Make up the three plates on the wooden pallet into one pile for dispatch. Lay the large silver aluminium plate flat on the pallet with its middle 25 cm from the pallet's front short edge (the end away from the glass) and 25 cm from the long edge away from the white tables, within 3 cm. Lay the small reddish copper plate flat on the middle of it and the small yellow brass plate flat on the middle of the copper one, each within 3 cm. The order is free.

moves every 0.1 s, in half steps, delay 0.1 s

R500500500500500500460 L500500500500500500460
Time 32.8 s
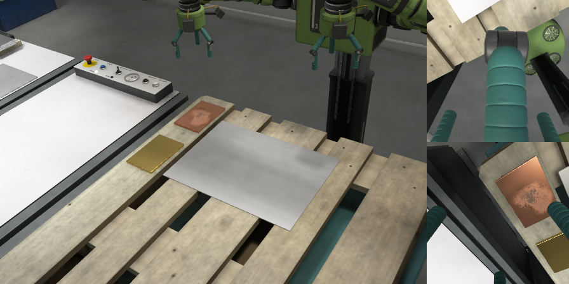C538 R471664580500600500581500441102e474637644 L565648517500600500419500559102e627622517

R499502498500506500460 L492510496500496500460
R497506497501514497460e501490502 L482526489500490500460e494496502
R494512495503526495460e501484504 L464550478500482500460e487490504
R489518493504536492474e503480503 L447570466500474500470e480482509
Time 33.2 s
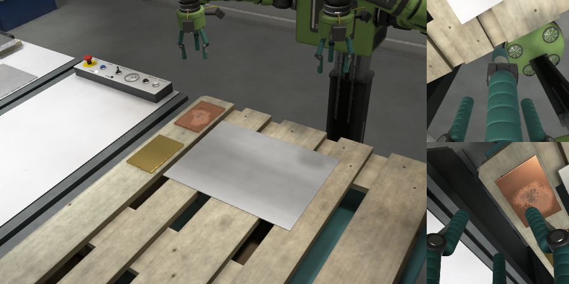C538 R471664580501600500577500437049e474636644 L563651516500600500417500556048e626622517

R489522491504544492500e503480503 L435586460500468500500e464492507
R487524492504550492500e505478503 L427596454500464500500e449510505
R488524489503552491500e504478501 L424602451498462501500
R486524490503552491500e504482499 L422604451498462501500
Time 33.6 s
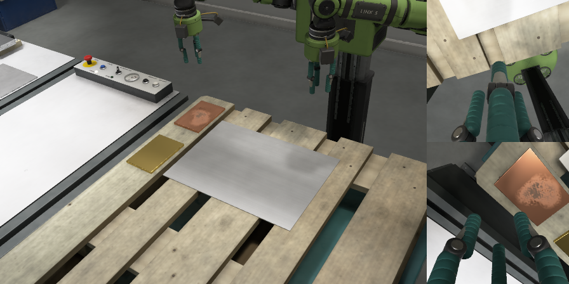C538 R469668579506600502559498419040e474633644 L552664510501600501408500540034e619622518

R486524490503552491500 L422606451498460501500
R488524489503552491500 L422606451499460503500
R488524489503552491500 L422608451499460503500
R488524489503552491500 L424610453499462503500
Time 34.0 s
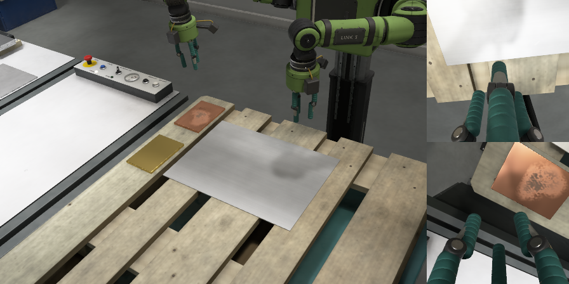C538 R467672577511599501534497406040e475632643 L540681503500600501402500520034e607630520

R488524489504552492500 L433612460498468501500
R489526491506554492500 L446616469498474501500
R489526491506554492500 L464608478498482501500
R488524489503554491500 L479594488
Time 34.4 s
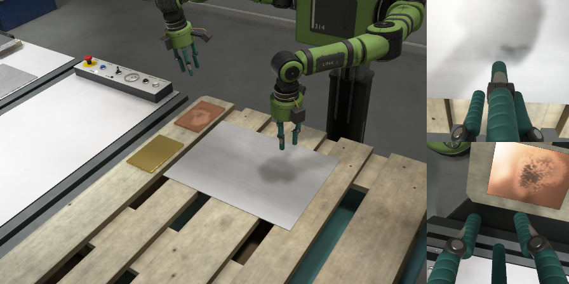C538 R465676576516599500506499400039e474634642 L530698497500600500400500504034e595640524

R488522489503550491500 L492572494
R489522491503548491500 L497554499
R489518493504542492500 L500538500
R492516494503534495500 L500526500
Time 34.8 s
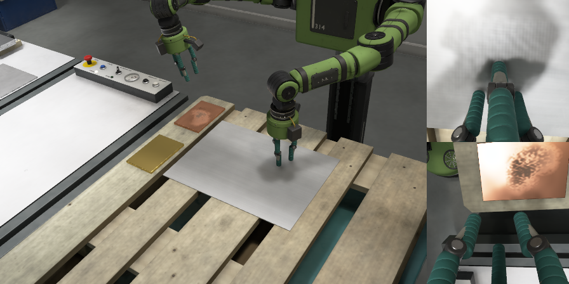C538 R463679574521598497480501402039e474636641 L529708496500600500400500502034e593646525

R494510495501522497500 L500518500
hold
hold
hold
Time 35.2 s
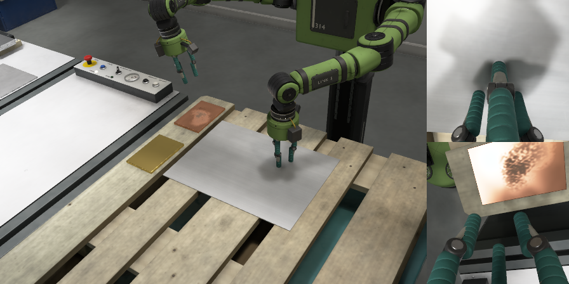C538 R463680574521598495470502405040e474636641 L529708496500600499400500502034e593646525

hold
hold
hold
R496502495
R496502493
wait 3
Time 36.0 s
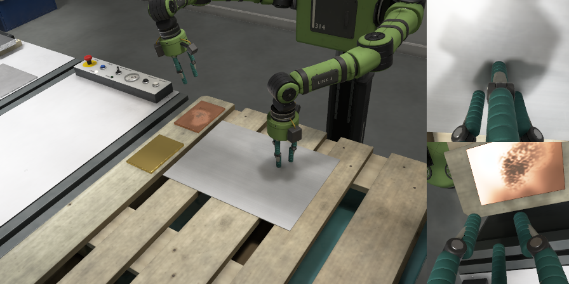C538 R462680574521598495470502405040e474636640 L529708496500600500400500502034e593646525

R499504496502502499500
R496506495501508497500 L502522499
R496510493501516497500 L509526495
R491514490503526495500 L525526486
R490518488502534493500 L544526474
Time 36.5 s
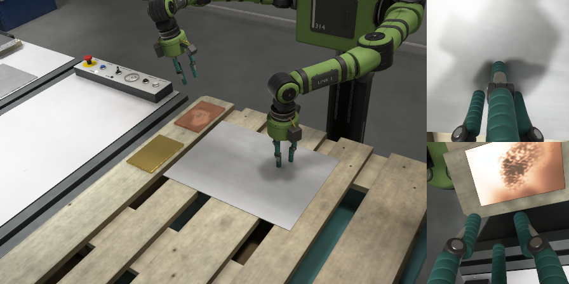C538 R462681573522597494466502406040e474637640 L529708496499600499400499502034e594646524

R489520487504540492500 L570526455
R491522484504544492500 L593526437
R492520482504546492500 L607526426e582502462
R490522482506546492500 L614526422e586502467
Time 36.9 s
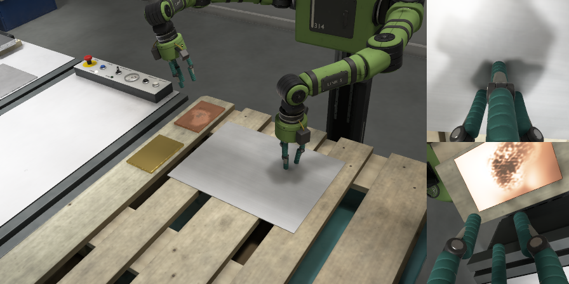C538 R460684572525597491447506415040e474638640 L538708491498600500400498502033e604646519

R488522483506546492500 L616526423e580502475
R486524483506546492500 L616526423e581506477
R488524483504546492500 L618526423e576508480
R490522482504546492500 L618526423e566508483
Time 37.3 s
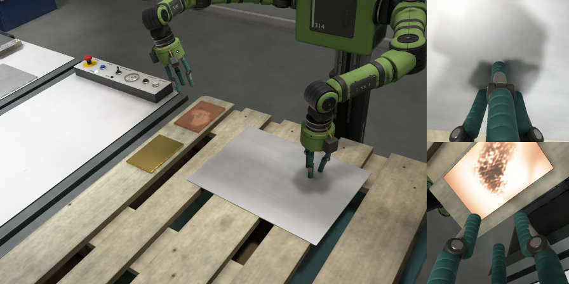C538 R458687571526596487428510431040e474640640 L553708481498600500400498503033e616645515

R491520484504544492500 L615526426
R491518484504540492500 L607524433
R491516486503532495500e499502504 L591524444
R494514487503524497500e501496504 L574524454
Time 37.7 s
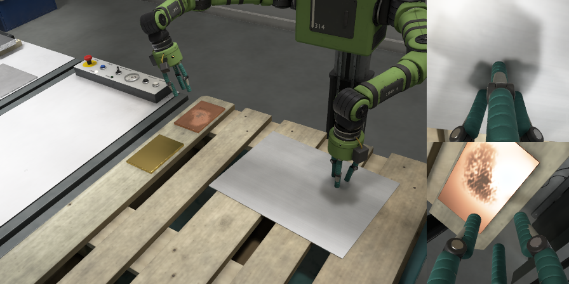C538 R457690569527595482415515450040e474641640 L568708471498600500400498503033e625646513

R497508490501514497500 L551524469
hold
hold
hold
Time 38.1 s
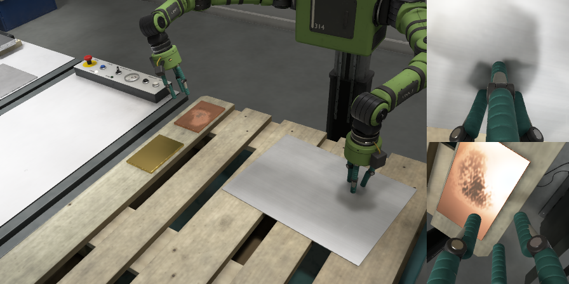C538 R456691569527594481411516457040e474641640 L574708467498600500400498503033e627646513

hold
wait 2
R506500492
hold
hold
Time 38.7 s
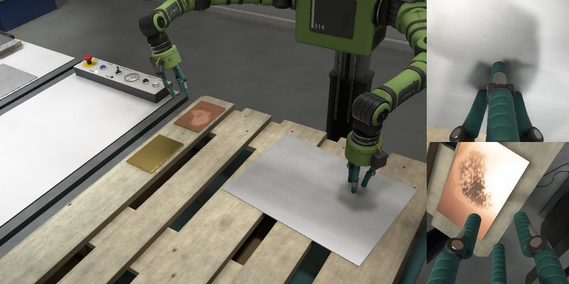C538 R456691569527594481411516457040e474641641 L574708467498600500400498503033e627646513

R503502491
hold
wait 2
R502504493 L510498493500498494504
R503506495 L502472499501498496500
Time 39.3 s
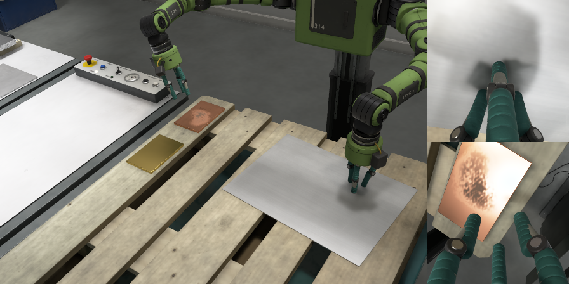C538 R456691568527594481411516457040e474641640 L574708467498600500400498502034e627646513

R503510495 L479450521501494497500
R502512499 L444434549503492503500
R499512504 L416444579506486505500e479468507
R497514505 L398466597508482506500
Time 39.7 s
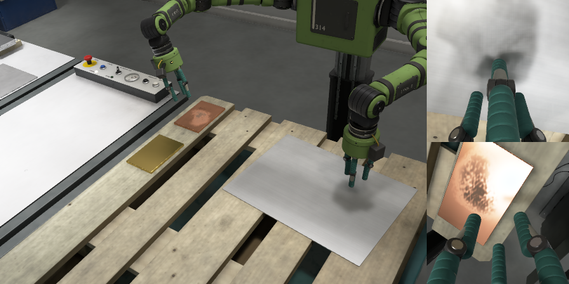C538 R457693568527594481411516457039e474641641 L569700472498600502400498498039e626642513

R498516501500502500500 L391486601509480508500
R501518497 L390498602509480510500
R503518497 L390500602509480510500
R503518501 L390498604509480510500e445500511
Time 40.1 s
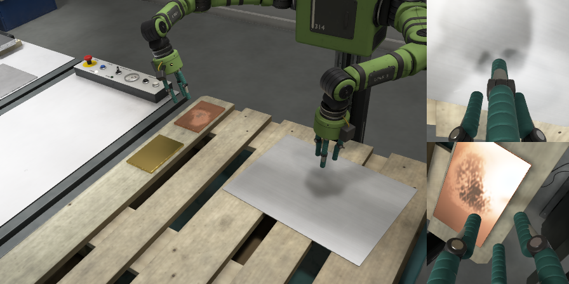C538 R457695567527595481411517458040e474642641 L552698488494600506401494487039e619641514

R501518502 L389496606509478510500e442500514
R501518502 L389496606510478512500e438498515
R500518500 L388498604512478511500e435500520
R502518499 L390500604512480511500e430500524
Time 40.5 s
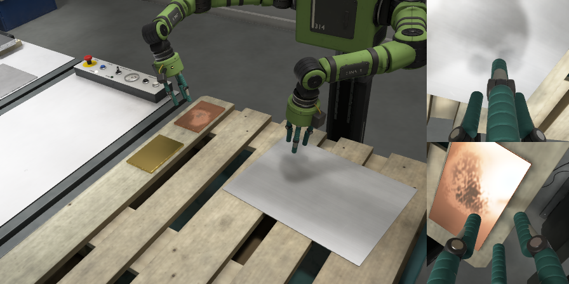C538 R457698568527594481411516458040e473643641 L535698505488599509404490475039e610641517

R502516499 L390498602509480510500
R501514502 L390498604509480510500
R501512502 L388496604509480510500
R501512502 L388498604509480510500
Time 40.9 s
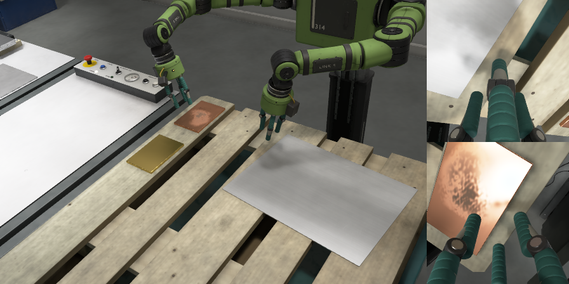C538 R457700568526594481411516458040e473644641 L518698521482597513407488464039e598641522

R500512500 L388496603510480512500
R500512500 L390500602507480510500e422504558
R500510500 L396508596507480510500e422508560
R500508500 L408520588507484508500e429512560
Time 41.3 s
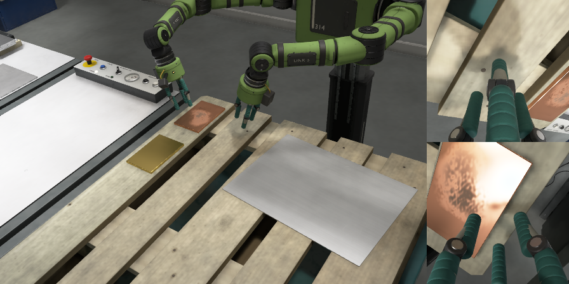C538 R457702568526595481411516458040e473645641 L501697537475596516412485454039e585643531

R500506500 L431532566506488506500
R502506499 L453538544
R502506499 L476532522
hold
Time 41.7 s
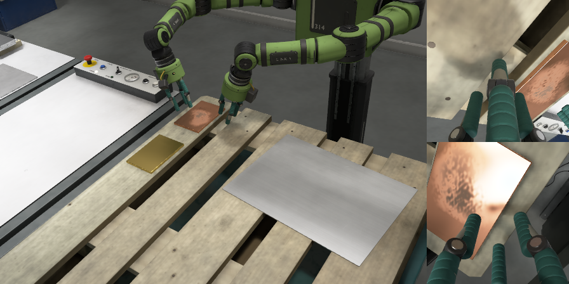C538 R457703568527594481411516458039e473645641 L492702546472595517415484449039e578646538

hold
hold
hold
hold
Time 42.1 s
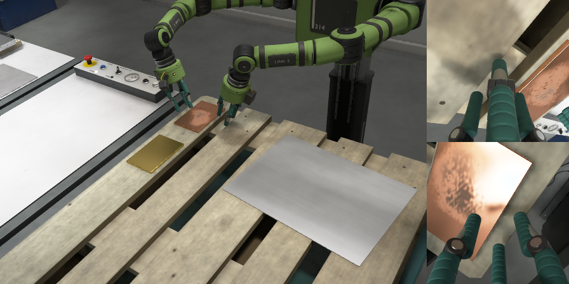C538 R457703568526594481411516458040e473645642 L492703546472595517415484449039e578646538

hold
R499500503
R497500505
hold
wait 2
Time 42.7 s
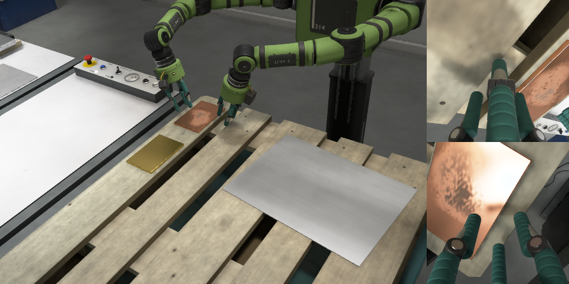C538 R457703569526594481411516458040e473645642 L492703546472595517415484449039e578646538

hold
R504512499
R508524498
R517526493500498500500
R521520487
R527508479500496500500
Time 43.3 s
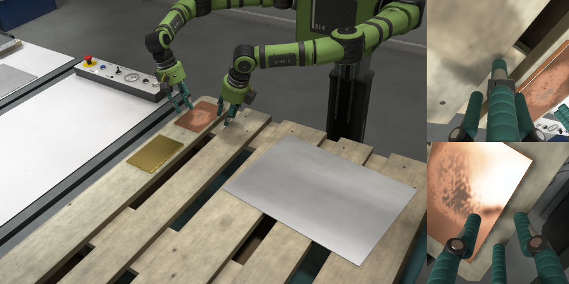C538 R458706568527595481411516458039e473647642 L492703546472595517415484449039e578646538

R530504476500494500500 L501502502
R537500470500490500500 L499514503
R545500465500486500500 L497524503
R545500465500484500500 L491526505
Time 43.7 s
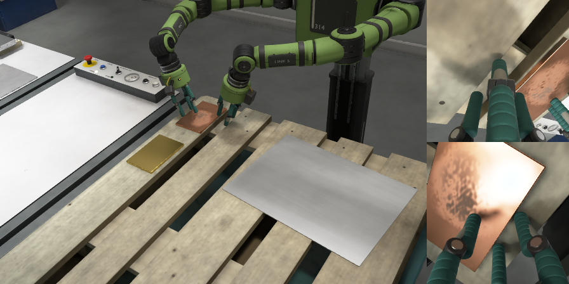C538 R462707565527595482412516455040e474647639 L492704547472595517415484449039e577647538

R544500467500486500500 L485520507
R542500472500490500500 L473510515
R539500477 L464504520
R531498484499496498500 L468498518
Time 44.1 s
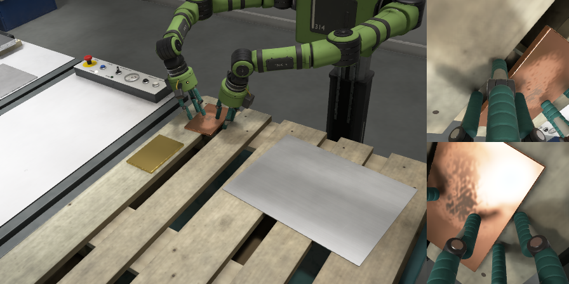C538 R469707560527595484415516449040e474647635 L489707548472595517415484449039e574649542

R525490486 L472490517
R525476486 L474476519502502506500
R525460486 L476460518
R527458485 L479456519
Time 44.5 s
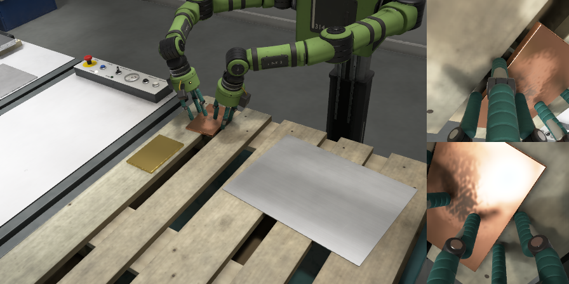C538 R468706560525596486415515450041e474646635 L488707547476596515415487449041e572648546

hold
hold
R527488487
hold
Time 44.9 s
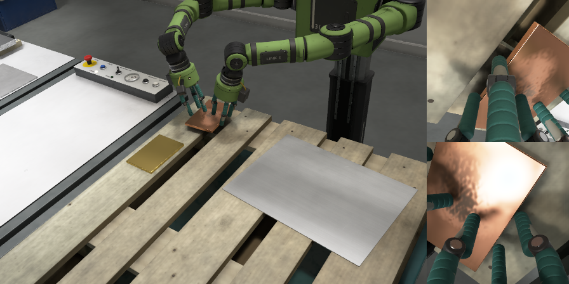C538 R469702560525596486415515450041e474645635 L488703548476596515415486450048e572647546

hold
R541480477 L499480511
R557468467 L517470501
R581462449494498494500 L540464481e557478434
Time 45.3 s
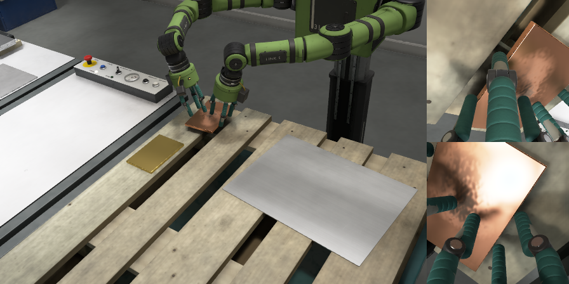C538 R469702559526596486415515449041e475644634 L488703547475596515415486449055e573646544

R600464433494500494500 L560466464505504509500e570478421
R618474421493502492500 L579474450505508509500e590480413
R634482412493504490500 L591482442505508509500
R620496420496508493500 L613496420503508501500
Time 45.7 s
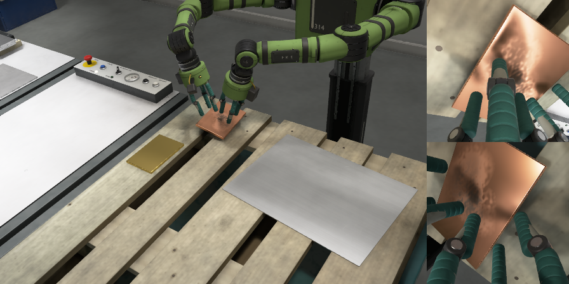C538 R483698550528595484415516449039e477642627 L497698541473595516414484451038e585643531

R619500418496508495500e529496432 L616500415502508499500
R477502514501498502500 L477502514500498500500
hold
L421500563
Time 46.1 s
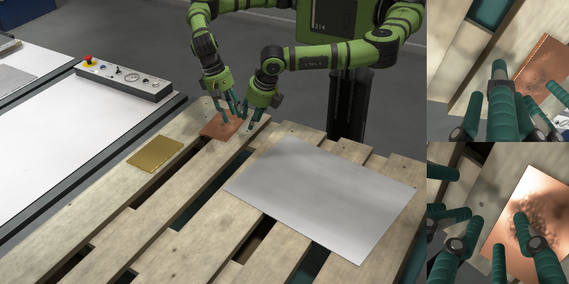C538 R495697541527595482414516451039e478642624 L508698532472594518413483453038e590643527

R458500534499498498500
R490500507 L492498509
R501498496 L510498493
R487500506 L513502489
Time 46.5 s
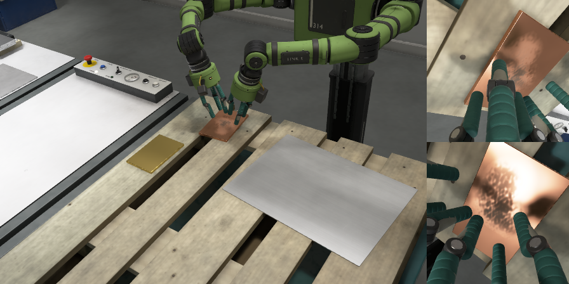C538 R487698547528594483415516450039e477642626 L501698539473595516414483452038e587643529

R462508525 L508508498
R439520540500498500500 L500520506500498500500
R435530541 L499526509500496500500
R447530531 L500528506
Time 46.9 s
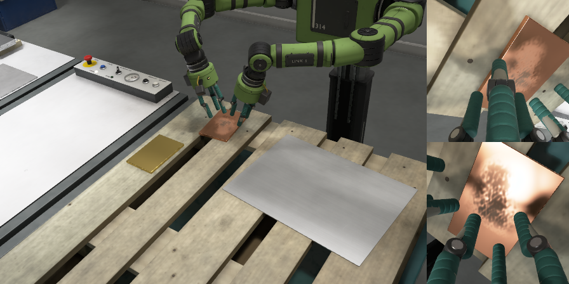C538 R482699551528595483415516450040e476644630 L502699538472595516414483451039e588645528

R462526520 L501524504502496499500
R476516512
L497508505
hold
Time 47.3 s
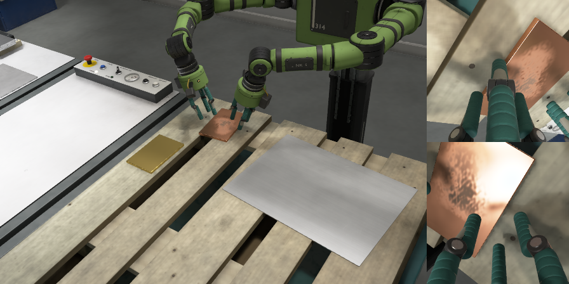C538 R476703554528595484415516449039e475645632 L502703539472594517415484449039e588646529

hold
hold
R502500499
hold
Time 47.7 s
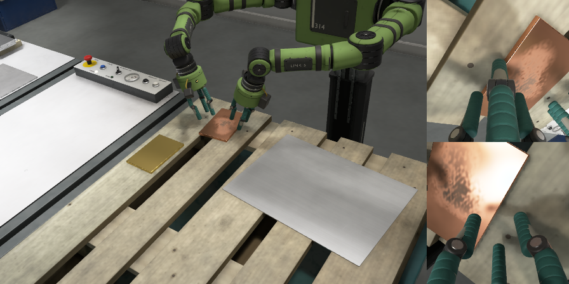C538 R475703554528595484415516449039e475645632 L502703539472595517415484449039e588646529

R501504502e500502500 L500504500e500494500
R506516500500504500500e499502498 L497516499500504500500
R511526496500506500500e499510503 L495526497500506500500
R518526492e501508497 L489524504
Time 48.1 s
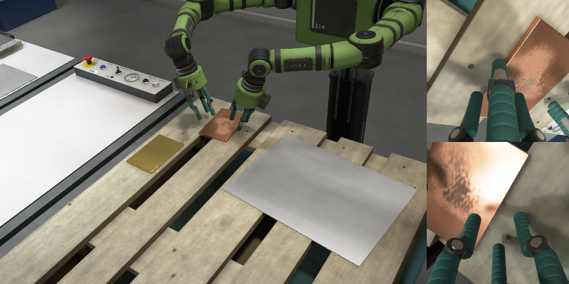C538 R476704554528595483415516450040e475646632 L502704539472595517415484450039e587647529

R523516486 L480516509500504500500
R532508482500500500500 L468508518
R538502480500498500500 L464502524500504500500
R528496483 L469496520
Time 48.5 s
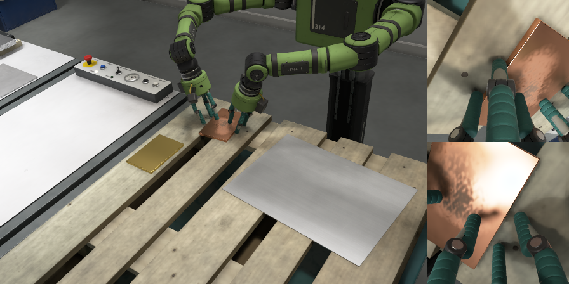C538 R479707553527595483414516452040e475646631 L499707540473595517414484452040e584648532

R528486483 L473488521501504504500
R528470483 L473470521
R528458483 L475458520
R531458484 L478456524
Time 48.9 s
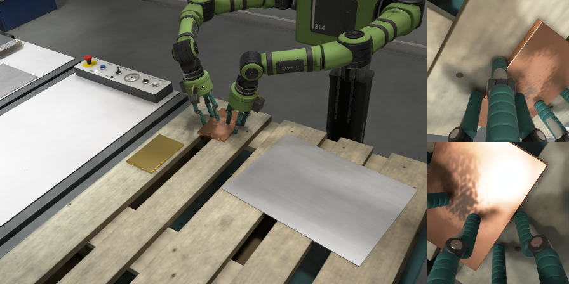C538 R478706552524596485413515453041e476645630 L498706539477596515413486453040e582647534

hold
R534480487
hold
hold
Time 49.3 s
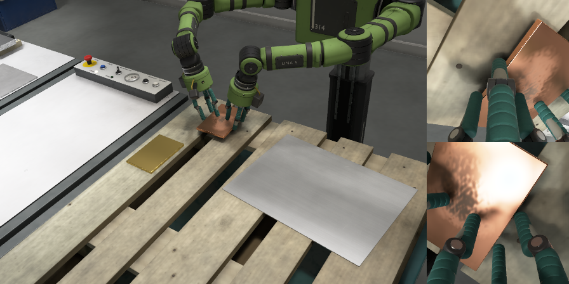C538 R479703552524596485413514453041e476644630 L498703540477596515413486453040e582645534

R542480474 L492480513
R560468464 L508470504
R585462450493498490500 L534462487
R605464435 L554464472506504511500e565484448
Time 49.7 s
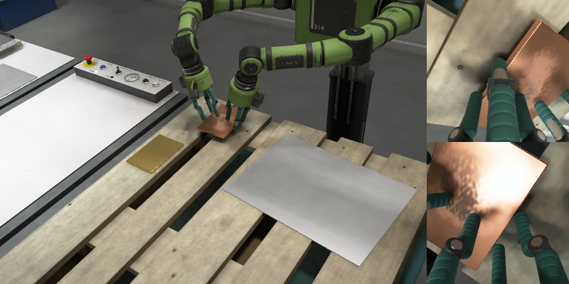C538 R480701551524596485413514453041e476643628 L500701538477596515413486453040e585644531

R624472421492500488500 L570472457506506511500e586486441
R636480411492502488500 L582480447506508511500
R643486409492504488500 L589486443506510511500
R645488408490506488500 L593488441506512511500
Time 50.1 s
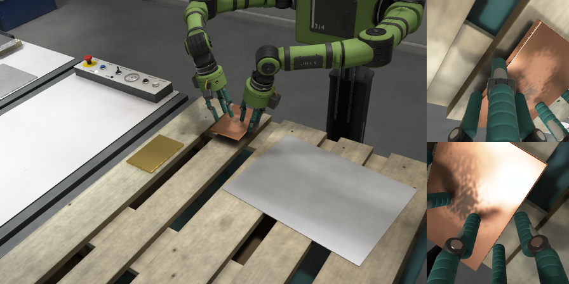C538 R494699541525596484412516454041e480642619 L513699528477596515412486454040e599643521

R647488408489506487500 L593486441506512511500
R647490408489506487500 L595488443505512509500
R647490408489506487500 L593488443507512508500e597506474
R646490406489506487500 L593490441507512508500e590500480
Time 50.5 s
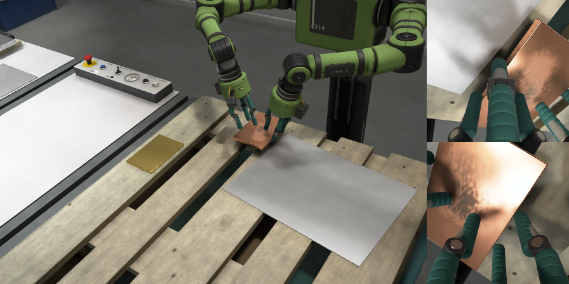C538 R512699529526595482411517458041e487642606 L531699515477596517410486458040e615644515

R645488406488506489500e575500418 L593490441507512508500
R646488406488506489500e584500419 L593490441505512509500
R645488406488506489500e591498423 L593488443505512509500
R645488408488506487500e599502423 L593490443505512509500
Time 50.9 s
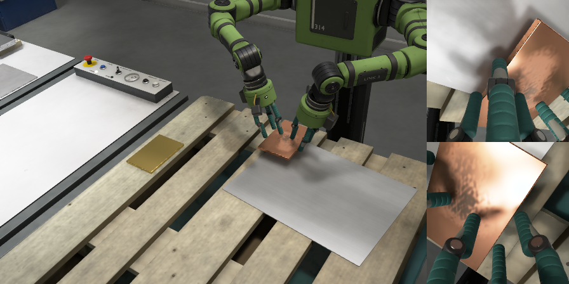C538 R529699516527594480410518461041e499642594 L548699501478596518409486462041e629643513

R645488408488506487500e606512429 L591492444507512508500
R641488409488508487500e613516433 L588494445507512508500
R629498417e614520443 L578504454507512508500
R614512429488506489500 L563516466
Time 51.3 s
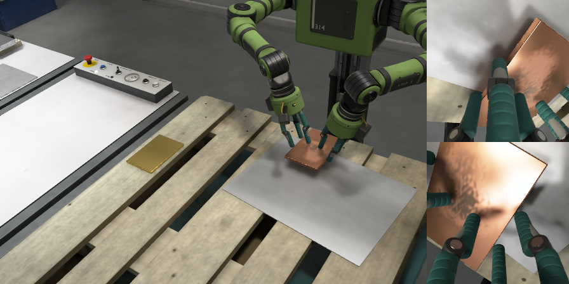C538 R547699504528593478409519464041e515644583 L565699488478596519407486465041e639644512

R589522445 L539526484
R566526458 L516530497
R545522471 L495526512
R532516482 L483520520
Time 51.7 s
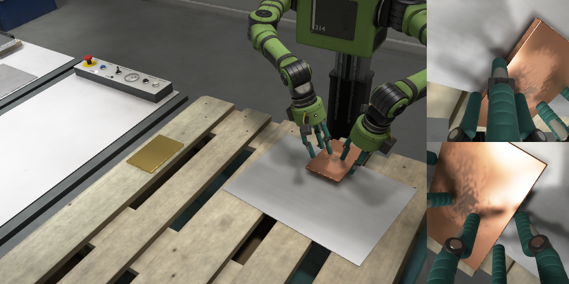C538 R557704497529593477408520466041e526648579 L575704481478596519407486466041e643648513

R527506485
hold
hold
hold
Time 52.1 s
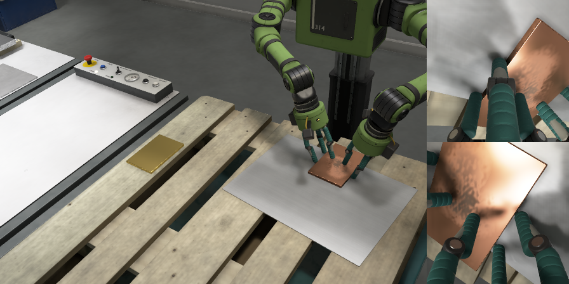C538 R558706496529593475408519466042e526648578 L575706481478596518407485466041e643648513

R507496502493502492504 L486502517506506506504
R486486517 L496498508
R468458525492502496500 L508492498
R444432528494500502500 L518480484506502505500
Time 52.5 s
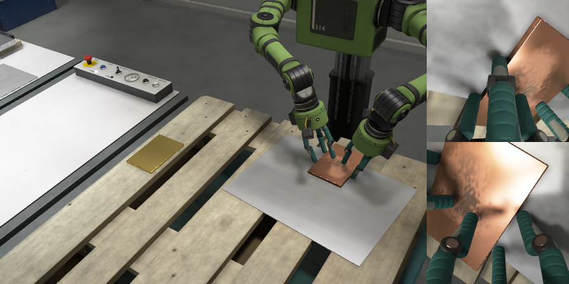C538 R558705497530592474408520466046e520647581 L575706481477595520407484468046e643649513

R410434526496500514500 L520460483
R386456523498496521500 L510442491503498501500
R366480521499496530500 L485442507500496500500
R355494518499494532500 L460452521500492500500
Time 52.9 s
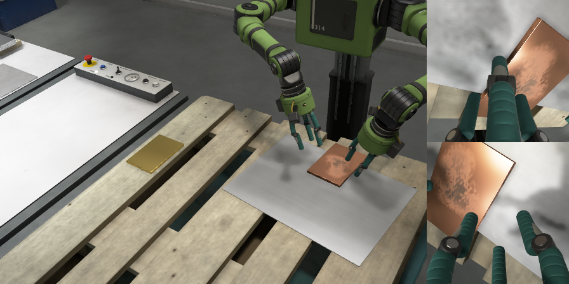C538 R544696502524593471407513465046e511641586 L577700479475594522407483468045e644646513

R351496520498496534500 L439468532500492500500e476482497
R351498520498494534500 L430480539500490500500e472486496
R354498521498494534500 L429486539500490500500e468488498
R354498521498494534500 L429490541500490500500e466492498
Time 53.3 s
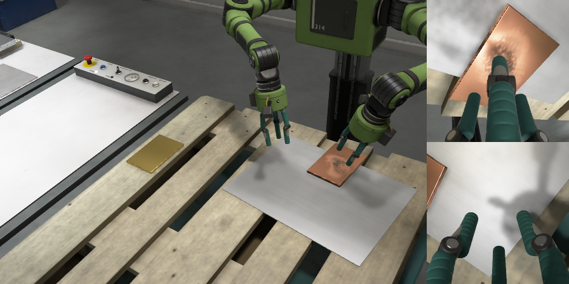C538 R521696505508595471408496462046e503637591 L569695484475594521408483464045e640644513

R354498521499496536500 L429490541500490500500e464490499
R353496519499496536500 L427488542500490500500
R351498520498496534500 L425488542500492500500
R351498520498496534500 L427490542500492500500
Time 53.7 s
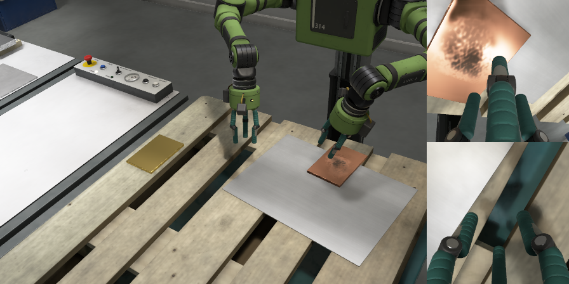C538 R499695508491595471411479460046e498635595 L558693491474595519411484458045e634643512

R353496519498494534500 L427490542500490500500
R353496519498494534500 L427490542500490500500
R355496518498494534500 L427492542500490500500
R354496521498496534500 L429494539501490502500
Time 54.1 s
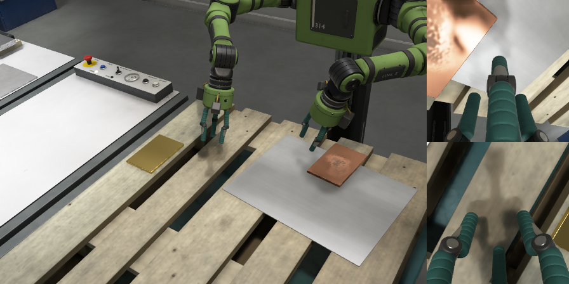C538 R476695512475592470417463457046e494636599 L547692497473595518413484454045e626642513

R354498521498496534500 L432500538501492502500
R355500520498496534500 L439508534501492502500e452496507
R365508517499496532500 L450518528
R381520514498496528500 L461524523
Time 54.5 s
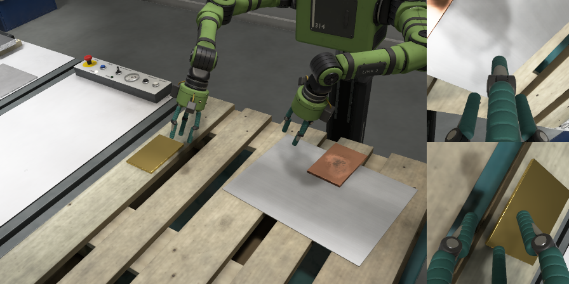C538 R453695515460586468426449456046e492638601 L536692504472594517415484450045e618641514

R411530511 L473526515
R442536508499498511500 L484524509
R470530503 L493518504
hold
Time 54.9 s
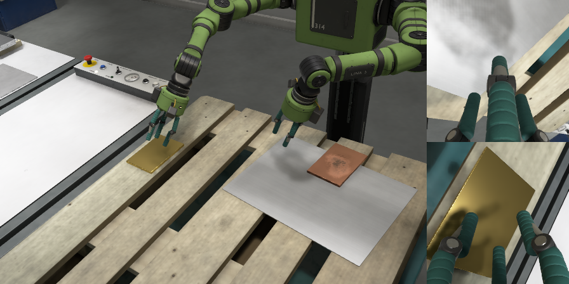C538 R439699518452582468432442455046e492644601 L532696506472594517415484449045e616643515

hold
hold
hold
R500512500
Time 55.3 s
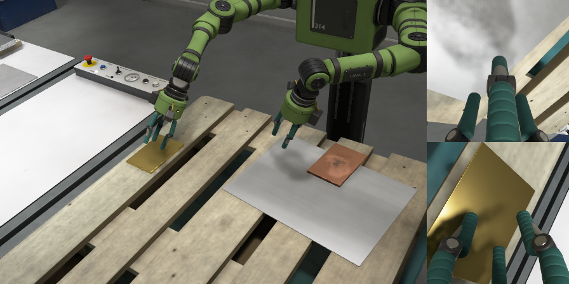C538 R438701518452581467433442455046e492644600 L532696506471594517415483449045e616643515

R502524499
R502534499
R504536499
R518532503
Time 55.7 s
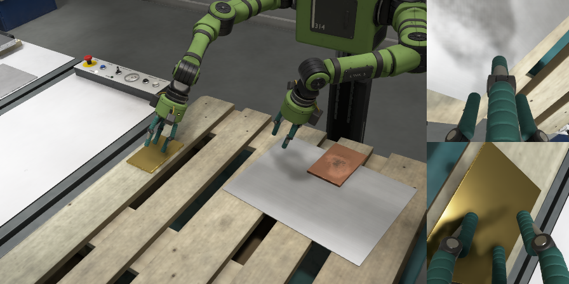C538 R439704518451581467433441455046e492646600 L532696506471594517415483449045e616643515

R540532508500498500500
R569532514
R598532519503496497500
R619532523503494495500
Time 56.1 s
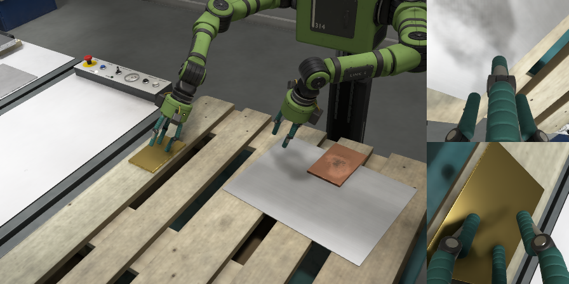C538 R445704519450579466435439455045e489643604 L532696507471594517415483449045e616643515

R630530526503494495500
R632528527503494495500
R633526529503494495500
R631524530505494494500e503474503
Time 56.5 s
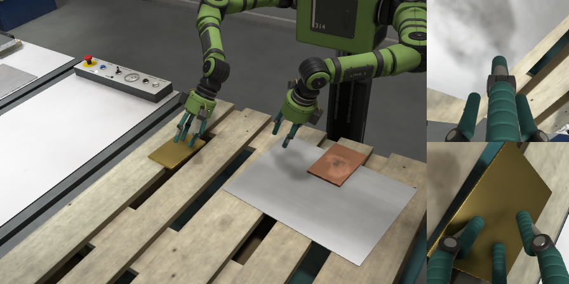C538 R464705522451579464436439453044e487637608 L532696507471594517415483449045e616643515

R631522530505494494500
R633520529505494494500 L499500498
R633518529503494497500
R629516529501492497500
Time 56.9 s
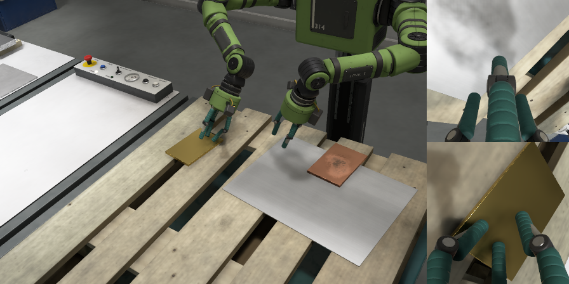C538 R483706526452580463437440451043e488633607 L532696506471594517415483449045e616643515

R619514525
R601514523503494495500
R581508517
R548486512
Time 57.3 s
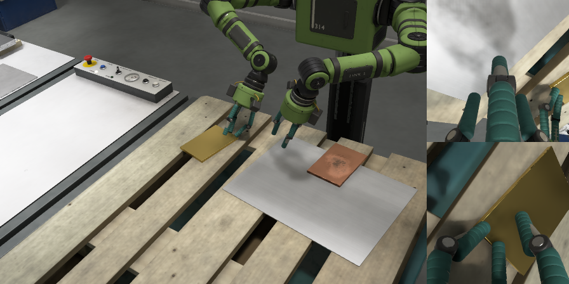C538 R498706529454580462438440449042e490632604 L532696506471594517415483449045e616643515

R518462505503498495500
R486448502503502484500
R470456505508502472500 L496500501
R463476510513504460500 L488500508
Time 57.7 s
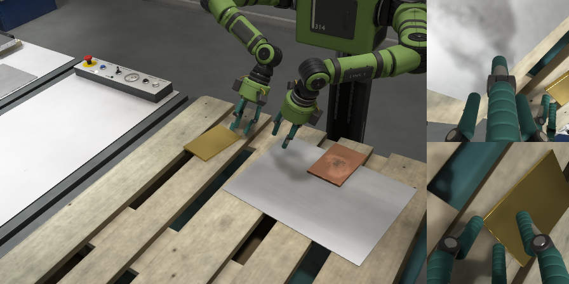C538 R499701530459584464435445448045e489629607 L532696506471594517415483449045e616643515

R463490510515504453500 L477504514
R463500508514504452500 L462506520
R461504508513504450500 L452508526
R461504510513504450500 L437510534
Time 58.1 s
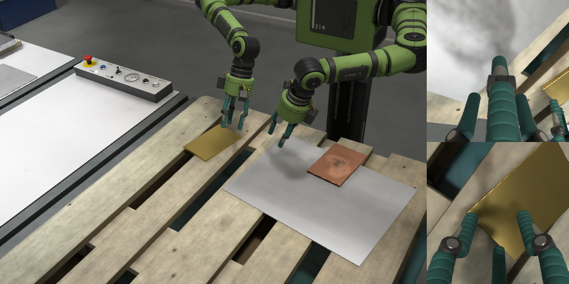C538 R494700531481594471422468446046e484632613 L527697509471594517415483449045e611644516

R461502510513504450500 L430510539
R464502511514504452500 L425512542e427498529
R463502510514504452500e498532494 L429512541500498500500e431500528
R465502509515504453500 L436516537
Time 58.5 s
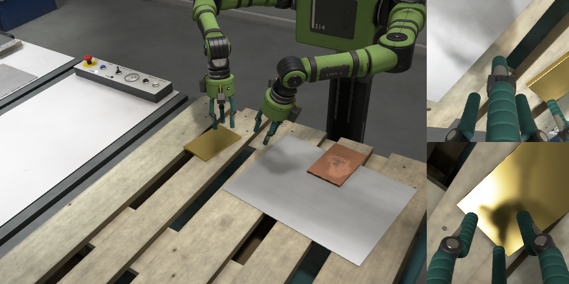C538 R488700533506597478416493446046e482637615 L516699515472594517415484449045e601644520

R469504508511504457500 L446516529
R477512505508504466500 L462522520
R483522505505502477500 L479524513
R490520503504502486500 L490518507
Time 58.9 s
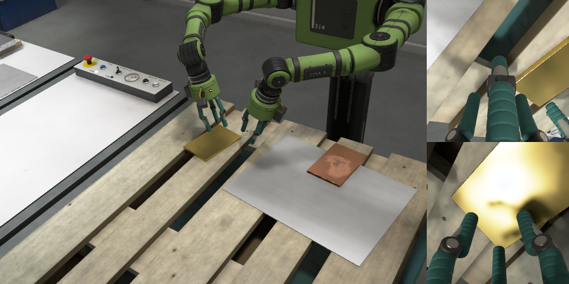C538 R483701534526595483415514448046e483642612 L509702519472594517416484449045e594646524

L497512503
L500504500
R500502500
hold
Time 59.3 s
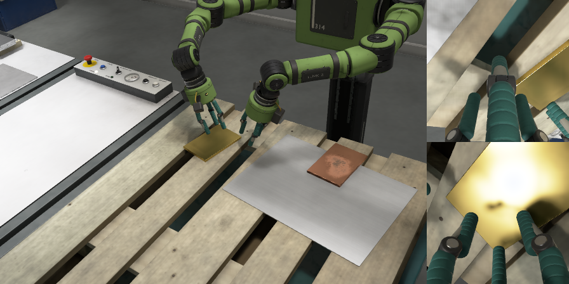C538 R483703535529594484416517449046e484644611 L509703520471594517416483449045e594647524

hold
R499500490500506500500 L520494490
R499498477500514500500 L541488479
R498496461500524500500 L568480462
R501494449500530500500 L588476453500498500500
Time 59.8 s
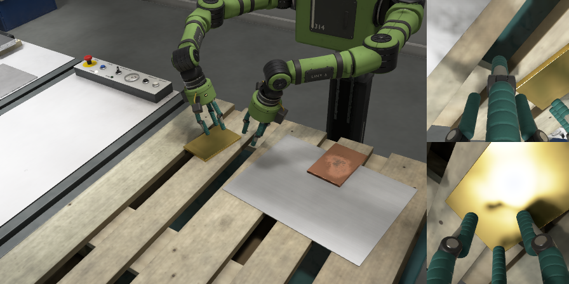C538 R482703532528594482413517454046e485644609 L513702517471594516416483449045e599646521

R500494446497532499500 L595474449e591482463
R498494448497530499500 L592474452e585478469
R498494459497526499500 L576478461e571484478
R496496468498520501500 L558484471
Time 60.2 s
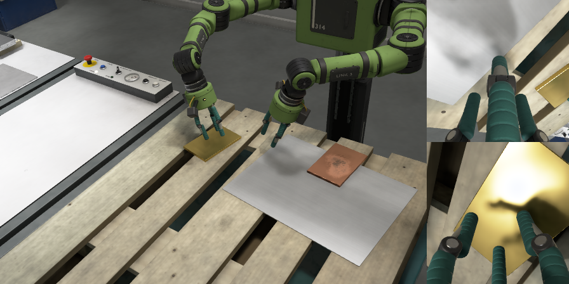C538 R482702524525594477407517468046e489644604 L527698509471594516416483448045e612643516

R498496480500514500500 L536490482
hold
hold
hold
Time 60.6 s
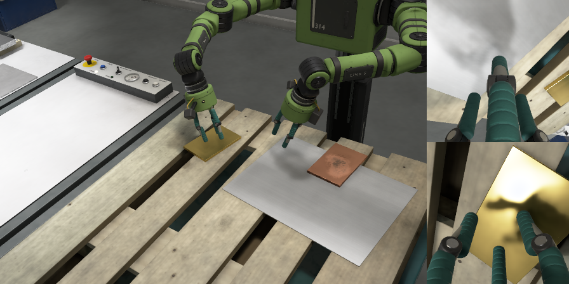C538 R482701522524594476405518474046e491644601 L532696507471594516416483448045e616643515

hold
R500500500
hold
R502506499
R501518497
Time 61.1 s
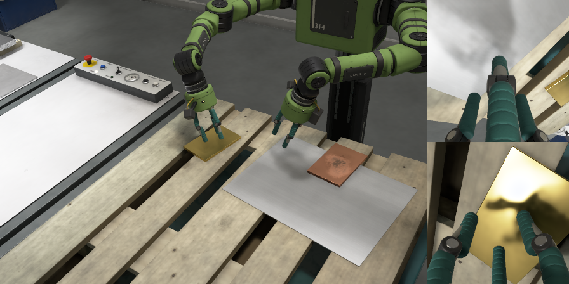C538 R482702521524594476405517474046e491644601 L532696507471594516416483448045e616643515

R501530497
R499536498
R508536500500496500500
R524530503500490500500
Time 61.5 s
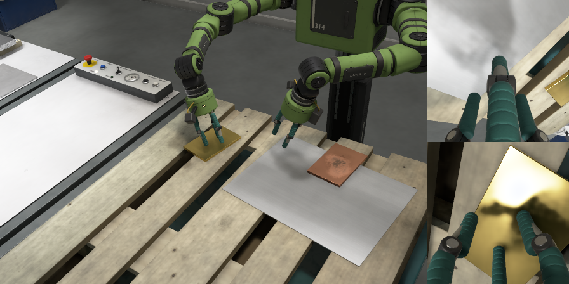C538 R482705521524594475405517474046e491646601 L532696507471594516416483448045e616643515

R548532506500480500500
R576530508501472497500
R597530509503464497500
R606528511505462496500
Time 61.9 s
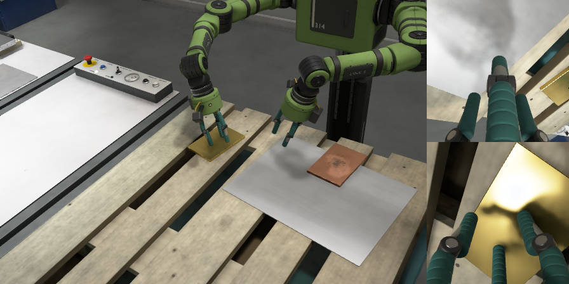C538 R489705522524594476408514463046e490645603 L532696508471594516416483448045e616643515

R600528512505462494500
R586528513505468494500
R562514510505476494500
R536490508
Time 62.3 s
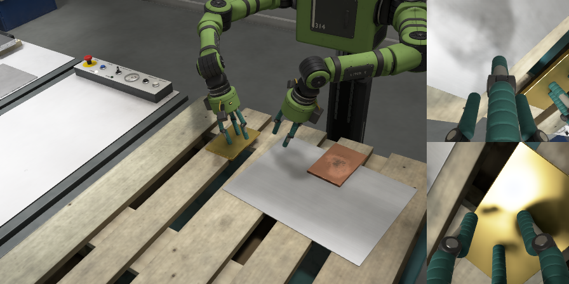C538 R501705523527594481415514448046e490644603 L532696507471594516416483448045e616643515

R500474513
R459464523505498494497
R422464537503502497503 L491500505
R404478547502502499500 L474502517
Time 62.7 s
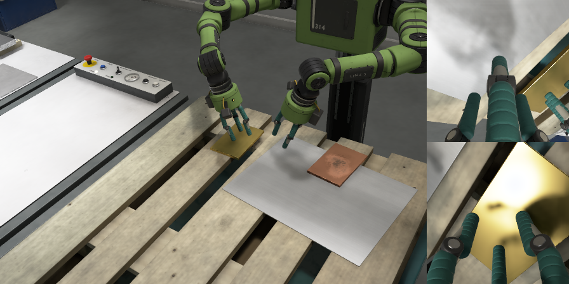C538 R498701526529594484417517446044e488643605 L532696507471594516416483448045e616643515

R409498545 L448506529
R431516532501502502496 L426512538
R456524520 L413516542
L409520545
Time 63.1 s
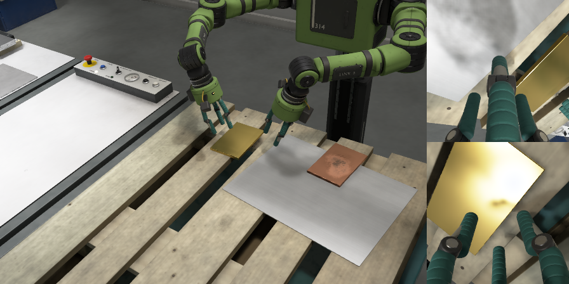C538 R486702532529594484417516447045e485644609 L523698512471594516416484448045e607644517

R491510505 L421524542
L443530531
L466528519
L483520507
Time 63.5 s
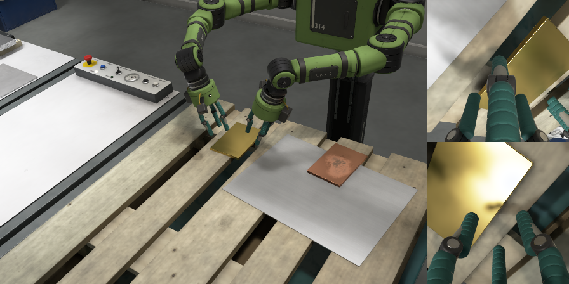C538 R485703533528595484416516448045e485644610 L512702518472595516416484448045e597646522

hold
hold
hold
hold
R503500501500504500500 L499500498500504500500
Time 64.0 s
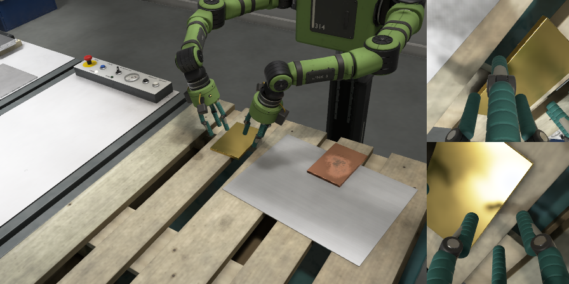C538 R485703533528595484416516448045e485644610 L511703518471594516416483448045e596647523

R504500501500508500500 L498500494500508500500
R507500502500514500500 L499500490500514500500
R509502501500514500500 L497502490500514500500
R508514500500512500500 L496514495500512500500
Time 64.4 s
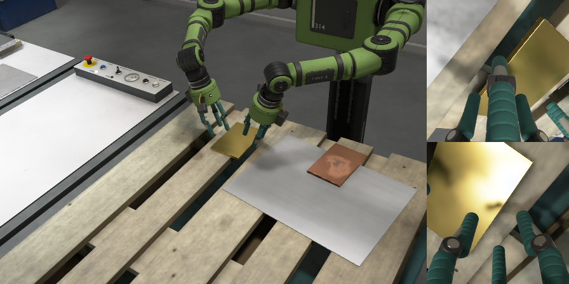C538 R486703533527595483414516452045e484644611 L511703517472594518413484453045e595648524

R510524497 L494524500
R512528492 L487528506e487508511
R519520488e507504489 L480520510
R529510480e512496479 L470510518
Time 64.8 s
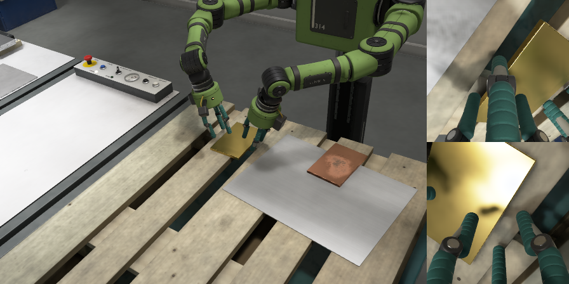C538 R488707532527595482412516455045e484645611 L510707517473594519412484455045e593649525

R537502478500498500500 L464502524500502500500
R532496482 L469496522
R528490483 L473490521
R528474483 L473474521
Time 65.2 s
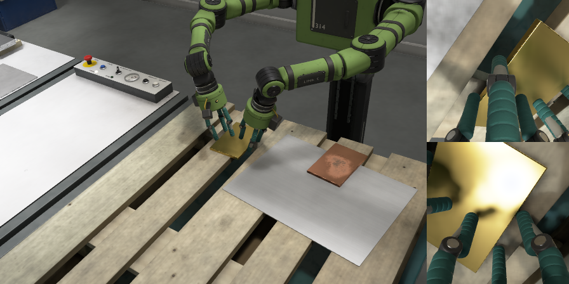C538 R489707531524596484412515456046e486644609 L508707518476596517412486456046e588649528

R528460483496496493500 L475458520
R531456486 L478456524
L481462525
L481478527
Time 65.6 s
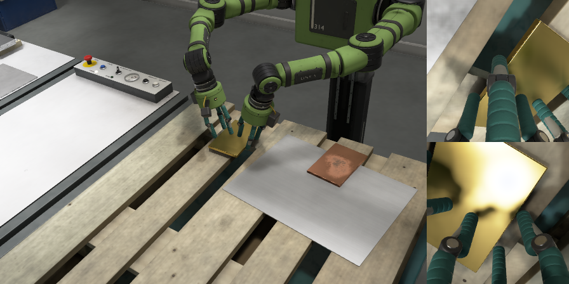C538 R489703530524596484411515456046e486642609 L508703518477596517411486456046e588646528

hold
L476490522
hold
R539484484 L486482521
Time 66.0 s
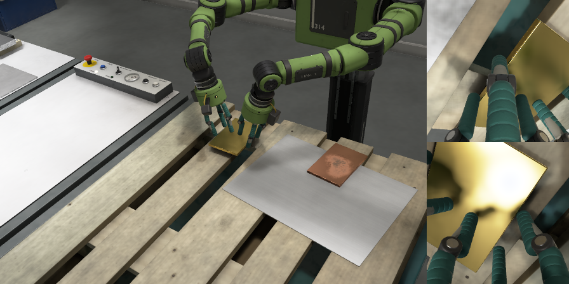C538 R489703530524596484411515456046e486642609 L507703517477596517411486456046e588646528

R554472477 L500470515
R575462466 L522460504
R598456452493498490500 L545458490505504509500
R622462441493500490500 L568462476505506509500
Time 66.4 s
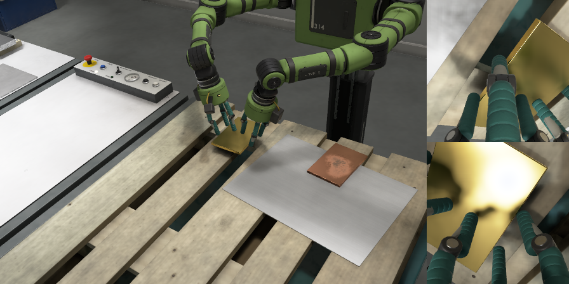C538 R493700528524596484411515456046e487640607 L512700515477596517411486456047e593645525

R642470432492502488500 L588472466505508509500e598490450
R654480429489504487500 L599480461506510511500e611494452
R659484427489506487500 L604486459506512511500
R661486426489506487500 L606488458505512509500
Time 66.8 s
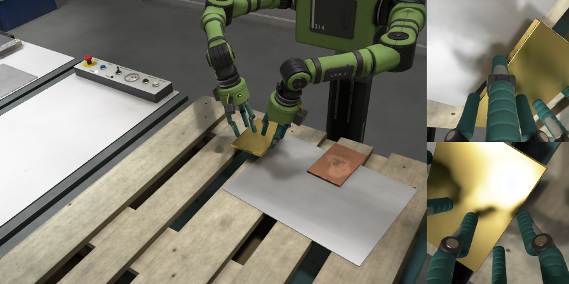C538 R511698519525595482410516458046e494639599 L529697506477596517410486458047e609643517

R661486426489506487500 L607490460505512509500
R661488426489506487500 L607490460505512509500
R661488426488506487500 L607490460505512509500
R659488427488508487500 L604490459505514509500e586502492
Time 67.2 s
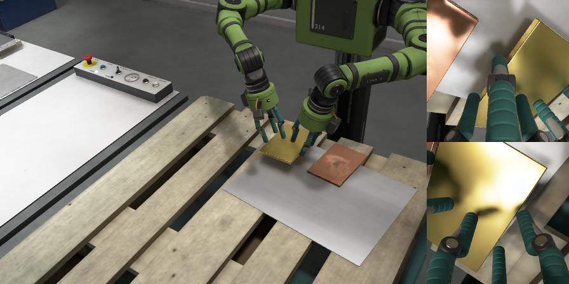C538 R530698509526594480409517462046e504639590 L548697495477596518409486462047e626644513

R659488427487508485500 L604490459506514506500
R650492430487508485500 L595498464506512506500
R637504436 L583508472506512506500
R613516447488504489500 L562522483
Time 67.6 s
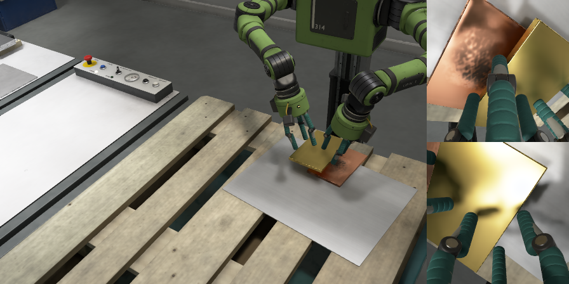C538 R549698500528593477408519465047e518641582 L567698485478596519407486466047e638645512

R588526460 L534530496
R562526470 L511532507
R541522479 L491524518
R531512484 L480516523
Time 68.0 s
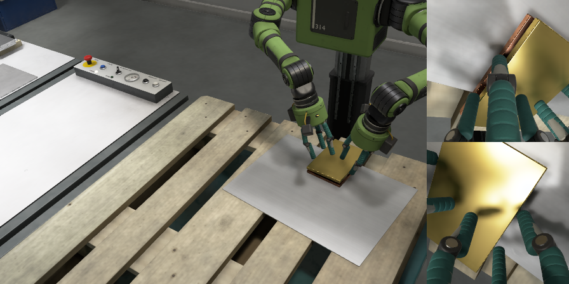C538 R557704496528593476408519466047e526645578 L575704481479596519407486467047e643647513

R527502487
L477500526507506508500
hold
hold
hold
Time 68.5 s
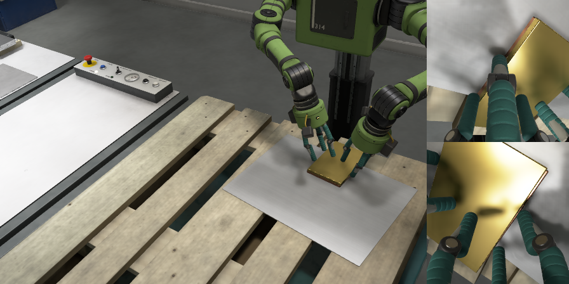C538 R557704496529592475408520466047e526646578 L575704481479596519407486467047e643648513

R519498494493500492504 L494498508507504508504
R511498501 L511488494
R501496510494502494500 L520460491502506508500
R485492519 L524434497495510504500e527466506
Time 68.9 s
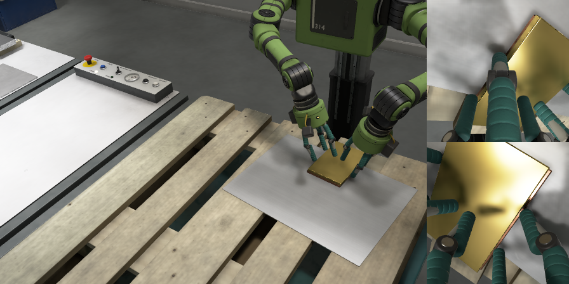C538 R558704496531591473408521466051e524646579 L575703481477595521407484468052e643648513

R478476522 L524438516482516502500e542468506
R475460520 L515464539472522498500e552472511
R472454519500500500500e467464517 L509494554466528498500
R467462521503500503500 L506508559463530497500
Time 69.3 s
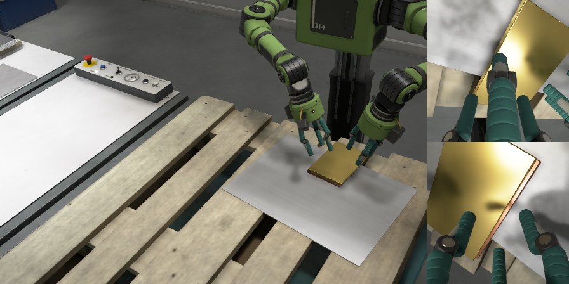C538 R555699499531591472408521466051e517642582 L578696485478597512404481480052e651643514

R457482524506500506500 L506512559463530497500
R452502528507500508500 L505512561461530497500
R452516528507500508500 L505512561462530499500
R455522525506500506500 L505512561464532499500
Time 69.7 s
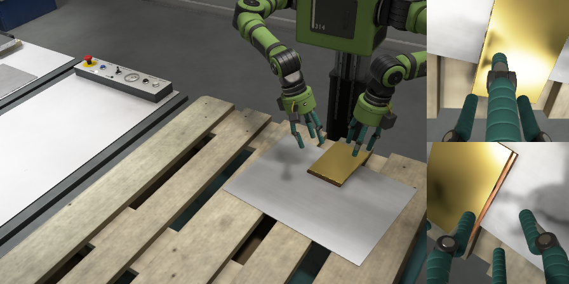C538 R548698503528593475408519467051e513639585 L579698494480598494402480500052e658643516

R460522521506500505500 L504510560466530498500
R468520518506500505500 L504510553468528498500
R473516515 L501508544474522498500
R481512512503500503500 L502506533481516500500
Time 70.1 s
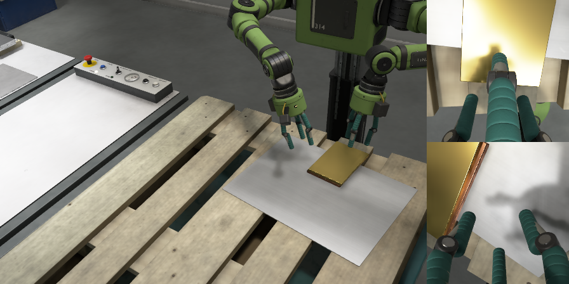C538 R543701507525594477407517468051e509639586 L580699502478596480403482518052e662643518

R488508508 L500504521489510499500
hold
R498502501501500502500
hold
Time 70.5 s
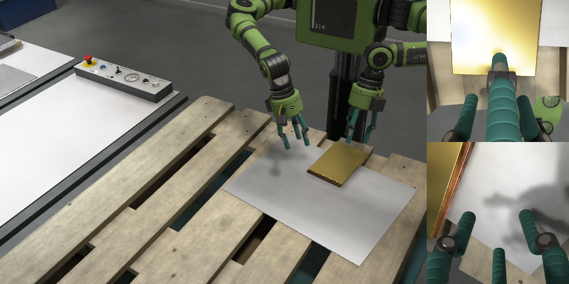C538 R541702508525594478407517468051e508640587 L580700505478595476404483523052e663644518

R499500498 L500500500500500500500
hold
hold
R500500500
R500506500 L496508495500500500521
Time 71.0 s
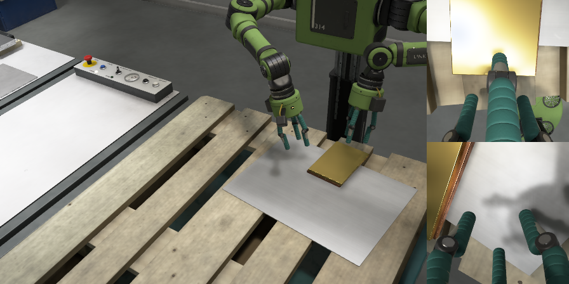C538 R541702507524595478407516468051e509639587 L580700505478595476404483523052e663644518

R500516500 L490524488
R500524500 L486536483
R500528500 L486540483
R500524500 L486532483
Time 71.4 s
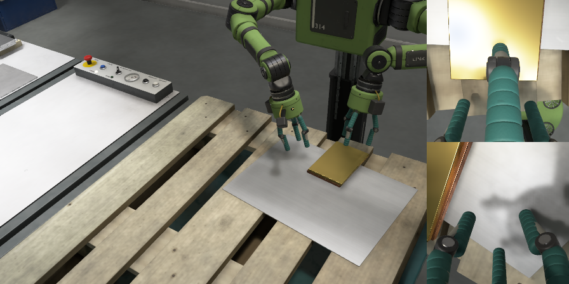C538 R541704508524595478407516468051e509641587 L579703504478595476404483523073e661645517

R500520500 L486520481
R501514502 L480508477
R501512502 L476502472
L472500463
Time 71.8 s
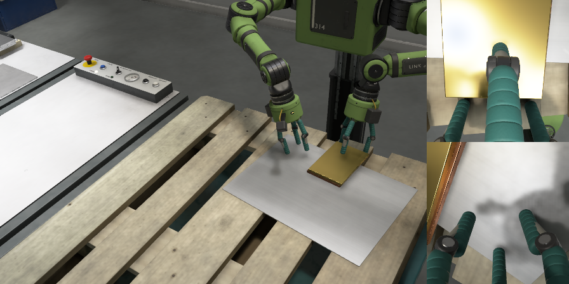C538 R541706507524594478407516468051e509642587 L577706501478595476404483523073e658646516

R500512500 L463500451
L456500440
L450500434
L449500430e444496488
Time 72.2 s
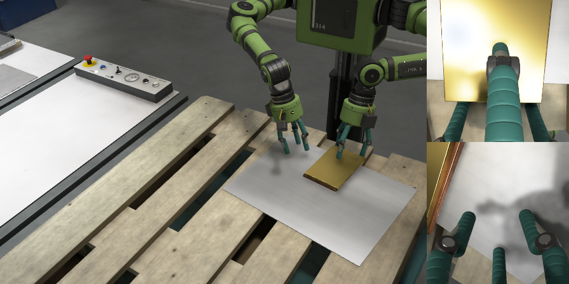C538 R541706508524594478407516468051e509642587 L572706495478595477404484523073e652647514

L448500428e444498488
L449500432e444496490
L453500437e447502492
L459500444e450498495
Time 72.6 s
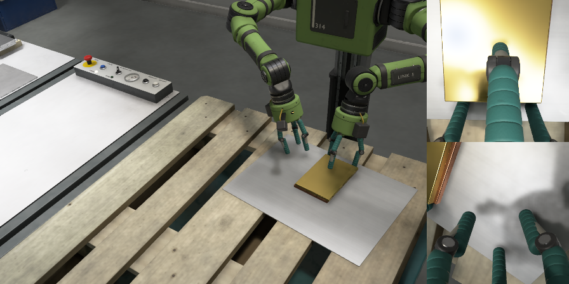C538 R541706508524595478407516468051e509642587 L564706485478595477404484523073e643646513

L467500454
L475500466
L485500478
hold
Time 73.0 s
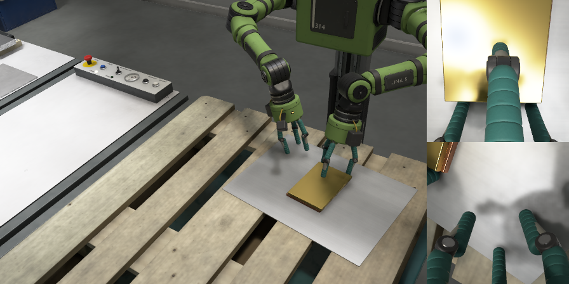C538 R541706508524595478407516468051e509642587 L559706479478595477404484523073e638646512

hold
hold
R500488500502500499508 L509490510498500501507
R499462503 L522476522
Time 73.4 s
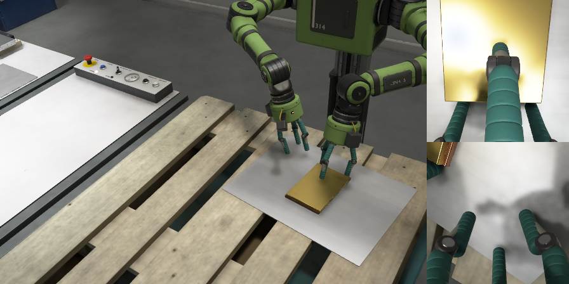C538 R541706508524595478407516468053e509642587 L559706478478595476404484523074e638646512

R495428516 L534446535
R492402534 L539418542
R488396556 L540400546
R485406566 L538400547
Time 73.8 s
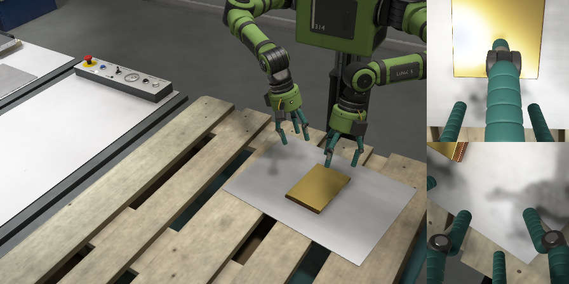C538 R540694511524595478407516468059e505634590 L564696484477594476404483523080e645642513

R483428560 L531420538
R487448546 L526440530
R493468530 L518464517
hold
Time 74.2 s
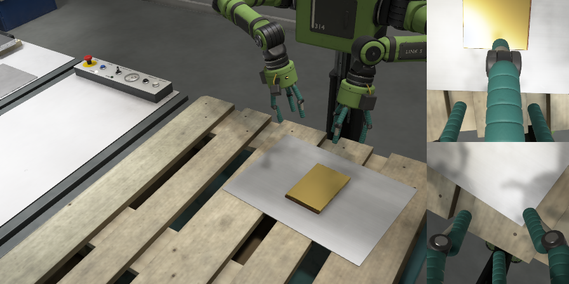C538 R538684520524595478407516468059e499628597 L569685489478594476404483524080e650638514

hold
hold
hold
hold
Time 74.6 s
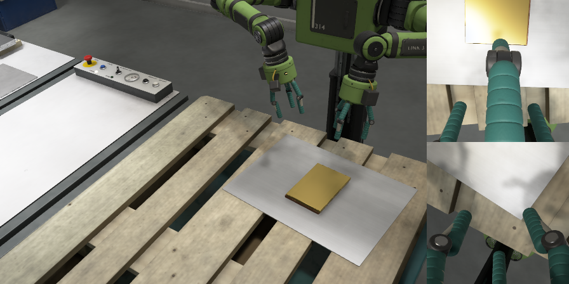C538 R538683521524595478407516468059e498627598 L569684490478594476404483524080e651638515

hold
hold
hold
hold
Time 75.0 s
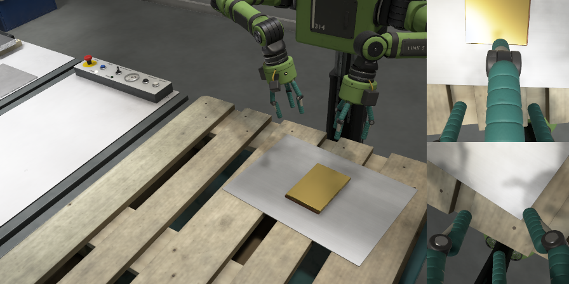C538 R538683521524595478407516468059e498627598 L570684490478595476404484524080e651638515

hold
hold
hold
hold
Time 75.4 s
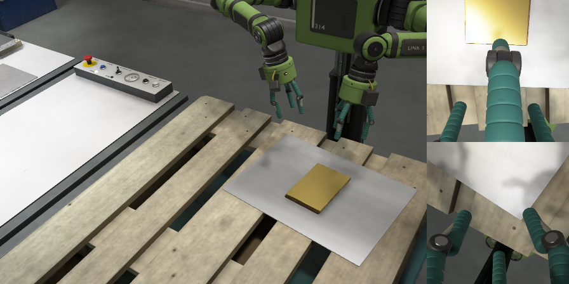C538 R538683521524595478407516468059e498627598 L569684489478595476404484524080e651638515

done
